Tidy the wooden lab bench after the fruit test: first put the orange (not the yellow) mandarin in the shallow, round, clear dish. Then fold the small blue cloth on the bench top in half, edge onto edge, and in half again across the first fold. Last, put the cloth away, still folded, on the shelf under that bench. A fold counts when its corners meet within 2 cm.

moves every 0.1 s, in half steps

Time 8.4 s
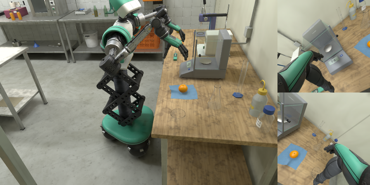C534 R542622516500600501599500483096t515488623i521606624m504606625r487607622l472604602e451623505 L558638620499600500402499518096t515512623i521394624m504394625r487393622l472396602e542604709

hold
R509522509503492501500t500505501i500495501m500495500r500495500l500497502
R525560523504480500500
R535584534505472502500i500495501m500495500r500495500l500497502
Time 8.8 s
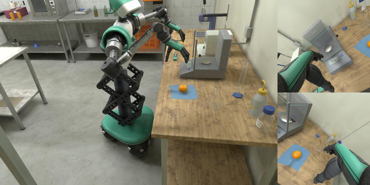C534 R546630520499600503600501493094t515492624i521601625m504602625r488602622l472602604e453627505 L558638620499600500402499517096t515512623i521394624m504394625r487393622l472396602e542604709

R537590537505470502500t500503501i500499500m500499500r500496500l500497502
R538588539504470500500t500508502i500496501m500499500
R536588540504470500500t500502500i500498500m500497500 L498498501
R534586541503470501500t500505501i500498501m500498500
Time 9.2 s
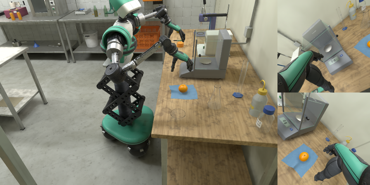C534 R554650528497600506599502516086t515497625i521597626m504600625r488599622l472599605e457637507 L558638620499600500402499518096t515512623i521394624m504394625r487393622l472396602e542604709

R534586543500470500500t500509501i500496501m500497500
R532586544496472497500t500498500i500501500m500499500
R530588545495474496500t500502500i500498500m500498500
R524590542495476494500t500505500i500497500m500497500
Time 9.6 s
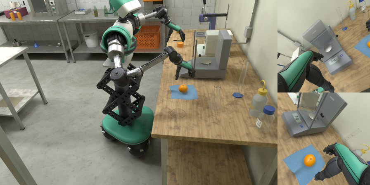C534 R561669538498600503593501536082t515500626i521596626m504598625r488599622l472599605e462646511 L558638620499600500402499517096t515512623i521394624m504394625r487393622l472396602e542604709

R518592536495480496500t500511501i500495501
R511570521496488497500t500493499i500503499m500501500
R505530509
Rt500489498
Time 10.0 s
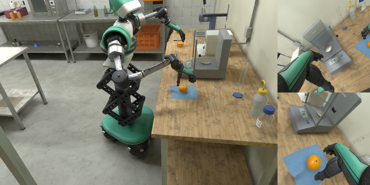C534 R563680542499600500590500543085t515497625i521597626m504598625r488599622l472599605e462652514 L558638620499600500402499518096t515512623i521394624m504394625r487393622l472396602e542604709

R498498501m500501500
hold
R499514503
R500538509
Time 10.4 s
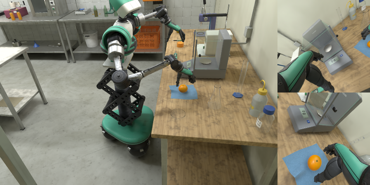C534 R563683542500600500590500543088t515495624i521598625m504598625r488599622l472599605e462652514 L558638620499600500402499518096t515512623i521394624m504394625r487393622l472396602e542604709

R499552512
R497548508
R498542505
R499540503
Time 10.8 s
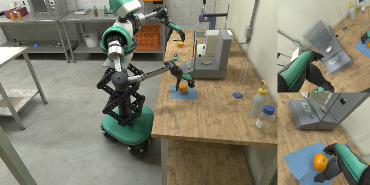C534 R562693544499600501590500543088t515495624i521598625m504598625r488599622l472599605e460656516 L558638620499600500402499518096t515512623i521394624m504394625r487393622l472396602e542604709

R498530501
hold
hold
hold
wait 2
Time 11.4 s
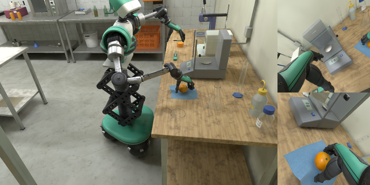C534 R562696544500600501590500543088t515495624i521598625m504598625r488599622l472599605e460657516 L558638620499600500402499518096t515512623i521394624m504394625r487393622l472396602e542604709

R500498500
hold
hold
Rm500499500l500501499
Rt500506500i500494500m500494500r500494500l501497501
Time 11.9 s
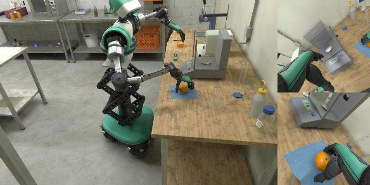C534 R562696544500600501590500543087t515495624i521598625m504598625r488599622l472599605e460657516 L558638620499600500402499518096t515512623i521394624m504394625r487393622l472396602e542604709

Rt500512500i500488500m500488500r500489500l501494503
Ri500489500m500488500r500488500l500494503
Rt500511500i500489500m500488500r500488500l500490503
Rt500511500i500489500m500489500r500488500l500491502
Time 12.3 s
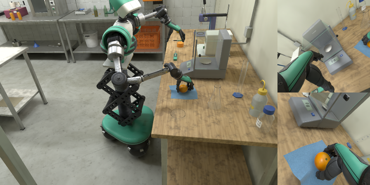C534 R562696544500600501590500543059t515509625i521584626m504583625r488584622l472589609e460657516 L558638620499600500402499518096t515512623i521394624m504394625r487393622l472396602e542604709

Rt500510500i500495500m500495500r500495500l500489501
Rt500498500i500501500m500495500r500495500l500495500
Rt500504500i500497500m500500499r500497500l500493500
Rt500511499i500493499m500498499l500496500
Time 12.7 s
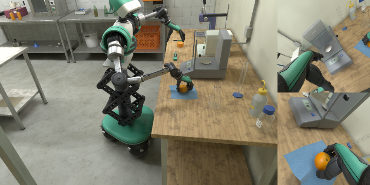C534 R562696544500600501590500543055t515510625i521581626m504579625r488577622l472580609e460657516 L558638620499600500402499518096t515512623i521394624m504394625r487393622l472396602e542604709

Rt501518498i500491499m500497499
hold
Rt501517498i499489499m500493499r500497500l500497500
Ri499488499m500492499r500496500l500496500
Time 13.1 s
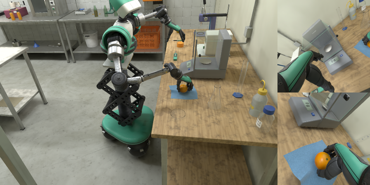C534 R562696544500600501590500543050t515514624i521581625m504579625r488575622l472577609e460657516 L558638620499600500402499518096t515512623i521394624m504394625r487393622l472396602e542604709

hold
hold
R499482494t501517497i500488498r500498500l500499500
R496460484500502500500
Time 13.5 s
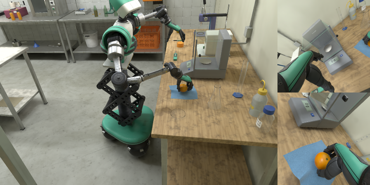C534 R562693543500600501591500542048t515515624i521579625m504577625r488572622l472574609e460656516 L558638620499600500402499518096t515512623i521394624m504394625r487393622l472396602e542604709

R491450464501504502500
R483456441501506502500
R479470421499508503500
R477480406500510504500
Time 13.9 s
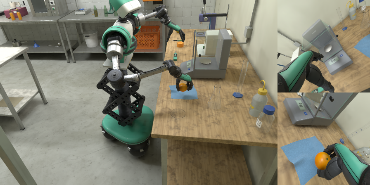C534 R559685529498600501593501538049t515514624i521579625m504577625r488571622l472574609e456650512 L558638620499600500402499518096t515512623i521394624m504394625r487393622l472396602e542604709

R474488401500510504500
R474492401500510504500
R472494402499510503500
R471492400500512500500
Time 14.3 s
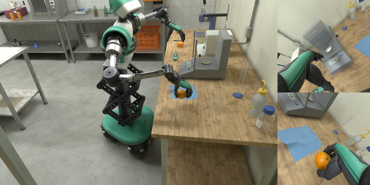C534 R552684507496600501595503530049t515514624i521579625m504577625r488571622l472574609e451644510 L558638620499600500402499518096t515512623i521394624m504394625r487393622l472396602e542604709

R471488400500512500500
R470484403499512498500
R469494408498512496500
R470512414497510495500
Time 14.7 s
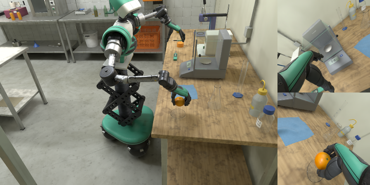C534 R546683486499600502598501521049t515514624i521579625m504577625r488571622l472574609e447642509 L558638620499600500402499518096t515512623i521394624m504394625r487393622l472396602e542604709

R478518439498508496500
R491510473499504498500
hold
hold
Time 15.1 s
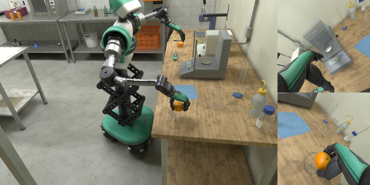C534 R544685480501600501598499519049t515514624i521579625m504577625r488571622l472574609e447644510 L558638620499600500402499518096t515512623i521394624m504394625r487393622l472396602e542604709

hold
hold
R499518507
R500536513
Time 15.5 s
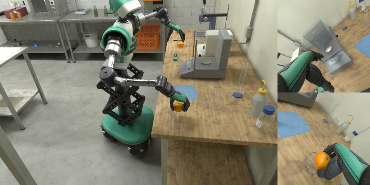C534 R544687481500600501598499519049t515514624i521579625m504577625r488571622l472574609e446644510 L558638620499600500402499518096t515512623i521394624m504394625r487393622l472396602e542604709

R499538512
R499530507
R500526504
R499522503
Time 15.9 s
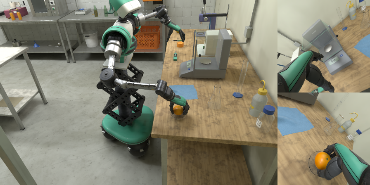C534 R544694483500600501598499519049t515514624i521579625m504577625r488571622l472574609e446647511 L558638620499600500402499518096t515512623i521394624m504394625r487393622l472396602e542604709

R498512501
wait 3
Rt500509499i500494499m500497499
Rt499500500i500499500m500499500
Rt500499500i500501500m500501500r500501500l500501500
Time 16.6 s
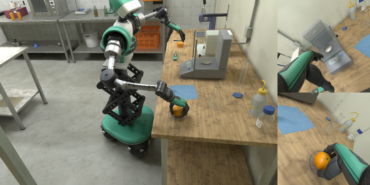C534 R544695483500600501598499519050t515513624i521580625m504578625r488571622l472574609e446648512 L558638620499600500402499518096t515512623i521394624m504394625r487393622l472396602e542604709

Rt500499500i500502500m500502500r500502500l500502500
Rt500498500i500503500m500503500r500503500l500503500
Rt500497500i500503500m500503500r500504500l500504500
Rt500491500i500508500m500509500r500513500l500513500
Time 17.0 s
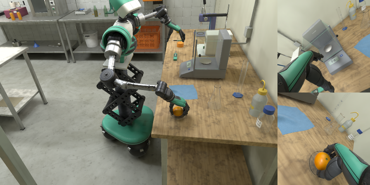C534 R544695483500600501598499519055t515512624i521583625m504580625r488574622l472577609e446648512 L558638620499600500402499518096t515512623i521394624m504394625r487393622l472396602e542604709

Rt501487500i500510500m500511500r500518500l501515499
Rt501485500i500510500m500511500l501511499
Rt500491500i500504500m500508500
Rt499500500m500503500l500502499
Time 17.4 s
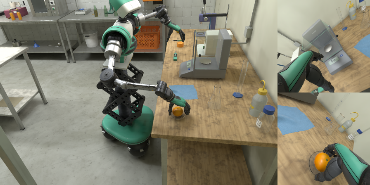C534 R544695483500600501598499519079t515498624i521593625m504592625r488591622l473591608e446648512 L558638620499600500402499518096t515512623i521394624m504394625r487393622l472396602e542604709

Rt500504500i500499500m501500500
Rt500504500m500499500
hold
hold
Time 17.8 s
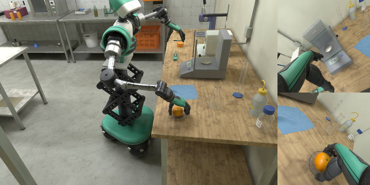C534 R544695483500600501598499519075t515501624i521592625m504592625r488592622l473593608e446648512 L558638620499600500402499518096t515512623i521394624m504394625r487393622l472396602e542604709

Rt500501500
hold
Rt500502500
hold
R500496500 L500494500
R500482500e503496505 L498482501e502512495
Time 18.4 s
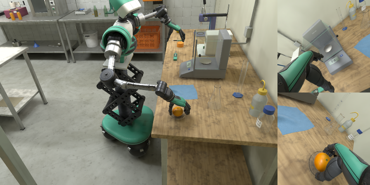C534 R544695483500600501598500519074t515503624i521592625m504592625r488592622l473593608e446648512 L558637620499600500402499518096t515512623i521394624m504394625r487393622l472396602e542604709

R500464500t500499500e505486509 L498464501499500498500e502514490
R500450500499500498500e505474509 L498452501e498504487
R498450501e505470509 L496452502e495494487
R498454501e504466507 L498456501e495486489
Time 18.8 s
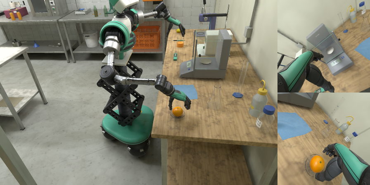C534 R544684483501600501598499519074t515502624i521592625m504592625r488592622l473593608e447643513 L558626620500600500402500518096t515512623i521394624m504394625r487393622l472396602e542605706

R500460500e504466507 L500462500e494482492
R500462500e504466507 L502462499e494484492
R500462500e505466506 L502460499e493482490
R498462501e505466506 L501462502e493484490
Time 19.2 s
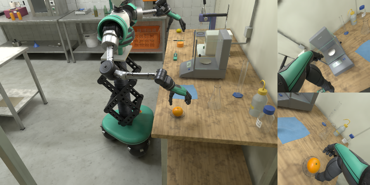C534 R544675483501600501598499519074t515502624i521592625m504592625r488592622l473593608e448636515 L558618620500600500402500518096t515512623i521394624m504394625r487393622l472396602e540601704

R498462501e505466506 L501464502e494490488
R500468500501500502500e506468508 L500470500e492494488
R500484500e506478508 L502484499501500502500e494506488
R500498500e503492505 Le496514488
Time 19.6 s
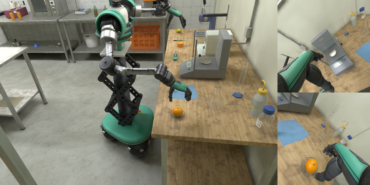C534 R544670483500600501598500519074t515502624i521592625m504592625r488592622l473593608e449629516 L558612620499600500402499518096t515512623i521394624m504394625r487393622l472396602e538600702

hold
hold
hold
L498498501
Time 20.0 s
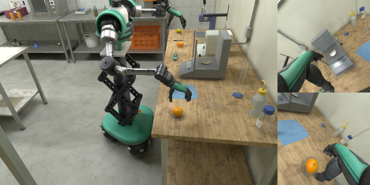C534 R544671483500600501598500519074t515502624i521592625m504592625r488592622l473593608e449629517 L558613620499600500402499518096t515512623i521394624m504394625r487393622l472396602e538601701

Ri499500500m500499500
Rt500496500i498504500m500488499r500493499l500498501
Rt500491500i496509500m501463481r500474492l502482503
Rt500488499i495510499m502456462r501454470l506455492
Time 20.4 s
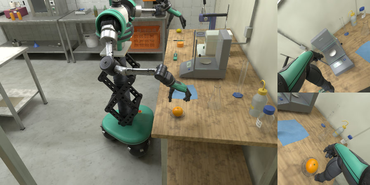C534 R544670483500600501598500519071t515496624i518599625m504566616r488574618l474582610e449629516 L558613620499600500402499518096t515512623i521394624m504394625r487393622l472396602e538601701

Rt500489498i496509498m502467457r502457450l507447467
Rt500494499r502476455l503467453
Rr500494475l501490463
Rm500499494r501500493l499503483
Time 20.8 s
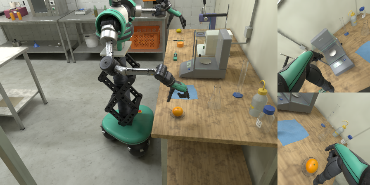C534 R544670483500600501598499519071t515488623i515605623m506544579r489540568l478538564e449629516 L558613620499600500402499518096t515512623i521394624m504394625r487393622l472396602e538601701

Rm500500495r500500498l500501494
Rr501500498l500501497
Rl501500498
hold
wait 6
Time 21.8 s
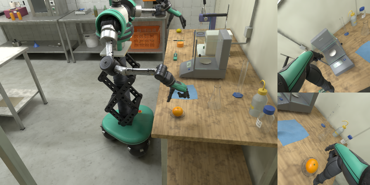C534 R544670483500600501598500519071t515488623i515605623m506544574r490540566l479539560e449629516 L558613620499600500402499518096t515512623i521394624m504394625r487393622l472396602e538601701

hold
hold
hold
hold
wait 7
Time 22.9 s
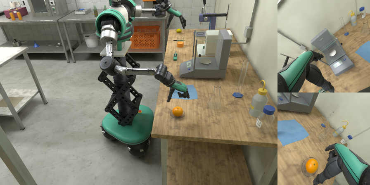C534 R544670483500600501598500519071t515488623i515605623m506544574r490540566l479539560e449629516 L558613620499600500402499518096t515512623i521394624m504394625r487393622l472396602e538601701

hold
R495516543494506501500t500505501i500488502
R490532586487512502500t500511501i500482502
R486538604486516503500t500511501i500483501
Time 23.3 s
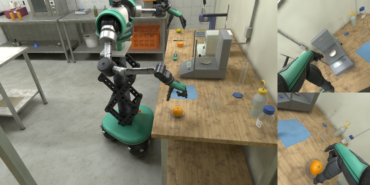C534 R543674491499600497599501515061t515493624i515595625m506544574r490540566l479539560e443632518 L558613619499600500402499518096t515512623i521394624m504394625r487393622l472396602e538601701

R488534603488516504500t500513500i500489500 L499498503
R488536603493516504500t500512500
R489536600496518505500t500504500i500496500l500500499e479534533
R488536599502520504500t500507500i500491500m500500498r500500498l500500498
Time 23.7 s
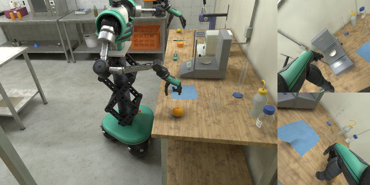C534 R540682513495599490600505501042t515507624i515584625m506544574r490540566l479539560e435638524 L558613620499600500402499518096t515512623i521394624m504394625r487393622l472396602e538601701

R488532599508520503500t500503500i499500500m501500500r499500500l500499500
R486532599512522501500t500506500i500496500m500500499r500500499l500499500
R487536592512522501500t500501500i500504500m500500501r500500501l500500501
R493544564509516500500i500503500
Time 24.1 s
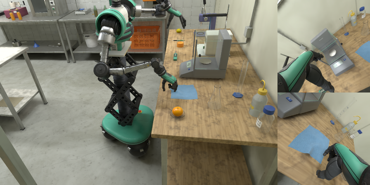C534 R537689535494600498599506485035t515511624i515580625m506544574r490540565l478539559e432646534 L558613620499600500402499518096t515512623i521394624m504394625r487393622l472396602e538601701

R497548533504508500500
R497542513503502501500
R497530504
R500516500
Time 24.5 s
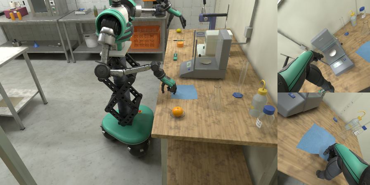C534 R537697539494600501598506482038t515510624i515583625m506544574r490540566l478539560e432649538 L558613620499600500402499518096t515512623i521394624m504394625r487393622l472396602e538601701

hold
hold
hold
R479506498
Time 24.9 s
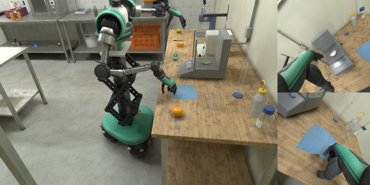C534 R537697539494600501598506482038t515510624i515583625m506544574r490540566l478539560e432649538 L558613620499600500402499518096t515512623i521394624m504394625r487393622l472396602e538601701

R460504496
R450504494
R450504494501500502500
R453506495500500496500i501497501
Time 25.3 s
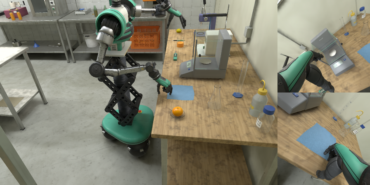C534 R528697539495600501598505482040t515510624i515586625m506544574r490540566l478539560e422646538 L558613620499600500402499518096t515512623i521394624m504394625r487393622l472396602e538601701

R460510496498500487500i501496501
R465514498496500479500
R468516499495500473500i500495500
R468516499493498470500i500494500
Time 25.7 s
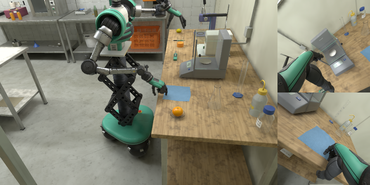C534 R522699538511599498598489482040t515510624i515586626m506544574r490540566l478539560e409643545 L558613620499600500402499518096t515512623i521394624m504394625r487393622l472396602e538601701

R470516498493498470500
R471518497495500469500i500495500
R473518496495500469500
R473518496495500469500i501495499
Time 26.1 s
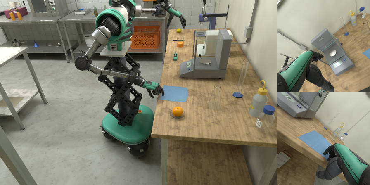C534 R517701537535593494592465483039t515510624i515585626m506544574r490540566l478539560e398639554 L558613620499600500402499518096t515512623i521394624m504394625r487393622l472396602e538601701

R474518498495500469500
R476518497494500467500
R476518497494500467500i500495500
R478518496495500469500
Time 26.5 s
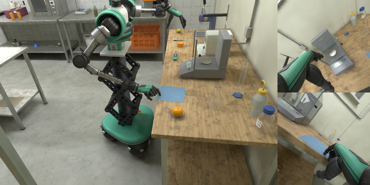C534 R513704537557581490580442485038t515510624i516584625m506544574r490540566l478539560e395637558 L558613620499600500402499518096t515512623i521394624m504394625r487393622l472396602e538601701

R479516495494500471500
R487510496495500482500
R495506498
Ri500494501
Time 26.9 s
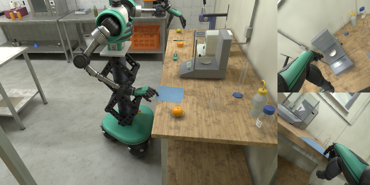C534 R510705536568572487571431487039t515510624i515585625m506544574r490540566l478539560e395638560 L558613620499600500402499518096t515512623i521394624m504394625r487393622l472396602e538601701

hold
R499502498i500493500
R499494498i500493500
R503486501
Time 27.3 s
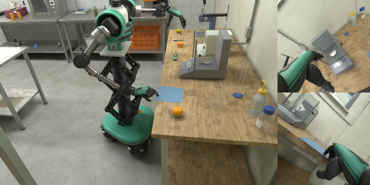C534 R510704536568572487571431487038t515510624i515582625m506544574r490540566l478539560e395638560 L558613620499600500402499518096t515512623i521394624m504394625r487393622l472396602e538601701

R513486516
R521492532i500501500
R521502532i500505500
R515510520
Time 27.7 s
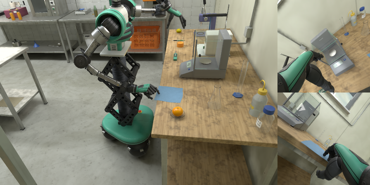C534 R514703541568573487571431487036t515510624i515580626m506544574r490540566l478539560e395640564 L558613620499600500402499518096t515512623i521394624m504394625r487393622l472396602e538601701

R506514508
R501512502
hold
hold
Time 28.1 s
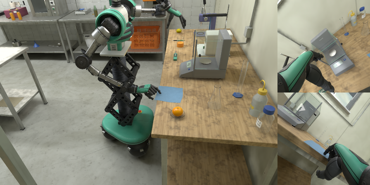C534 R514705542568572487571431487039t515510624i515585625m506544574r490540566l478539560e396641564 L558613620499600500402499518096t515512623i521394624m504394625r487393622l472396602e538601701

R494504501
R489504501i501497500
R485504501i501496500
R485502501i501494500
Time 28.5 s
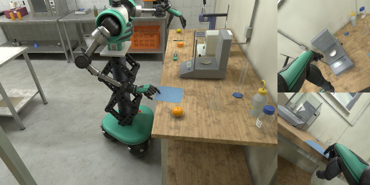C534 R513705543568572487571431487040t515510624i515587625m506544574r490540566l478539560e395640565 L558613620499600500402499518096t515512623i521394624m504394625r487393622l472396602e538601701

R489502501
Ri501493500
Ri501493500
Ri501492500
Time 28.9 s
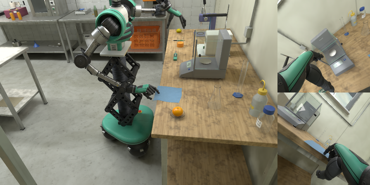C534 R512705543568572487571431487040t515510624i515586625m506544574r490540566l478539560e395640565 L558613620499600500402499518096t515512623i521394624m504394625r487393622l472396602e538601701

R499502498500500500500i500492500
R497494499499500494500i500492500
R500486500498500487500i500492500
R519492497
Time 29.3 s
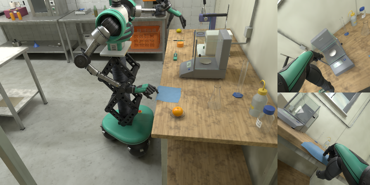C534 R512703543572568487567427488036t515510624i515578625m506544574r490540566l478539560e395640565 L558613620499600500402499518096t515512623i521394624m504394625r487393622l472396602e538601701

R541502492i500503500
R549504491i500505500
R547500491
R529498494500500500500i500503500
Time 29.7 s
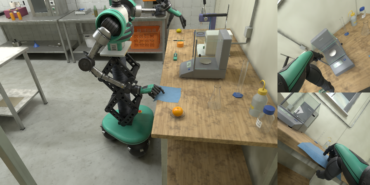C534 R522704541572568487567426488038t515510624i515582625m506544574r490540566l478539560e401645563 L559613620499600500402499518096t515512623i521394624m504394625r487393622l472396602e538601701

hold
R498500501
hold
hold
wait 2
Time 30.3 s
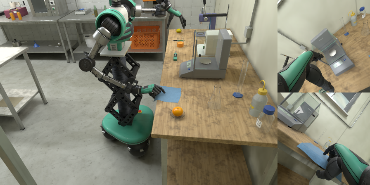C534 R522704541572568487567426488038t515510624i515583625m506544574r490540566l478539560e402646563 L558613620499600500402499518096t515512623i521394624m504394625r487393622l472396602e538601701

R500500500
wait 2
R498498501t500505500i500495500
R496496500
R494496501t500505500i500495500
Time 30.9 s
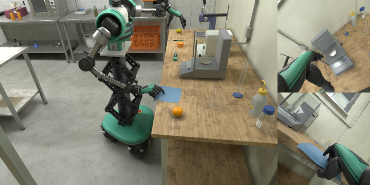C534 R522703541572568487567426488032t515514624i515579625m506544574r490540566l478539560e401645563 L558613620499600500402499518096t515512623i521394624m504394625r487393622l472396602e538601701

R494496501t500504500i500495500
R496496500t500503500i500495500
R496494500t500503500
R496494502t500504500i500496500
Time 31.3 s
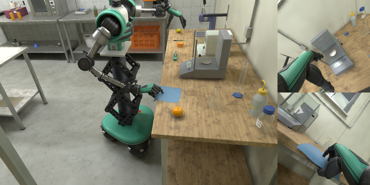C534 R521702541572568487567426488026t515518624i515574625m506544574r490540566l478539560e400645563 L558613620499600500402499518096t515512623i521394624m504394625r487393622l472396602e538601701

R495496503t500504500i500496500
R494496501t500504500i500496500
R496496500t500504500i500496500
R496494500t500504500i500496500
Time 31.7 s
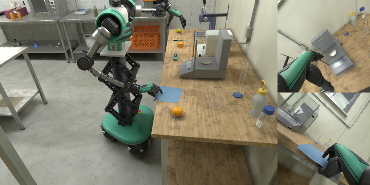C534 R520702541572568487567426488019t515522624i516570625m506544574r490540566l478539560e399644564 L558613620499600500402499518096t515512623i521394624m504394625r487393622l472396602e538601701

R496494500t500505500i500496500
R494496501t500505500i500496500
R494496501t500505500i500496500
R496496502t500505500i500496500
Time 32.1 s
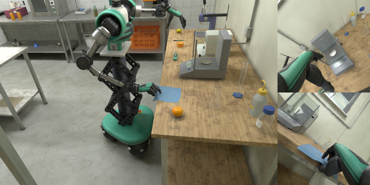C534 R518701542572568487567426488011t515528625i516565625m506544574r490540566l478539560e398643564 L558613620499600500402499518096t515512623i521394624m504394625r487393622l472396602e538601701

R496494502t500505500i500495500
R494494501t500504500i500495500
R494496501t500505500i500495500
R496496500t500505500i500495500
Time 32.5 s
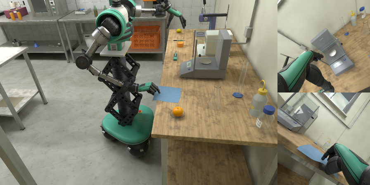C534 R517700542572568487567426488003t515534625i516559626m506544574r490540566l478539560e397642564 L558613620499600500402499518096t515512623i521394624m504394625r487393622l472396602e538601701

R496496500t499505500i500495500
Rt500505500i501495500
Rt500505500i501495500
Rt500505500i501495500
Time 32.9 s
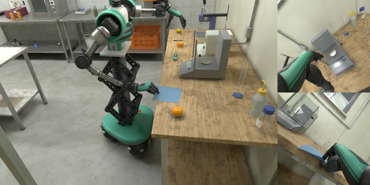C534 R517699542572568487567426488000t515539625i517554626m506544574r490540566l478539560e396641564 L558613620499600500402499518096t515512623i521394624m504394625r487393622l472396602e538601701

Rt500506500i501494499
Rt500507499i501493498
Rt500507499
Rt500506498
R500498500t501512496i502488496m500500498r500501498l501500498
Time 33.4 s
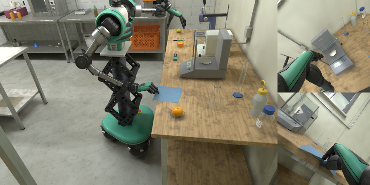C534 R517699542572568487567426488000t515540626i517554626m506544574r490540566l478539560e396641564 L558613620499600500402499518096t515512623i521394624m504394625r487393622l472396602e538601701

R504486500503500510500t501510496i502489496m500500497r500500497
R510470497504500525500t501511496i502488496m500500497l501500497
R514460497506500533500t500510496i501489496m500500497r500500497
R516460496507500535500t500511496i501488496m500500497r500500497l500500498
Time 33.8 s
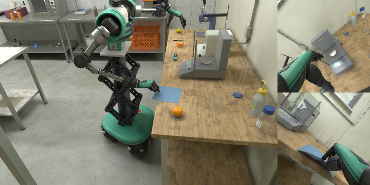C534 R518695542561578489577438486000t516540625i518553626m506544571r490540563l479539557e395639563 L558613620499600500402499518096t515512623i521394624m504394625r487393622l472396602e538601701

R520462494507500535500t500513496i501487496m500500497l500500498
R521462494505500536500t501514495i502486495m500500497r500501497l500500498
R523466493505500536500t501516495i502486495m500500497l500501498
R525468492507502535500t501517494i502485494m500500497r500501498l500501498
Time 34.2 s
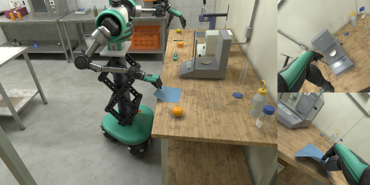C534 R522687540539592493591461484000t515540625i517552626m506544567r490541560l479540554e399640556 L558613620499600500402499518096t515512623i521394624m504394625r487393622l472396602e538601701

R528472493507502535500t501518493i502484493m500500497r499501498l500501498e557526453
R529474492505500536500r499501498l500501498e570526444
R531480491505500536500m500501498l500501498e582520436
R535486489505500536500r500501498
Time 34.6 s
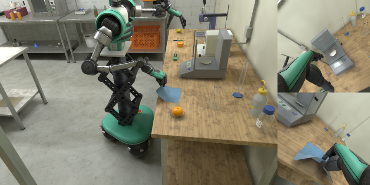C534 R527682539514599498597486482000t515541625i517552626m506544564r490542557l478541552e413646544 L558613620499600500402499518096t515512623i521394624m504394625r487393622l472396602e538601701

R537490488507500535500
R538494487507502535500m500500499r500501499
R527496491504502525500
R512496496501500511500
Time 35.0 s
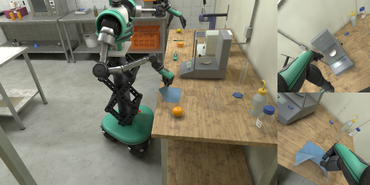C534 R534681537490600502598510482000t515541625i517552626m506545563r490543556l478541551e432646533 L559613620499600500402499518096t515512623i521394624m504394625r487393622l472396602e538601701

hold
hold
R498500501500500500500
hold
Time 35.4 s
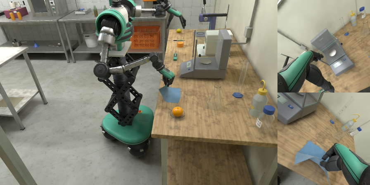C534 R534681537489599502598511482000t515542625i517552626m506545563r490543556l478541551e433646533 L558613620499600500402499518096t515512623i521394624m504394625r487393622l472396602e538601701

hold
R515502494502498513500
R530504489503496523500
R540512486505496527500t502516494
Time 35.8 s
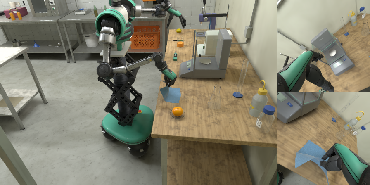C534 R537682536480598503597520484000t515542625i517552626m506545563r490543556l478541551e440646531 L558613620499600500402499518096t515512623i521394624m504394625r487393622l472396602e538601701

R541522488505496527500
R537532488503496523500
R531540491502498517500i503484494
R526548493502500513500
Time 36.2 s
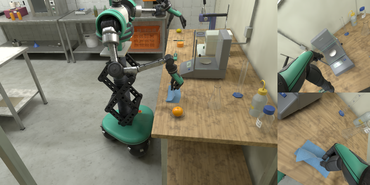C534 R544689533463593505592537487000t515542625i518552626m506545563r490543556l478541551e456645530 L559613620499600500402499518096t515512623i521394624m504394625r487393622l472396602e538601701

R521546494501500511500
R514530497
Rt504514495i497488494
Rt505514496i497488495
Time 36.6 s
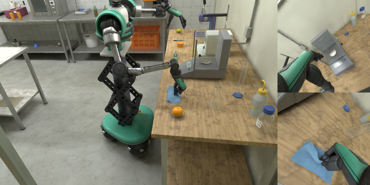C534 R547695533458591506590542488000t511546623i523546624m506545563r490543556l478541551e461646532 L559613620499600500402499518096t515512623i521394624m504394625r487393622l472396602e538601701

R497498499500500500500
hold
Ri502486494
hold
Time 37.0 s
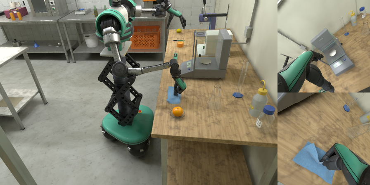C534 R547695533458591506590542488000t506547623i517548625m506545563r490543556l478541551e461646532 L558613620499600500402499518096t515512623i521394624m504394625r487393622l472396602e538601701

hold
hold
hold
hold
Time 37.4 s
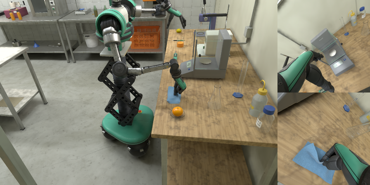C534 R547695533458591506590542488000t506547623i517548625m506545563r490543556l478541551e461646532 L558613620499600500402499518096t515512623i521394624m504394625r487393622l472396602e538601701

hold
hold
hold
hold
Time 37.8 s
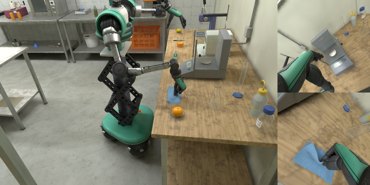C534 R547695533458591506590542488000t506547623i517548625m506545563r490543556l478541551e461646532 L558613620499600500402499518096t515512623i521394624m504394625r487393622l472396602e538601701

hold
hold
R500500500500502500500
R498502492500514500500
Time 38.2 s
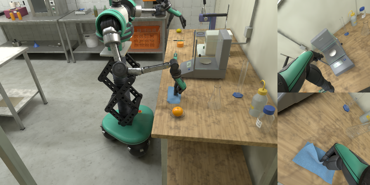C534 R547695533459591507590542486000t506547623i517548625m506545563r490543556l478541551e461646532 L558613620499600500402499518096t515512623i521394624m504394625r487393622l472396602e538601701

R496504484500524500500
R496504488500518500500
R498502496
hold
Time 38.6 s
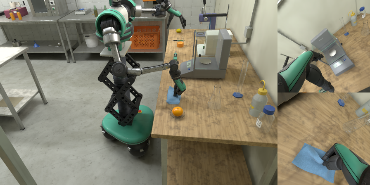C534 R547696531459591511588542477000t506547623i517548625m506545563r490543556l478541551e461646533 L558613620499600500402499518096t515512623i521394624m504394625r487393622l472396602e538601701

hold
hold
Rt510511497i502488495m500500501
Rt509501499i500498498m500498503r500499502l500500501
Rt508487501i498513501m500499508r500499503l500499503
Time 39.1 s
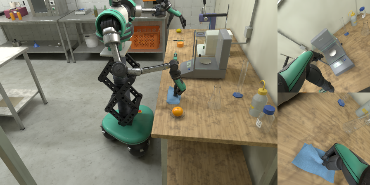C534 R547696531459591511588542477000t507547623i519547624m506544564r490542557l478541552e461646533 L558613620499600500402499518096t515512623i521394624m504394625r487393622l472396602e538601701

Rt507481501i497519501m500499507r500498508l501498505
Rt509479502i496521501m500500506r500499505l500499504
Rm500500505
Rt501496500i499503500m500499503r500500502l500500502
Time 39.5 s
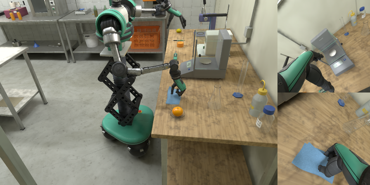C534 R547696531459591511588542477015t516526624i515568625m506544573r490541563l478540556e461646533 L558613620499600500402499518096t515512623i521394624m504394625r487393622l472396602e538601701

Rm500500502r500500502
Rm500500501r500500502
Ri500499500r500500502l501500501
Ri500499500l501500501
hold
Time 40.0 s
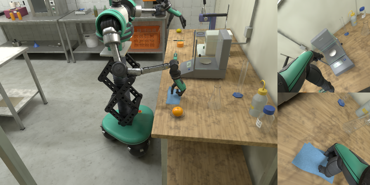C534 R547696531459591511588542477013t515527624i515567625m506543574r490541566l479540559e461646533 L558613620499600500402499518096t515512623i521394624m504394625r487393622l472396602e538601701

Rl500499501
R506496499t500495500i500505500
R524488494t500489500i500511500
R534476492t500484500i500516500
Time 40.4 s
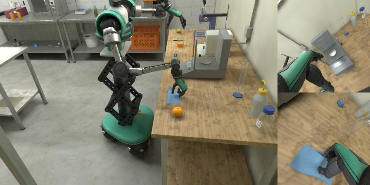C534 R550694530459591511588542477024t515520624i515574625m506543574r490541566l478539559e463646533 L558613620499600500402499518096t515512623i521394624m504394625r487393622l472396602e538601701

R530460493499500498500
R516448496497500490500
R502440499495500478500
R490440503493500468500
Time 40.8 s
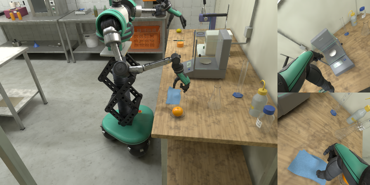C534 R553683529470595509592531476038t515510624i515583625m506543574r490541566l478539559e464644531 L559613620499600500402499518096t515512623i521394624m504394625r487393622l472396602e538601701

R487444505491500464500
R487454505491500469500
R493476504
R498494501500500496500
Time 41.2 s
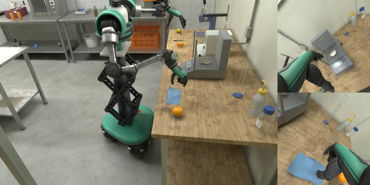C534 R551675529487599503596513475038t515510624i515583625m506543574r490541566l478539559e453645530 L558613620499600500402499518096t515512623i521394624m504394625r487393622l472396602e538601701

hold
hold
R497506515500514500500
R490512530499528498500
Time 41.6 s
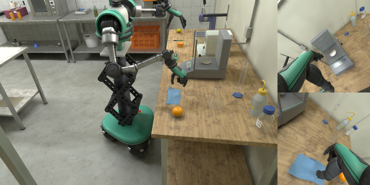C534 R551677532488599505594513468038t515510624i515583625m506543574r490541566l478539559e452646530 L558613620499600500402499518096t515512623i521394624m504394625r487393622l472396602e538601701

R489514535498532496500
R490514537498534496500
R490516537499534498500
R489516535499534498500
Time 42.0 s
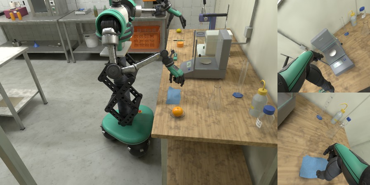C534 R549680539491599507583511445038t515510624i515583625m506543574r490541566l478539559e451651537 L558613620499600500402499518096t515512623i521394624m504394625r487393622l472396602e538601701

R489518535497534499500
R490518537496534497500
R490520537496532497500
R489524535497532499500
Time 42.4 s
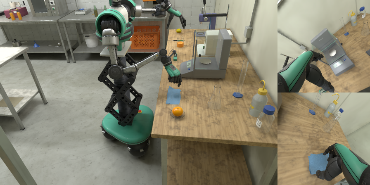C534 R547684547495600506567508426038t515510624i515583625m506543574r490541566l478539559e451655544 L558613620499600500402499518096t515512623i521394624m504394625r487393622l472396602e538601701

R489530535497534499500
R491536534497532499500
R494544523499520498500
R498548510500508500500
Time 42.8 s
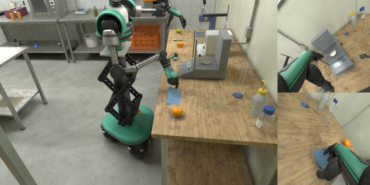C534 R545693553497600506551507414038t515510624i515583625m506543574r490541566l478539559e452659552 L558613620499600500402499518096t515512623i521394624m504394625r487393622l472396602e538601701

R498540501
R499528498
R500514500
hold
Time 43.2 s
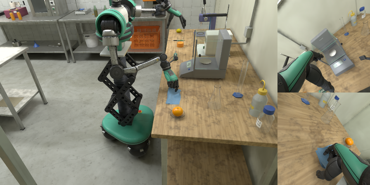C534 R545697553497600506551507414038t515510624i515583625m506543574r490541566l478539559e451660554 L558613620499600500402499518096t515512623i521394624m504394625r487393622l472396602e538601701

R498504501500500500500
hold
R499504503501498502500
R496504518501490502500
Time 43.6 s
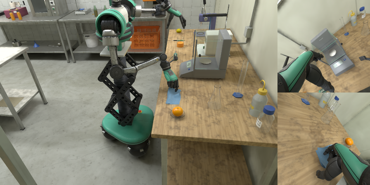C534 R545697553497600505552506415039t515510624i515585625m506543574r490541566l478539559e451660554 L558613620499600500402499518096t515512623i521394624m504394625r487393622l472396602e538601701

R489504535501480502500
R477504539503472501500
R466504535503470501500i501497500e459488476
R456504525501470502500
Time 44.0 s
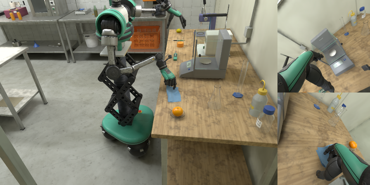C534 R540697561496600504567506426040t515510624i515586625m506543574r490541566l478539559e445659551 L558613620499600500402499518096t515512623i521394624m504394625r487393622l472396602e538601701

R449504510501472502500i501496500
R445504499501474502500i500496501
R446504492501474502500i500496501
R454508490495480494500
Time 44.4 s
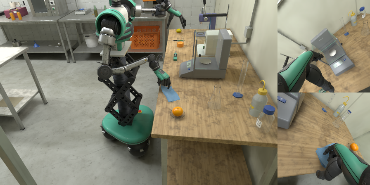C534 R530697560497600502580504440038t515510624i515584626m506543574r490541566l478539559e433653544 L558613620499600500402499518096t515512623i521394624m504394625r487393622l472396602e538601701

R461512489490486485500
R468514490487488480500
R471516488484488477500
R472516485483490475500
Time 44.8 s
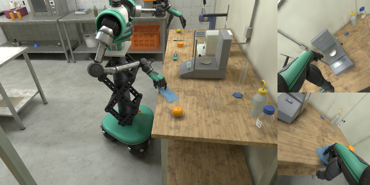C534 R524699557514599491584483448038t515510624i516583626m506543574r490541566l478539559e419646540 L558613620499600500402499518096t515512623i521394624m504394625r487393622l472396602e538601701

R471516483484490472500i499497499
R472516481485490472500
R473516478485490472500e454470506
R473516473485488472500
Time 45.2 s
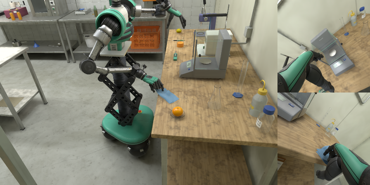C534 R519702552536591482581460457038t515510624i515582625m506543574r490541566l478539559e408640541 L558613620499600500402499518096t515512623i521394624m504394625r487393622l472396602e538601701

R473516469485488472500
R472516463486488473500
R472514458489486474500i500499501
R474514455491484478500
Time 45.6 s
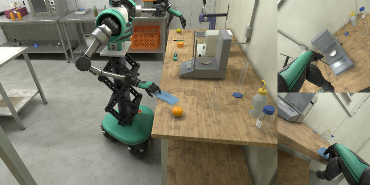C534 R514704544555580478574440470039t515510624i515584625m506543574r490541566l478539559e401635543 L558613620499600500402499518096t515512623i521394624m504394625r487393622l472396602e538601701

R477512451493486481500
R482510448494488485500i500496500
R484508447496488488500
R486506446498488492500i501495500
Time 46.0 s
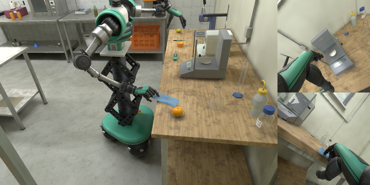C534 R510705534566573480570431479039t515510624i515586625m506543574r490541566l478539559e403629534 L558613620499600500402499518096t515512623i521394624m504394625r487393622l472396602e538601701

R489504452500488496500i501494500
R495502469
R498502487i500494500
Ri500494500
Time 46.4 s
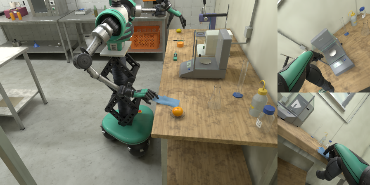C534 R509705529568572483569430482039t515510624i515585625m506543574r490541566l478539559e406624528 L558613620499600500402499518096t515512623i521394624m504394625r487393622l472396602e538601701

hold
R501500497499500503500
R503486496502502513500i500493500
R507472496505502522500
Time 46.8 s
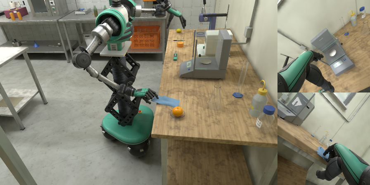C534 R509703528563576483573435481037t515510624i515580625m506543574r490541566l478539559e406623528 L558613620499600500402499518096t515512623i521394624m504394625r487393622l472396602e538601701

R525462496507500526500
R543458496507500526500i500503500
R550468497506500524500i500505500
R544484498505500518500
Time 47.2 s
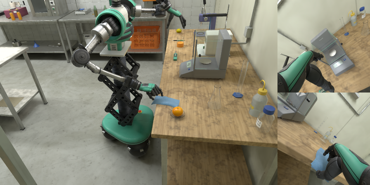C534 R518697528549587488584450479037t515510624i515582625m506543574r490541566l478539559e406618525 L558613620499600500402499518096t515512623i521394624m504394625r487393622l472396602e538601701

R526502498503500510500
R508514498500500504500
R497516499
R493516499
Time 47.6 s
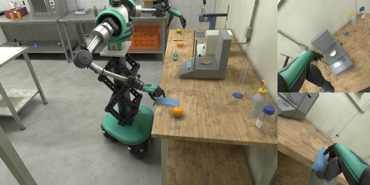C534 R519700527546588488585453478038t515510624i515583625m506543574r490541566l478539559e410619522 L558613620499600500402499518096t515512623i521394624m504394625r487393622l472396602e538601701

R490516498
R490516498
R491512500
R492508502e496502502
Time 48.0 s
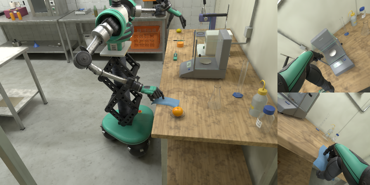C534 R517702527546588488585453478038t515510624i515584625m506543574r490541566l478539559e408621525 L558613620499600500402499518096t515512623i521394624m504394625r487393622l472396602e538601701

R492502502500500496500
R489500501498500492500
R480498501495500482500
R472500503493500474500
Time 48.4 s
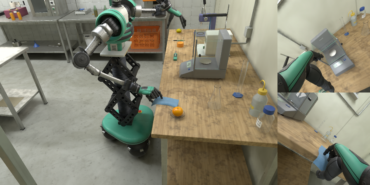C534 R514702527554583486580444479038t515510624i515583625m506543574r490541566l478539559e404624530 L559613620499600500402499518096t515512623i521394624m504394625r487393622l472396602e538601701

R465504507493500470500
R466504508493500470500
R480504506496498479500
R494502501
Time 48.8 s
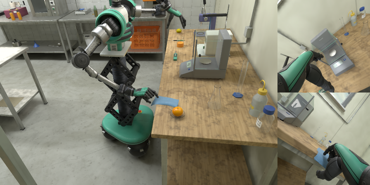C534 R509703529568572483570430483038t515510624i515583625m506543574r490541566l478539559e403625531 L558613620499600500402499518096t515512623i521394624m504394625r487393622l472396602e538601701

R500500500
hold
R500500500499500498500
R499504498498502492500
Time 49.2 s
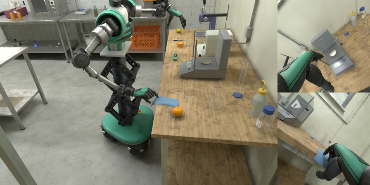C534 R509703528569571483569429483038t515510624i515583625m506543574r490541566l478539559e403625531 L558613620499600500402499518096t515512623i521394624m504394625r487393622l472396602e538601701

R502508499496500488500
R518508495497500490500
R537504490
R546500490
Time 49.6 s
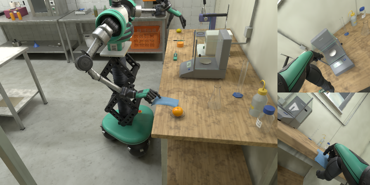C534 R515704527572566481564425484038t515510624i515583625m506543574r490541566l478539559e406629532 L558613620499600500402499518096t515512623i521394624m504394625r487393622l472396602e538601701

R544500489
R528498493
hold
hold
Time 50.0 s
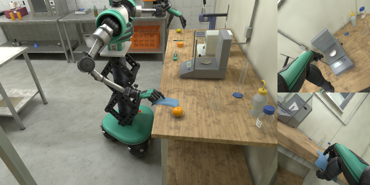C534 R520704526572567481564425484038t515510624i515583625m506543574r490541566l478539559e409632531 L558613620499600500402499518096t515512623i521394624m504394625r487393622l472396602e538601701

hold
R498498501t500503500i500498500
R496498500t500506500i500495500
R494496501
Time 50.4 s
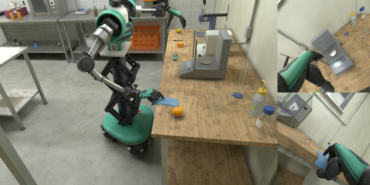C534 R519704526572567481565425484033t515514624i515580625m506543574r490541566l478539559e409632531 L558613620499600500402499518096t515512623i521394624m504394625r487393622l472396602e538601701

R495494503t500504500i500495500
R496494502t500504500i500495500
R496496502i500495500
R494496501t500499500i500495500e493496504
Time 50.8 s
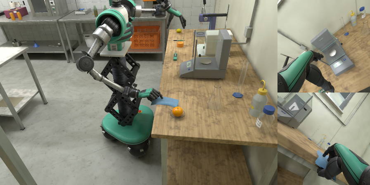C534 R518703526572567481565425484027t515517624i515574625m506543574r490541566l478539559e408631531 L558613620499600500402499518096t515512623i521394624m504394625r487393622l472396602e538601701

R494494501i500495500e493496504
R495496503i500495500e495496503
R496496502i500495500e496496500
R496494500i500495500e496496500
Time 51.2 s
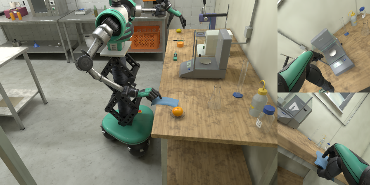C534 R517702526572567481565425484026t515515624i516569626m506543574r490541566l478539559e407630532 L558613620499600500402499518096t515512623i521394624m504394625r487393622l472396602e538601701

R496496500i500495500
R495496503i500495500
R495494503i500495500
R494494501i500495500
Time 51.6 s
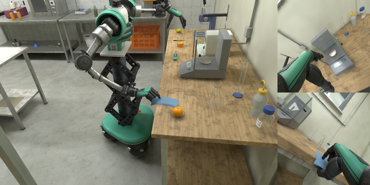C534 R516701527572567481565425484023t515515624i516563626m506543574r490541566l478539559e406629532 L558613620499600500402499518096t515512623i521394624m504394625r487393622l472396602e538601701

R496496500i500494500
R496496502i500494500
R496494502i501494500
R494494501i501494500
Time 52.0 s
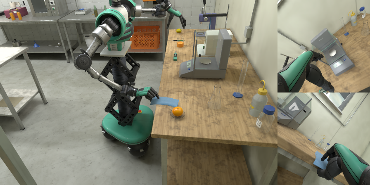C534 R515700527572567481564425484020t515515624i516556626m506543574r490541566l478539559e405628532 L558613620499600500402499518096t515512623i521394624m504394625r487393622l472396602e538601701

R494496501i501494499
Ri501494499
Ri501494498
hold
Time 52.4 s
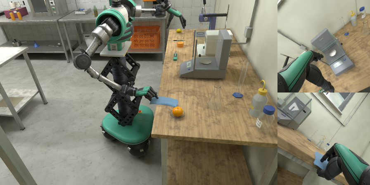C534 R514699527572566481564425484017t515515624i517551625m506543574r490541566l478539559e405627531 L558613620499600500402499518096t515512623i521394624m504394625r487393622l472396602e538601701

Rt500505500i500498499
Rt501511499i501494498m500500498r500500499l501501499
Rt501516498i502489496m500500497r500500497l501500497
Rt501515498i503486495m500500497
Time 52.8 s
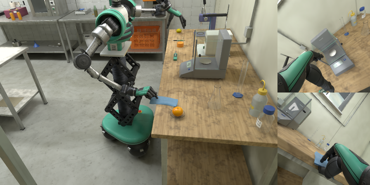C534 R514699527573566481564425484004t516526623i518548624m506544572r490541564l479539558e405627531 L558613620499600500402499518096t515512623i521394624m504394625r487393622l472396602e538601701

Rt500511498i502486494m500500497r500500497l501500497
Rt500509498i500486494m500500497r500500497l501500497
Rt500511498m500500497
Rt501511498i500486494m500500497r500500497l500500498
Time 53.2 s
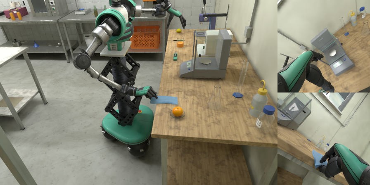C534 R514699527573566481564425484001t514528623i519546624m506544568r490540561l480539554e405627531 L558613620499600500402499518096t515512623i521394624m504394625r487393622l472396602e538601701

Rt502512498i501487494m500500497r500500497l500500498
Rt502513497m500500497
Rm500500497r500501497l500501498
Rm500500497
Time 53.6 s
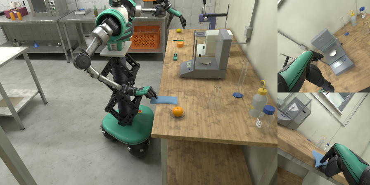C534 R514699527573566481564425484001t514529624i518545623m506544565r490541558l479540552e405627531 L558613620499600500402499518096t515512623i521394624m504394625r487393622l472396602e538601701

Rm500501498
Rr499501499l500501499
Rm500501499
Rr500501499l500501500
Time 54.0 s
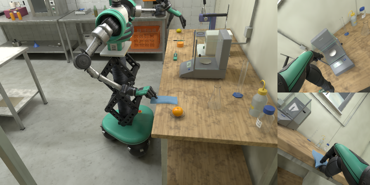C534 R514699527573566481564425484001t514529624i518545623m506545563r490542557l478541551e405627531 L558613620499600500402499518096t515512623i521394624m504394625r487393622l472396602e538601701

Rr500502499l500501500
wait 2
R505488497505500518500
R509474495507498532500
R511472499507498530500
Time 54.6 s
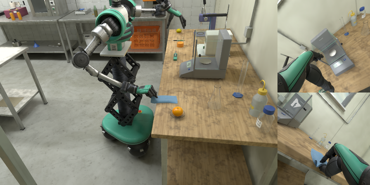C534 R515696527564575484573434482000t514530623i518544623m506545563r490543556l478542551e402623531 L558613620499600500402499518096t515512623i521394624m504394625r487393622l472396602e538601701

R511476499506500524500e474504529
R510478497505500522500e481510528
R510474497504498521500e503476480
R514472497506498524500e544428419
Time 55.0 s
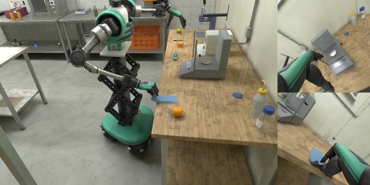C534 R517692526551585488583448480000t514530623i518543623m506545563r490543556l478542551e399621533 L558613620499600500402499518096t515512623i521394624m504394625r487393622l472396602e538601701

R519476497507500530500e569410402
R521480498507502532500e559434431
R521482498507502530500e542468463
R521480498507500532500e539478471
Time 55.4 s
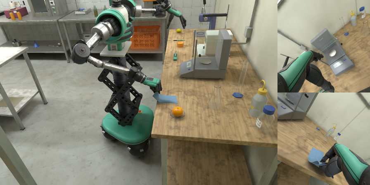C534 R520687526531595493592468478000t513530623i518543623m506545563r490543556l478542551e411608518 L559613619499600500402499518096t515512623i521394624m504394625r487393622l472396602e538601701

R523482497507500535500e556472465
R528484497508500538500e574464460
R533490494508500538500e580468463
R529494496507500532500e569476473
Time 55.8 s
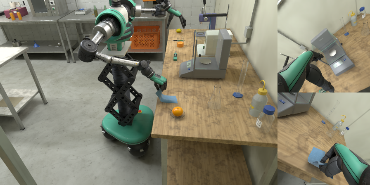C534 R525685525505600499597495477000t513530623i518543623m506545563r490543556l478542551e425601510 L558613620499600500402499518096t515512623i521394624m504394625r487393622l472396602e538601701

hold
hold
hold
hold
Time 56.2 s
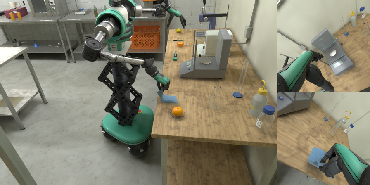C534 R526684525498600500597502477000t513530623i518543623m506545563r490543556l478542551e429600508 L558613620499600500402499518096t515512623i521394624m504394625r487393622l472396602e538601701

hold
hold
hold
hold
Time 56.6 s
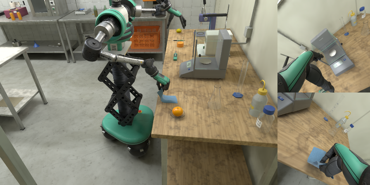C534 R527684525498600500597502477000t513530623i518543623m506545563r490543556l478542551e429600508 L559613620499600500402499518096t515512623i521394624m504394625r487393622l472396602e538601701

hold
hold
hold
hold
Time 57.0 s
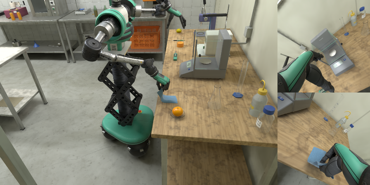C534 R526684525498600500597502477000t513530623i518543623m506545563r490543556l478542551e429600508 L558613620499600500402499518096t515512623i521394624m504394625r487393622l472396602e538601701

hold
hold
hold
hold
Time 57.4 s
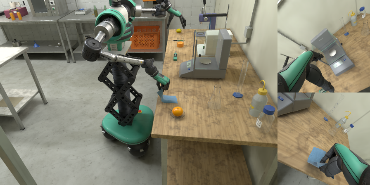C534 R526684525498600500597502477000t513530623i518542623m506545563r490543556l478542551e429600508 L558613620499600500402499518096t515512623i521394624m504394625r487393622l472396602e538601701

hold
hold
hold
hold
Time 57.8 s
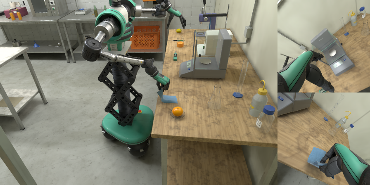C534 R526684525498600500597502477000t513530623i518542623m506545563r490543556l478542551e429600508 L558613620499600500402499518096t515512623i521394624m504394625r487393622l472396602e538601701

hold
hold
hold
hold
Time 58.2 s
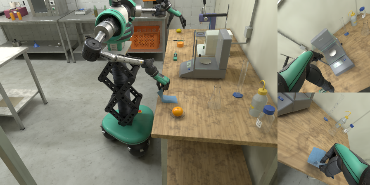C534 R526684525498600500597502477000t513530623i518542623m506545563r490543556l478542551e429600508 L558613620499600500402499518096t515512623i521394624m504394625r487393622l472396602e538601701

hold
hold
hold
hold
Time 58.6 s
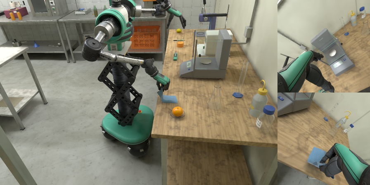C534 R526684525498600500597502477000t513530623i518542623m506545563r490543556l478542551e429600508 L558613620499600500402499518096t515512623i521394624m504394625r487393622l472396602e538601701

hold
hold
hold
hold
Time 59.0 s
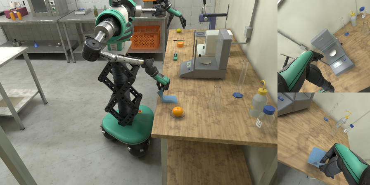C534 R526684525498600500597502477000t513530623i518542623m506545563r490543556l478542551e429600508 L558613620499600500402499518096t515512623i521394624m504394625r487393622l472396602e538601701

R512500501503498514500
R523502502507494526500
R530504501506490529500
R530510501504490529500e607436494 Le500498500
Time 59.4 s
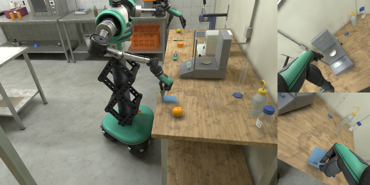C534 R530685525483599503597517481000t513530623i518542623m506545563r490543556l478542551e442594506 L558613620499600500402499518096t515512623i521394624m504394625r487393622l472396602e538601701

R531520500504490529500e628420509
R534528496502492526500e634432524
R530544501503494523500e626458536
R526546502502498517500e605482538
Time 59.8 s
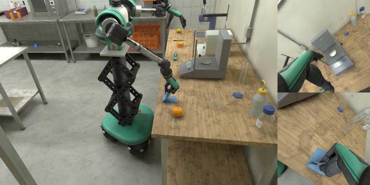C534 R536691525464593505592537488000t513530623i518542623m506545563r490543556l478542551e470580510 L558612620499600500402499518096t515512623i521394624m504394625r487393622l472396602e538600702

R516530501502500508500e560496525
R505508502501500502500e518498509
hold
R497500499
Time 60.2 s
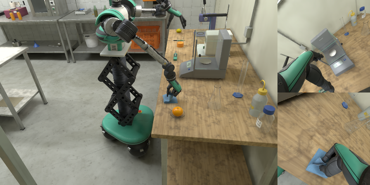C534 R538695525460591505591541488000t513530623i518542623m506545563r490543556l478542551e478580513 L559613620499600500402499518096t515512623i521394624m504394625r487393622l472396602e538601701

hold
hold
hold
hold
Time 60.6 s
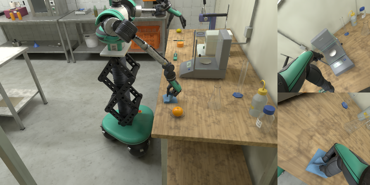C534 R538695525460591505591540488000t513530623i518542623m506545563r490543556l478542551e478580513 L559613620499600500402499518096t515512623i521394624m504394625r487393622l472396602e538601701

hold
R512502501500492504500e522498511
R525504501501486506500e540502520
R521502502500490504500e531498518
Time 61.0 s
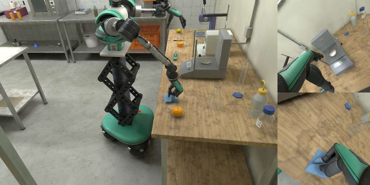C534 R541696525457590503590543494000t513530623i518542623m506545563r490543556l478542551e482580515 L558613620499600500402499518096t515512623i521394624m504394625r487393622l472396602e538601701

hold
R500498500500498500500
hold
hold
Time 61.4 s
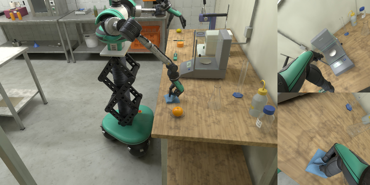C534 R541696525457590502590543495000t513530623i518542623m506545563r490543556l478542551e484579516 L558613620499600500402499518096t515512623i521394624m504394625r487393622l472396602e538601702

R500500500
hold
R498496501499500498500
R493480499500498491500
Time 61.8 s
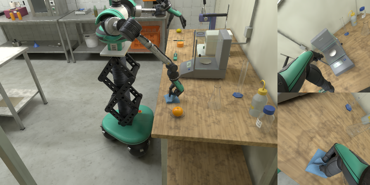C534 R541695525458591502591542495000t513530623i518542623m506545563r490543556l478542551e483579516 L559613620499600500402499518096t515512623i521394624m504394625r487393622l472396602e538601702

R490466498501496484500
R490462498500494482500
R492466502499492485500
R496480502500496491500
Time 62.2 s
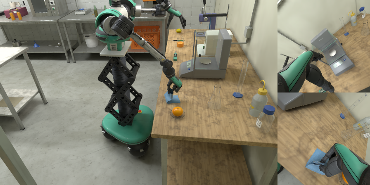C534 R540688525469595500595531500000t513530623i518542623m506545563r490543556l478542551e474574513 L558613620499600500402499518096t515512623i521394624m504394625r487393622l472396602e538601702

hold
hold
hold
R513512498500498509500
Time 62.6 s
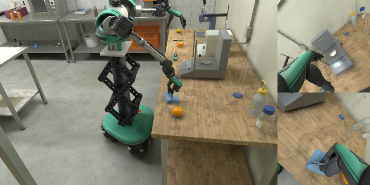C534 R540688525469595500595531499000t513530623i518542623m506545563r490543556l478542551e473574512 L558613620499600500402499518096t515512623i521394624m504394625r487393622l472396602e538601702

R522526500501496515500
R521534502500494513500
R516534501498496510500e543524518
R507522501498498505500e527512513
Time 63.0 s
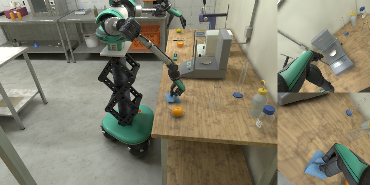C534 R544695524459591499591541502000t513530623i518542623m506545563r490543556l478542551e483579516 L559613620499600500402499518096t515512623i521394624m504394625r487393622l472396602e538601702

Re510500506
R498500501
hold
R500500500
hold
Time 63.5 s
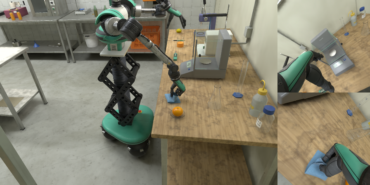C534 R544695525460591498591540503000t513530623i518542623m506545563r490543556l478542551e485579517 L558613620499600500402499518096t515512623i521394624m504394625r487393622l472396602e538601701

hold
Ri502491496
Rt503508498i500500499m500499503r500499502l500499501
Rt503501500i498516503m500498507r500498506l501498506
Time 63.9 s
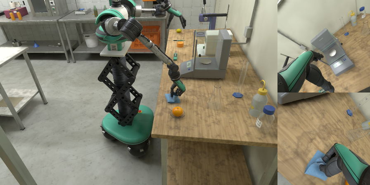C534 R544695525460592498591540503000t512530623i518543623m506545563r490543556l478542551e485579517 L558613620499600500402499518096t515512623i521394624m504394625r487393622l472396602e538601701

Rt503497501i497522503m500499507r500499506l500499506
Ri497522502m500500506r500499504l500499504
Rt500496501i498512500m500500502r500500502l500500502
Rm500500502r500500502l500500502
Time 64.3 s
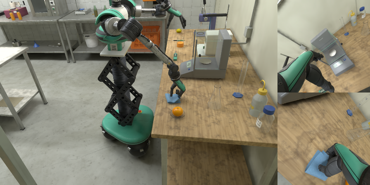C534 R544695524460591498591540502012t515528624i515566625m506543571r490541562l478540557e485579517 L558613620499600500402499518096t515512623i521394624m504394625r487393622l472396602e538601701

Rm500500502r500500502
Rr500500502
Rm500500502l501500501
Rm500500502r500499501
Ri500499500r500499501l501499501
hold
R504498500t500496500i500504500
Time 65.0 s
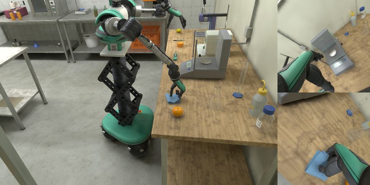C534 R544695525460592498591540502013t515527624i515567625m507543574r490541565l479539559e485579517 L558613620499600500402499518096t515512623i521394624m504394625r487393622l472396602e538601701

R519494502500500496500t500490500i500510500r500500501e510498506
R533488503502500490500t500485500i500515500e517494511
R538478503501500488500t500487500i500513500
R532468501500500487500
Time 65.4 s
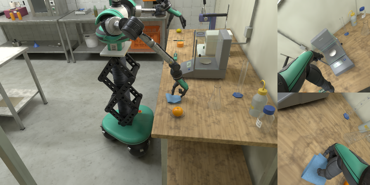C534 R550693525465594499594535503033t515514624i515580625m506543574r490540566l479539560e487578518 L558613620499600500402499518096t515512623i521394624m504394625r487393622l472396602e538601702

R519448502500500482500
R500436500501500479500
R486426498501500475500
R481432498501500475500e444446491
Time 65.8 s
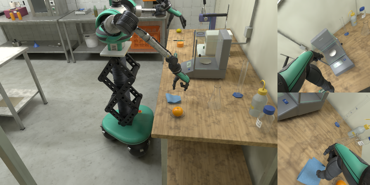C534 R552680525480598499598520503038t515510624i515583625m506543574r490540566l479539560e478569516 L559613620499600500402499518096t515512623i521394624m504394625r487393622l472396602e538601701

R487460500502500486500e464466496
Re490492498
hold
hold
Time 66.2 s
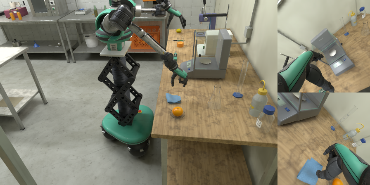C534 R550675525487599499599514503038t515510624i515583625m506543574r490540566l479539560e474564516 L558613620499600500402499518096t515512623i521394624m504394625r487393622l472396602e538601702

R489512501501502497500t500497500i500502500
R477524503500504496500t500492500i500508500
R473528505500504496500t500487500i500513500
R477530503500504496500t500484500i500513501
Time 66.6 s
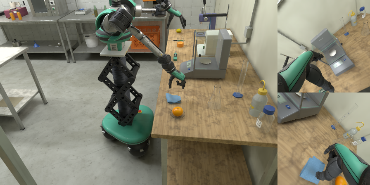C534 R547679526489599500599511501048t515503625i515591625m506543574r490540566l479539560e472567514 L558613620499600500402499518096t515512623i521394624m504394625r487393622l472396602e538601702

R478534500501504497500t500487499i500510500
R482534500501504497500i500507499
R489534501
R494536501
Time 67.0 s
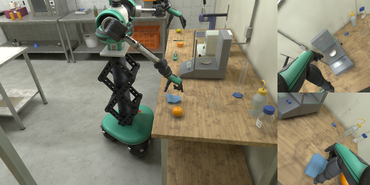C534 R543687526491600500600509498067t515491624i515602625m506543574r490540566l479539560e466577509 L558613620499600500402499518096t515512623i521394624m504394625r487393622l472396602e538601702

R498534501499500498500
R498532501
R499526498
R500522500e513510503
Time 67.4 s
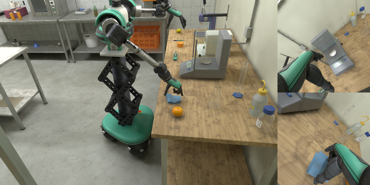C534 R543694526491600500600509498068t515490624i515603624m506543574r490540566l479539560e467583509 L558613620499600500402499518096t515512623i521394624m504394625r487393622l472396602e538601702

R501518502e513506503
R500518500e510508502
R500510500
hold
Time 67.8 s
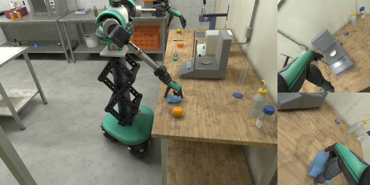C534 R543698526491600500600509498068t515490624i515603624m506543574r490540566l479539560e469584509 L559613620499600500402499518096t515512623i521394624m504394625r487393622l472396602e538601701

hold
Ri501500500
Rt500506501i500497501
R499500503t500511501i500492501
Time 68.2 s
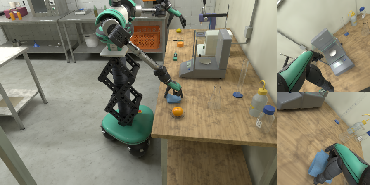C534 R543697526491600500600509498066t515492624i515603625m506543574r490540566l479539560e469584509 L558613620499600500402499518096t515512623i521394624m504394625r487393622l472396602e538601701

R499500503501498502500t501514501i500487501
R497500504501496502500t500511500i500488500e514488506
Rt500503500i500490500e514488506
R497502504499496503500t500503500i500495500
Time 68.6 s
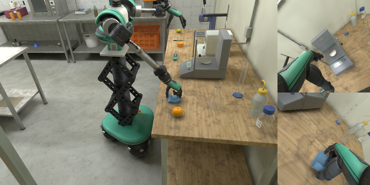C534 R543697526491600500600509500046t515505625i515590625m506543574r490540566l479539560e471583510 L558613620499600500402499518096t515512623i521394624m504394625r487393622l472396602e538600702

R497502504t500504500i500497500
R496502505t500510500i501492501m500500498r500500498l500500498
R496502505501498502500t501514499i502486500m500500497r500500497
R497502504501496502500t501514499i502484500m500500497l501500497
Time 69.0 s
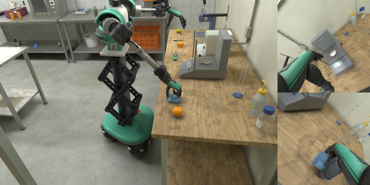C534 R542697527490600500600510501036t515513625i515585626m506543573r490540565l479539558e472582510 L558613620499600500402499518096t515512623i521394624m504394625r487393622l472396602e538601702

R497504504499496503500m500500497r500500497
R497502504499496503500t500507499i500493499m500500497r500500497l501501497
R496502505m500500497
Rt500502500m500500497r500500497l500500498
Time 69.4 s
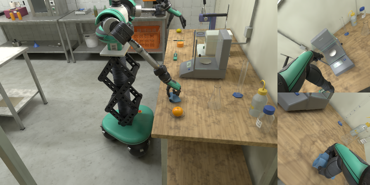C534 R542697528489599499599511504020t516524623i515573625m506543569r490540561l479540555e473581511 L558613620499600500402499518096t515512623i521394624m504394625r487393622l472396602e538601702

Ri500499500r500501498l500501499
Rt500499501m500501500r500501500
Rm500500502r500501502l500500501
Rm500500503l500499502
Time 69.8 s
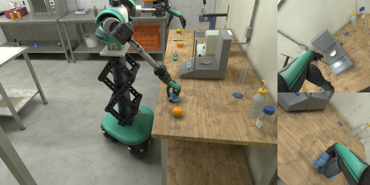C534 R542697528489599499599511504020t515523624i515573625m506544568r490541560l479541554e473581511 L558613620499600500402499518096t515512623i521394624m504394625r487393622l472396602e538600702

Rt500499500i500500501r500500502l500500502
R500500500t500492501i500507502m500500502r500500502l500500502
R502498499t499480501i499519502m500500503l500499502
Rt500474500i500523501m500500504r500500502l500499503
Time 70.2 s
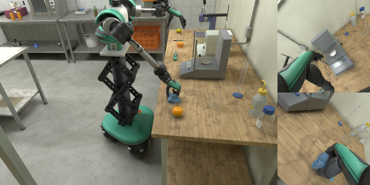C534 R542697528489599499599511504037t515511626i515581627m506543572r490541563l478539557e473581511 L558613620499600500402499518096t515512623i521394624m504394625r487393622l472396602e538600702

R504500500t500479499i500525498r499500502
Ri501519497
R504500500i501513497r500499501
Ri500502500r500499501
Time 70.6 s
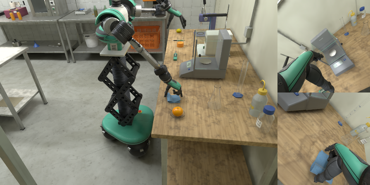C534 R543697528489599500599511504065t515494624i516605624m506544574r490541565l478539559e474580511 L559613620499600500402499518096t515512623i521394624m504394625r487393622l472396602e538601702

Ri500497501
Ri499494501
hold
hold
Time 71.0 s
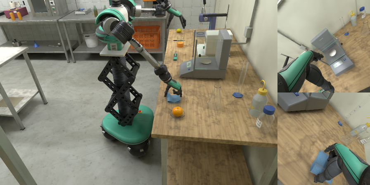C534 R543697528489599499599511504062t515494624i515599625m506544574r490540566l478539559e474580511 L558613620499600500402499518096t515512623i521394624m504394625r487393622l472396602e538600702

hold
hold
hold
hold
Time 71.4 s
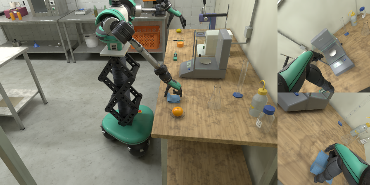C534 R543697528489599499599511504062t515494624i515599625m506544574r490540566l478539559e474580511 L558613620499600500402499518096t515512623i521394624m504394625r487393622l472396602e538600702

R498484501
R500470500
R500464500
R499468498
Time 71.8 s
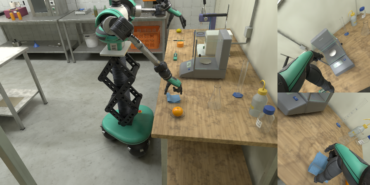C534 R543691528489599500599511504062t515494624i515599625m506544574r490540566l478539559e473576512 L558613620499600500402499518096t515512623i521394624m504394625r487393622l472396602e538600702

R498480501
hold
hold
hold
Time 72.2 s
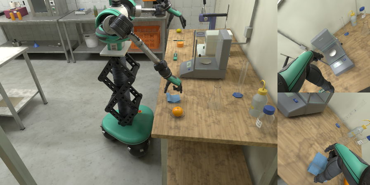C534 R543689528489599500599511504062t515494624i515599625m506544574r490540566l478539559e473573512 L558613620499600500402499518096t515512623i521394624m504394625r487393622l472396602e538601702

R503498501500502500500t500506500i500493500
R505498502500504500500t500512500i500487500
R507498501500506500500t500512500i500487500
R507500501499506498500t500510500i501494500
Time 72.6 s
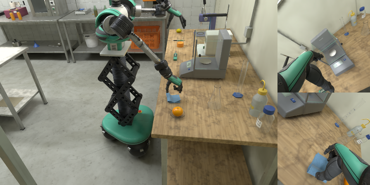C534 R544689528489599500599511501044t515506624i515586625m506544574r490540566l478539559e473573512 L558613620499600500402499518096t515512623i521394624m504394625r487393622l472396602e538600702

R508500503499506498500t500505500i501496500
R505500502499506498500i500495500
R507498501501506497500t500507500i500490500m500500498r500500499l501500499
R506498504502506499500t500501500i500498500m499500500r500500501l501500500
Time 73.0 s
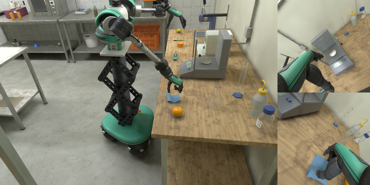C534 R545689529491600500599509496034t515512624i515579625m506544573r490540565l479539559e472576511 L558613620499600500402499518096t515512623i521394624m504394625r487393622l472396602e538600702

R508498503500506500500i500503500
R507500501499506498500i500505500m500500501r500500501l500500501
R503508501499504498500
R500518500
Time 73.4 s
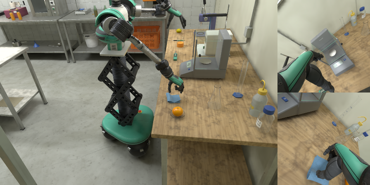C534 R546691529491600500599509493038t515510624i515583625m506544574r490540566l479539560e472577511 L558613620499600500402499518096t515512623i521394624m504394625r487393622l472396602e538600702

R500520500
R500520500
R501518502
R503520501
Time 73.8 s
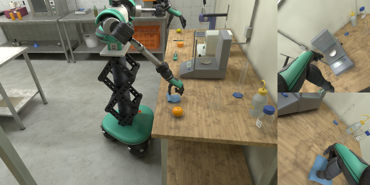C534 R547695529491600500599509493039t515510624i515583625m506544574r490540566l479539560e474581511 L558613620499600500402499518096t515512623i521394624m504394625r487393622l472396602e538600702

R505518502e517506507
R503520501e523500510
Re512500505
Rt499500500
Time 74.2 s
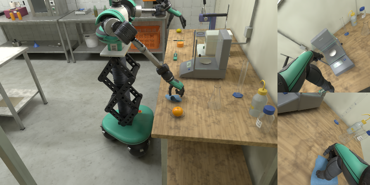C534 R548697529491600500599509493038t515510624i515582625m506544574r490540566l479539560e477582512 L559613620499600500402499518096t515512623i521394624m504394625r487393622l472396602e538601701

R499490498
R499478498
R500470500
R501470502
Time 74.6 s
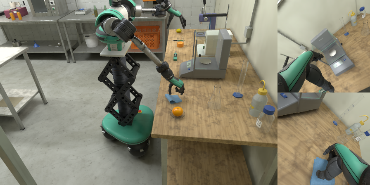C534 R547693529491600500599509493038t515510624i515583625m506544574r490540566l479539560e476578512 L558613620499600500402499518096t515512623i521394624m504394625r487393622l472396602e538601701

R500480500
hold
R500500500
hold
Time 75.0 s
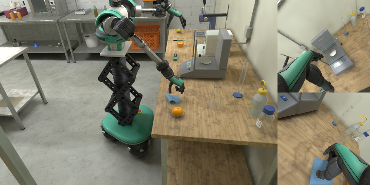C534 R547691529491600500599509493038t515510624i515583625m506544574r490540566l479539560e476576513 L558613620499600500402499518096t515512623i521394624m504394625r487393622l472396602e538601701

R501500502500502500500
R497506508501516497500
R495514516500530496500e484538486
R492518515500534496500e503530496
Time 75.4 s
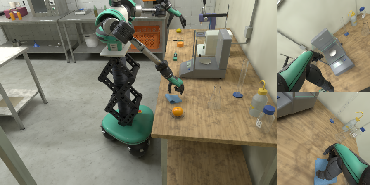C534 R547693531493600502597507478038t515510624i515583625m506544574r490540566l479539560e474580511 L558613620499600500402499518096t515512623i521394624m504394625r487393622l472396602e538601701

R495520516501532497500e525510510
R497520515500530500500e545498522
R497520513500528500500e553490529
R496512506500518500500e536488522
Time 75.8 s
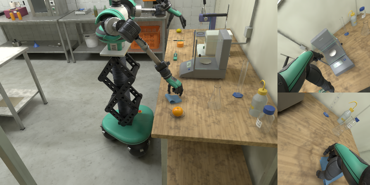C534 R546698534494600503590507458038t515510624i515583625m506544574r490540566l479539560e482580515 L559613620499600500402499518096t515512623i521394624m504394625r487393622l472396602e538601702

R494504501500508500500e514494509
R487502500500506500500
R479502499500510500500
R478502500500510500500e497498499
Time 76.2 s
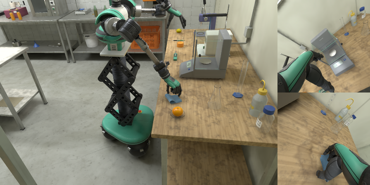C534 R543698534495600503588506452039t515510624i515584625m506544574r490540566l479539560e483580515 L558613620499600500402499518096t515512623i521394624m504394625r487393622l472396602e538601702

R478502500501510502500e505492504
R479502502499512503500i499498501e504494503
R474502502499514503500e501496502
R473502500501514502500e497498499
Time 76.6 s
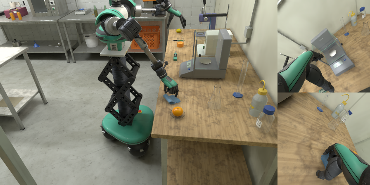C534 R539698535495600503583506445039t515510624i515585626m506544574r490540566l479539560e483579516 L558613620499600500402499518096t515512623i521394624m504394625r487393622l472396602e538601702

R476502501501512502500i500498500
R488498504501512502500
R502492508501514502500i500498500
R505476506501518502500
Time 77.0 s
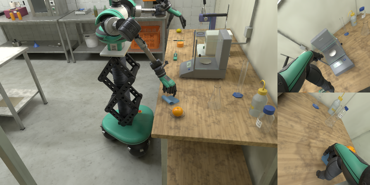C534 R537696535495600505577507436038t515510624i515582626m506544574r490540566l479539560e482579516 L558613620499600500402499518096t515512623i521394624m504394625r487393622l472396602e538601701

R504464503500520500500i500501500
R500474500
R498492501500504500500
hold
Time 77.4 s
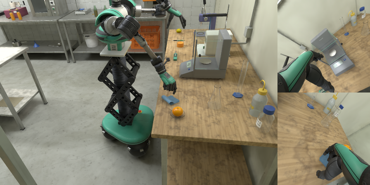C534 R537692536496600505572506430038t514510624i515583626m506544574r490540566l479539560e481576516 L558613620499600500402499518096t515512623i521394624m504394625r487393622l472396602e538601702

R502500499
R498500496
R482500487500498500500
R467502479500496500500
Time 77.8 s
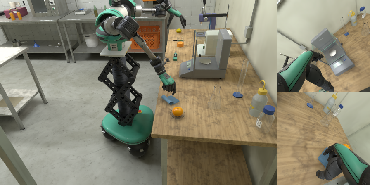C534 R535692534495600505572507431038t515510624i515583626m506544574r490540566l479539560e480576515 L559613620499600500402499518096t515512623i521394624m504394625r487393622l472396602e538601701

R467508479500494500500
R476514483
R486520491
R495524498
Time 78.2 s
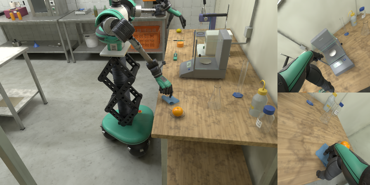C534 R530696531495600505574507433038t515510624i515583626m506544574r490540566l479539560e475578512 L558613620499600500402499518096t515512623i521394624m504394625r487393622l472396602e538601701

R501516502
hold
Ri501500500
hold
hold
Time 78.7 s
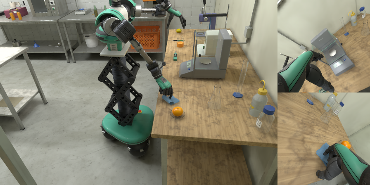C534 R530697531496600504574506433038t515510624i515583626m506544574r490540566l479539560e476580512 L558613620499600500402499518096t515512623i521394624m504394625r487393622l472396602e538601701

R500502500
R500504500
Ri501501499
R498504501
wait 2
R480502497501484502500i501500501e484494495
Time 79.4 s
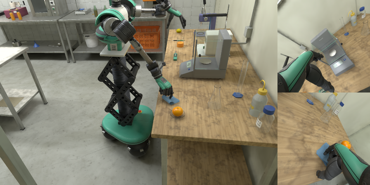C534 R530697531496600504574506433039t515510624i515584624m506544574r490540566l479539560e476580512 L558613620499600500402499518096t515512623i521394624m504394625r487393622l472396602e538601701

R463502494500470500500
R456504493498468496500i501499501
R459508494495472494500
R465512498490478485500i500497501
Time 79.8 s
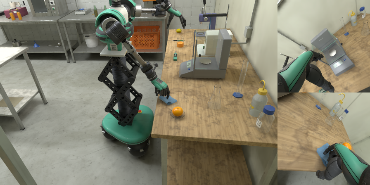C534 R523698530498600501587502450040t515510624i516586625m506544574r490540566l479539560e465580508 L558613620499600500402499518096t515512623i521394624m504394625r487393622l472396602e538601702

R470514499488484477500
R472516498489486474500i499495500
R474516498489484474500
R477514498492486475500i500493500
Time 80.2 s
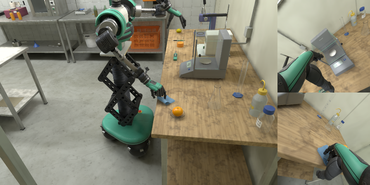C534 R519700529517598492590481462040t515510624i515586625m506544574r490540566l479539560e451590506 L558613620499600500402499518096t515512623i521394624m504394625r487393622l472396602e538601702

R477508485492490480500
R478508487494492483500i500493500e388556515
R483512502494488480500e383568522
R481516507493484474500e421560525
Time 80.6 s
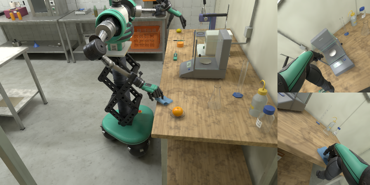C534 R516701528533594488589465470039t515510624i514584625m506544574r490540566l479539560e432601508 L558613620499600500402499518096t515512623i521394624m504394625r487393622l472396602e538601701

R478516500494482471500e439544525
R478516496494482471500e447538525
R478516496494482471500i501495500e461540525
R478516496496482471500e472536521
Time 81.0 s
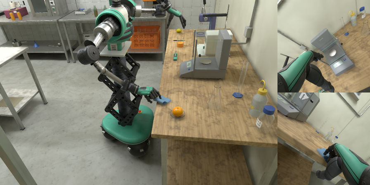C534 R512703528554583489582445484039t515510624i515584625m506544574r490540566l479539560e421610513 L558613620499600500402499518096t515512623i521394624m504394625r487393622l472396602e538601702

R479516495496482471500
R479516495497482472500
R486512498500488482500
R494506501501494493500
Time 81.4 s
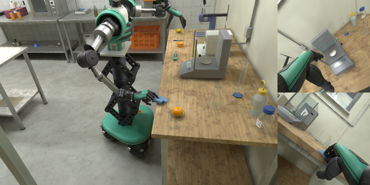C534 R509705527570571494571429495039t515510624i515585625m506544574r490540566l479539560e419616516 L558613620499600500402499518096t515512623i521394624m504394625r487393622l472396602e538601701

R498504501i501493500
hold
hold
R496502500i501492500
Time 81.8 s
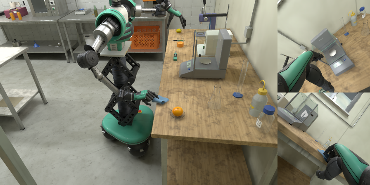C534 R509705527571570495570429495039t515510624i515585625m506544574r490540566l479539560e419617517 L558613620499600500402499518096t515512623i521394624m504394625r487393622l472396602e538601701

R494504501
R494504501
hold
R498492501
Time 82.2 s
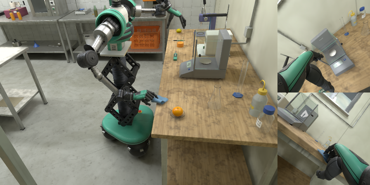C534 R508705527571570495570429495039t515510624i515584625m506544574r490540566l479539560e418617517 L558613620499600500402499518096t515512623i521394624m504394625r487393622l472396602e538601701

R500478500i501491500
R515476499501500497500
R536482495501500493500i500502500
R548492493500500491500i499506500
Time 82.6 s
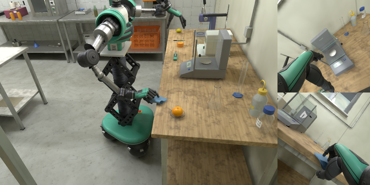C534 R513701526573568495568427495035t515510624i516578625m506544574r490540566l479539560e420615515 L558613620499600500402499518096t515512623i521394624m504394625r487393622l472396602e538601701

R548498493498500492500i499507500
R533500494499500494500
R514500497
hold
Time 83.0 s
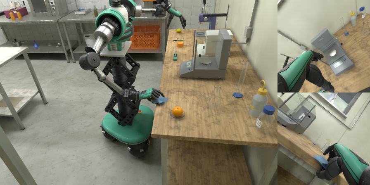C534 R519701526576565495565424495039t515510624i515583625m506544574r490540566l479539560e421620517 L558613620499600500402499518096t515512623i521394624m504394625r487393622l472396602e538601701

hold
R498498501i500499500
R496498500i500495500
R494498501
R494498501i500495500
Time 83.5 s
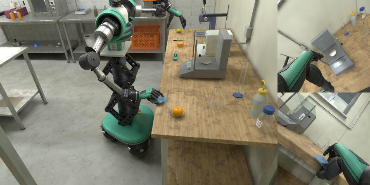C534 R518701526575565495565424495037t515510624i515580625m506544574r490540566l479539560e420619517 L558613620499600500402499518096t515512623i521394624m504394625r487393622l472396602e538601701

R496498500i500495500
R496498500i500495500
R496498500i500495500
R496498500i500495500
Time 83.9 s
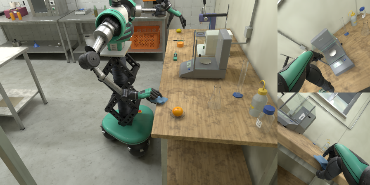C534 R517700526576565495565424495034t515510624i515574625m506544574r490540566l479539560e420618517 L558613620499600500402499518096t515512623i521394624m504394625r487393622l472396602e538601701

R496498500i500495500
R496498500i500495500
R496496500i500495500
R496496500i500495500
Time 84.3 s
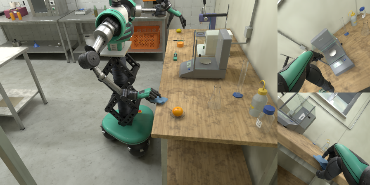C534 R516700526576565494565424495031t515510624i515568626m506544574r490540566l479539560e420617516 L558613620499600500402499518096t515512623i521394624m504394625r487393622l472396602e538601701

R496498502i500495500
R495498503i500495500
R494498501i500494500
R496498500i500494500
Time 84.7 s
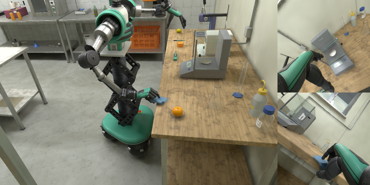C534 R515700526575565494565424495028t515510624i515562626m506544574r490540566l479539560e420617516 L558613620499600500402499518096t515512623i521394624m504394625r487393622l472396602e538601701

R496498500i501494500
R496498500i501494500
R496498500i501494500
R496498500i500494500
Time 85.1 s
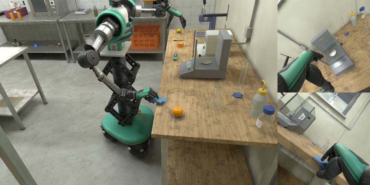C534 R514699526576565494565424495024t515510624i516555626m506544574r490540566l479539560e420616515 L558613620499600500402499518096t515512623i521394624m504394625r487393622l472396602e538601701

Ri501494499
R498500501i501493498
Rt501508500
Rt501514499i501492497m500500498r500500498l500500498
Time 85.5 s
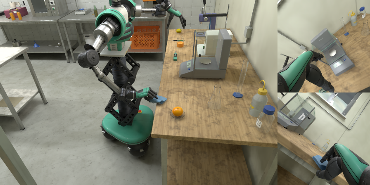C534 R514699526576565494565424495020t515511624i517549625m506544574r490540566l479539560e420615515 L558613620499600500402499518096t515512623i521394624m504394625r487393622l472396602e538601701

Rt501520498i502487495m500500497r500500497l501500497
Rt501518497i503485493m500500497
Rt500514497i502490495m500500497r500500497l501501497
Rt500512498m500500497r500500497
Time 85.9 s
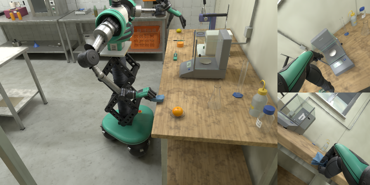C534 R514699526576565494565424495003t516525624i518542622m506544571r490540563l479539557e420615515 L558613620499600500402499518096t515512623i521394624m504394625r487393622l472396602e538601701

Rt500512498m500500497l500500498
Rt500512498m500500497r500500497l500500498
Rt500513497m500500497l500500498
Rm500500497r500501497l500501498
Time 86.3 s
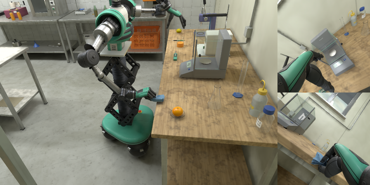C534 R514699526576565494565424495002t516526624i518543623m506544567r490540560l479540554e420615515 L558613620499600500402499518096t515512623i521394624m504394625r487393622l472396602e538601701

Rt500513497m500500497l500501498
R502500499r500501498l500501498 L500498504
R499488498m500501498r500501498 L500484536500502500500e492478542
R496474500l500501499 L502468573500506500500e479452587
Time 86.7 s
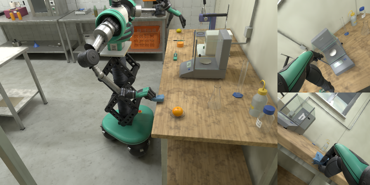C534 R513698526575565495565424495001t516528624i518543623m506544564r490541557l478541551e421614515 L558611623499600500402499518096t515512623i521394624m504394625r487393622l472396602e538599705

R488466504r500501499 L501458594500510500500e464436609
R481466507r500502499e540446473 L501458598500510500500e455456604
R469476509498500501500e550450474 L500456597500510500500e452480590
R455492509496498502500e540464482 L501458594500510500500e447492577
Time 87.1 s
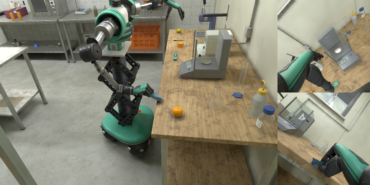C534 R509691527575566494566425496001t516528624i518543623m506545563r490543556l478542551e428603509 L559602643500600500403500525096t515512623i521394624m504394625r487393622l472396602e529590727

R446510508496498502500e515490494 L503460593501508502500e444494574
R441524508e491510505 L501458594501508502500
R437534510498498501500 L499456595500508500500
R444534513497496499500 L500460592500508500500
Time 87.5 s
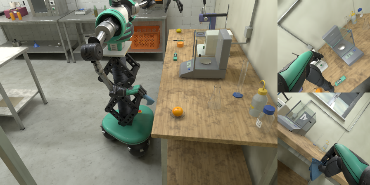C534 R497696529574567494567425498001t516528624i518543623m506545563r490543556l478542551e428604509 L560593664499600500405499532096t515512623i521394624m504394625r487393622l472396602e516588742

R462526508 L500476561502506499500
L500490522
L503498501501500502500
R502500499 L504500495
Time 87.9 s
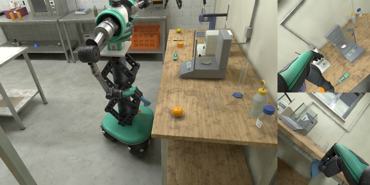C534 R492699530575566494566425500001t516528624i518543623m506545563r490543556l478542551e424607511 L560590672500600500406499534096t515512623i521394624m504394625r487393622l472396602e510588747

hold
hold
hold
L498500501
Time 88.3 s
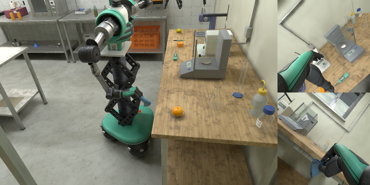C534 R492699530575566494566425500001t516528624i518543623m506545563r490543556l478542551e424607511 L560590672499600500406499534096t515512623i521394624m504394625r487393622l472396602e511588746

R500498500 L498500501
hold
hold
hold
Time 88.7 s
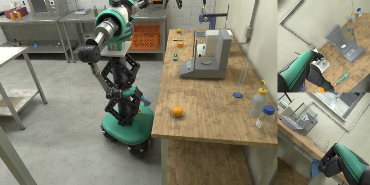C534 R492699530575566494566425500001t516528624i518543623m506545563r490543556l478542551e425607511 L560590672499600500406499534096t515512623i521394624m504394625r487393622l472396602e510588747

R498502501 L500502500
R500508500e505506497 L500506500e504512498
R500514500e510512497 L500516500e510524497
R500522500e512520496 L502526499e511534495
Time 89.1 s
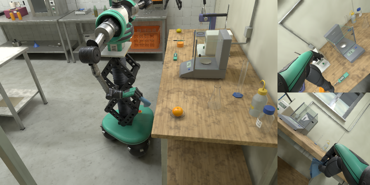C534 R491701531575566494566425500001t516528624i518543623m506545563r490543556l478542551e425608511 L559592672499600500406499534096t515512623i521394624m504394625r487393622l472396602e511591746

R500530500501500502500e510526497 L503530501e510538497
R500538500e510536497 L503538501e512546496
R498544501e510542497 L500544500e512552496
R502550499e507550501 L500550500e511554499
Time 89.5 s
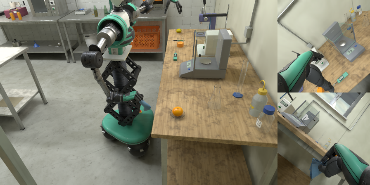C534 R491709531574567494567426499001t516528624i518543623m506545563r490543556l478542551e427616510 L560601672499600500406499534096t515512623i521394624m504394625r487393622l472396602e513600746

R500554500e505552502 L502554499e509556500
R498548501e511546499 L502548499501500502500e511552499
R500540500e510538497 L500540500e511544499
R500538500e512536496 L500540500e513546498
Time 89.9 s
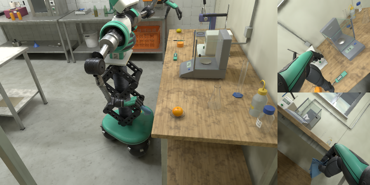C534 R491720530574567494567426499001t516528624i518543623m506545563r490543556l478542551e428627510 L560611672498600501406498534096t515512623i521394624m504394625r487393622l472396602e515612746

R498542501e515540494 L500542500e513550498
R500546500e514544497 L500546500e513552498
R500544500e514542497 L501544502e513550498
R500542500e514540497 L502542499e513550498
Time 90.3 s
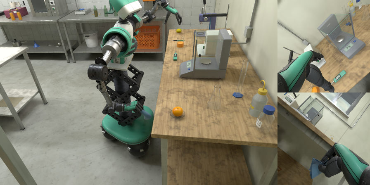C534 R491729531574567494567426499001t516528624i518543623m506545563r490543556l478542551e432636510 L560621672498600501406498534096t515512623i521394624m504394625r487393622l472396602e517623745

R500538500e512536496 L500536500e513542498
R500538500500500500500e512538496 L500540500e513544498
R498542501e518538495 L500542500e516550496
R500536500e520536494 L502536499e516546496
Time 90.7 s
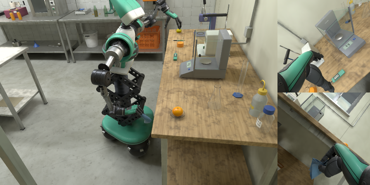C534 R491738531574567494567426499001t516528624i518543623m506545563r490543556l478542551e435645509 L560630672498600501406498534096t515512623i521394624m504394625r487393622l472396602e520633745

R502534499e515534494 L502536499e514542497
R500540500e514540497 L500542500e515546499
R498544501e518544495 L498544501e517552498
R500544500500500500500e521544494 L500544500e519554497
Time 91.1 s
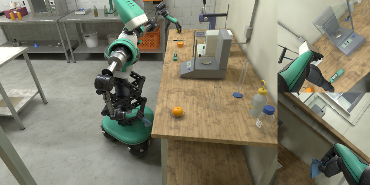C534 R491747531574567494567426499001t516528624i518543623m506545563r490543556l478542551e438654508 L560639672498600501406498534096t515512623i521394624m504394625r487393622l472396602e523643745

R500544500e521544494 L502544499e521554496
R500544500e524546494 L500542500e523554493
R500538500e524542494 L498538501e521548494
R502536499e521538494 L500536500e520546494
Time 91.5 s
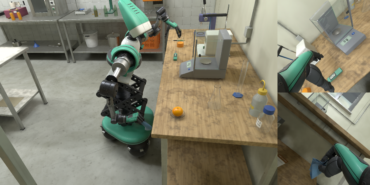C534 R491756530574567494567426499001t516528624i518543623m506545563r490543556l478542551e443663507 L561648671499600501406498534096t515512623i521394624m504394625r487393622l472396602e528654744

R498538501e518540495 L500538500e520546494
R500538500e518540495 L500538500e521544496
R500540500e521544494 L500540500e521546496
R500540500e528546493 L498540501e522546495
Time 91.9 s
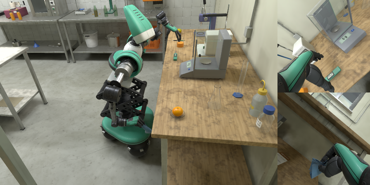C534 R491765531574568494568426499001t516528624i518543623m506545563r490543556l478542551e448673506 L561657672498600501406498534096t515512623i521394624m504394625r487393622l472396602e532664743

R503538501e529546492 L498538501e519542497
R501538502e528546493 L498538501e514538502
R500534500e529544492 L498534501e516534501
R500528500e539542489 L498526501e524534494
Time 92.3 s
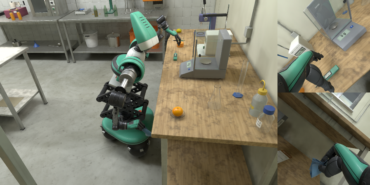C534 R491773530574567494568426499001t516528624i518543623m506545563r490543556l478542551e454682504 L560665672499600501406498534096t515512623i521394624m504394625r487393622l472396602e536673743

R502520499499500498500e531534491 L498518501500500500500e520526494
R502512499e514520497 L497510499e506512499
R500504500 L494500501499500498500e496502505
hold
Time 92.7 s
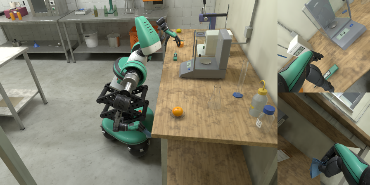C534 R492775530574567494567426500001t516528624i518543623m506545563r490543556l478542551e459687503 L560666672500600501406499534096t515512623i521394624m504394625r487393622l472396602e538676742

L500502500
R500502500
hold
L500502500
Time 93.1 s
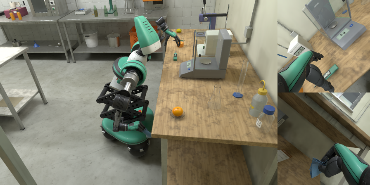C534 R492775530574567494567426500001t516528624i518543623m506545563r490543556l478542551e459687503 L560667672500600500406499534096t515512623i521394624m504394625r487393622l472396602e538676742

hold
hold
R520528494497512504500
R538558487494526510500e455530518
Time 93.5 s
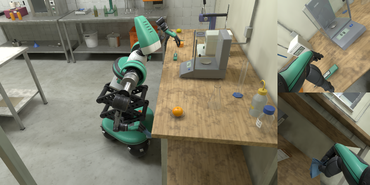C534 R493778530573567491568426498001t516528624i518543623m506545563r490543556l478542551e457688503 L560667672500600500406499534096t515512623i521394624m504394625r487393622l472396602e538676742

R549568482492532511500e452544525
R553570482495532512500
R559572483497532511500
R561572482498532510500
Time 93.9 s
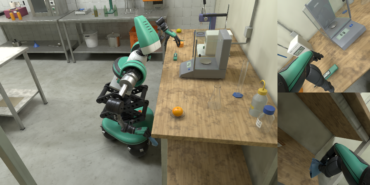C534 R505794525564572471571431484001t516528624i518543623m506545563r490543556l478542551e446700510 L560667672500600500406499534096t515512623i521394624m504394625r487393622l472396602e538676742

R567568481500530509500
R571566481503528505500
R575564484505526502500
R577558488506522499500
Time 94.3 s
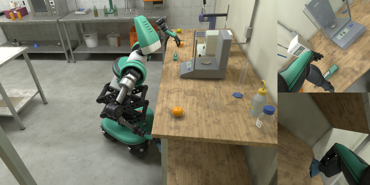C534 R520809522554574460568434468001t516528624i518543623m506545563r490543556l478542551e442718521 L560667672500600500406499534096t515512623i521394624m504394625r487393622l472396602e538676742

R581554488507518496500
R583550487508516494500
R585548486508512494500
R585544486506510495500
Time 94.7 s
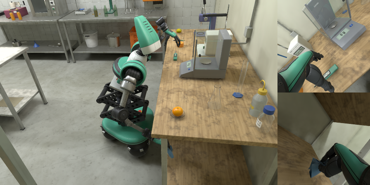C534 R539820519552574458560433457001t515528624i518543623m506545563r490543556l478542551e451734532 L560667672500600500406499534096t515512623i521394624m504394625r487393622l472396602e538676742

R580538486503508496500
R572534488501506497500
R563528488
R553524489
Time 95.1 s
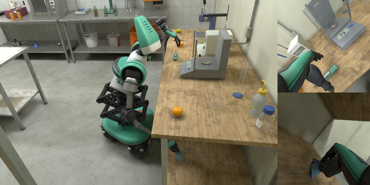C534 R555828517553573457557432453001t515528624i518543623m506545563r490543556l478542551e465743540 L560667672500600500406499534096t515512623i521394624m504394625r487393622l472396602e538676742

R529530494
R505540502
R492544506
R488544511
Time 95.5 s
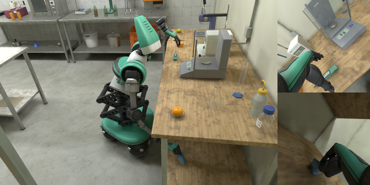C534 R559836517553573457557432454001t515528624i518543623m506545563r490543556l478542551e474747546 L560667672500600500406499534096t515512623i521394624m504394625r487393622l472396602e538676742

R480536517
R473528523
R468520525
R469512527
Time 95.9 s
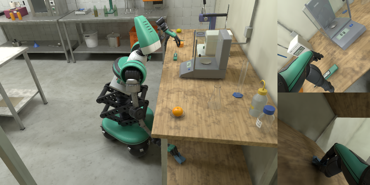C534 R553842521553573457557432454001t515528624i518543623m506545563r490543556l478542551e477749551 L560667672500600500406499534096t515512623i521394624m504394625r487393622l472396602e538676742

R480506517
R492502506
hold
hold
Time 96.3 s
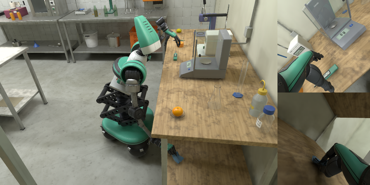C534 R551843523552573457557432453001t515528624i518543623m506545563r490543556l478542551e476749552 L560667672500600500406499534096t515512623i521394624m504394625r487393622l472396602e538676742

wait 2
R501500497
hold
R502500499
hold
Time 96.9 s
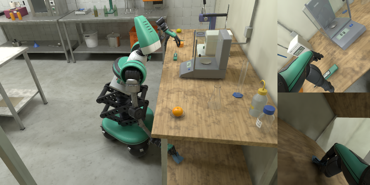C534 R551844523552574457557432453001t515528624i518543623m506545563r490543556l478542551e476749552 L560667672499600500406499534096t515512623i521394624m504394625r487393622l472396602e538676742

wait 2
Rt500510498i501493497r499500501
Rt500506499i499505501m500499505r499499502l500500502
Rt500501500i498518502m500500506r500498505l501497505
Rt500499500i497522503m500498508r500498509l501497507
Rt500497501i497524502m500500507l501498506
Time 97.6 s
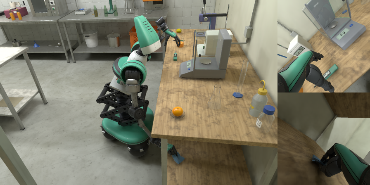C534 R551844523552574457557432453005t515530624i516556625m506544569r490541561l479539555e476749552 L560667672500600500406499534096t515512623i521394624m504394625r487393622l472396602e538676742

Ri499511500
Ri500503499m500500502r500500502l500500502
Ri500498499m500500501
Rt500501500
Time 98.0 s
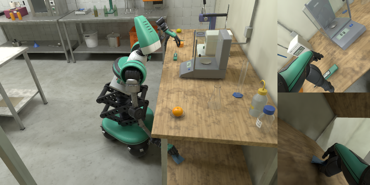C534 R551844523552574457557432453013t515527625i515567625m506543574r490541566l478539559e476749552 L560667672499600500406499534096t515512623i521394624m504394625r487393622l472396602e538676742

hold
hold
R479488520
R458476537
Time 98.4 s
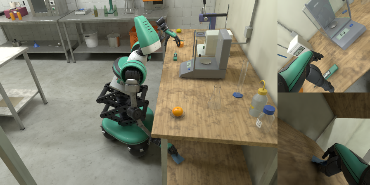C534 R548842526552574457557432453012t515527625i515567625m506544574r490541566l478539560e473749551 L560667672499600500406499534096t515512623i521394624m504394625r487393622l472396602e538676742

R450462539
R457452535
R463446533
R469446527
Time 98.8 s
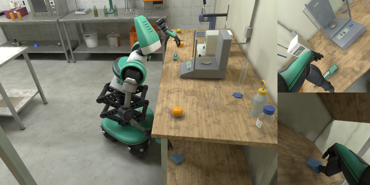C534 R539831533552574457557433453012t515528625i515567625m506544574r490541566l478539560e457744546 L560667672499600500406499534096t515512623i521394624m504394625r487393622l472396602e538676742

R481464516
hold
hold
hold
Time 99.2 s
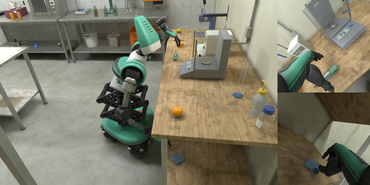C534 R537829534552574457557432453012t515528625i515567625m506544574r490541566l478539560e453742544 L560667672499600500406499534096t515512623i521394624m504394625r487393622l472396602e538676742

hold
R500498500502500499500
hold
hold
hold
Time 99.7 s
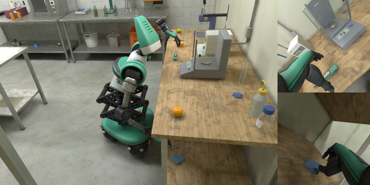C534 R537828534552574457557433453012t515528625i515567625m506544574r490541566l478539560e453742544 L560667672500600500406499534096t515512623i521394624m504394625r487393622l472396602e538676742

hold
hold
hold
hold
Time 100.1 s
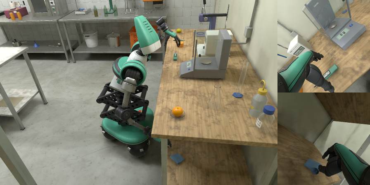C534 R537828534552574457557432453012t515528625i515567625m506544574r490541566l478539560e453742544 L560667672500600500406499534096t515512623i521394624m504394625r487393622l472396602e538676742

hold
hold
hold
hold
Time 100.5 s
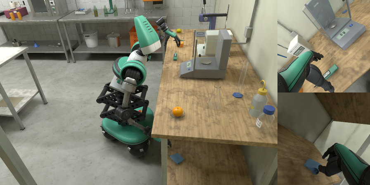C534 R537828534552574457557432453012t515528625i515567625m506544574r490541566l478539560e453742544 L560667672499600500406499534096t515512623i521394624m504394625r487393622l472396602e538676742

done
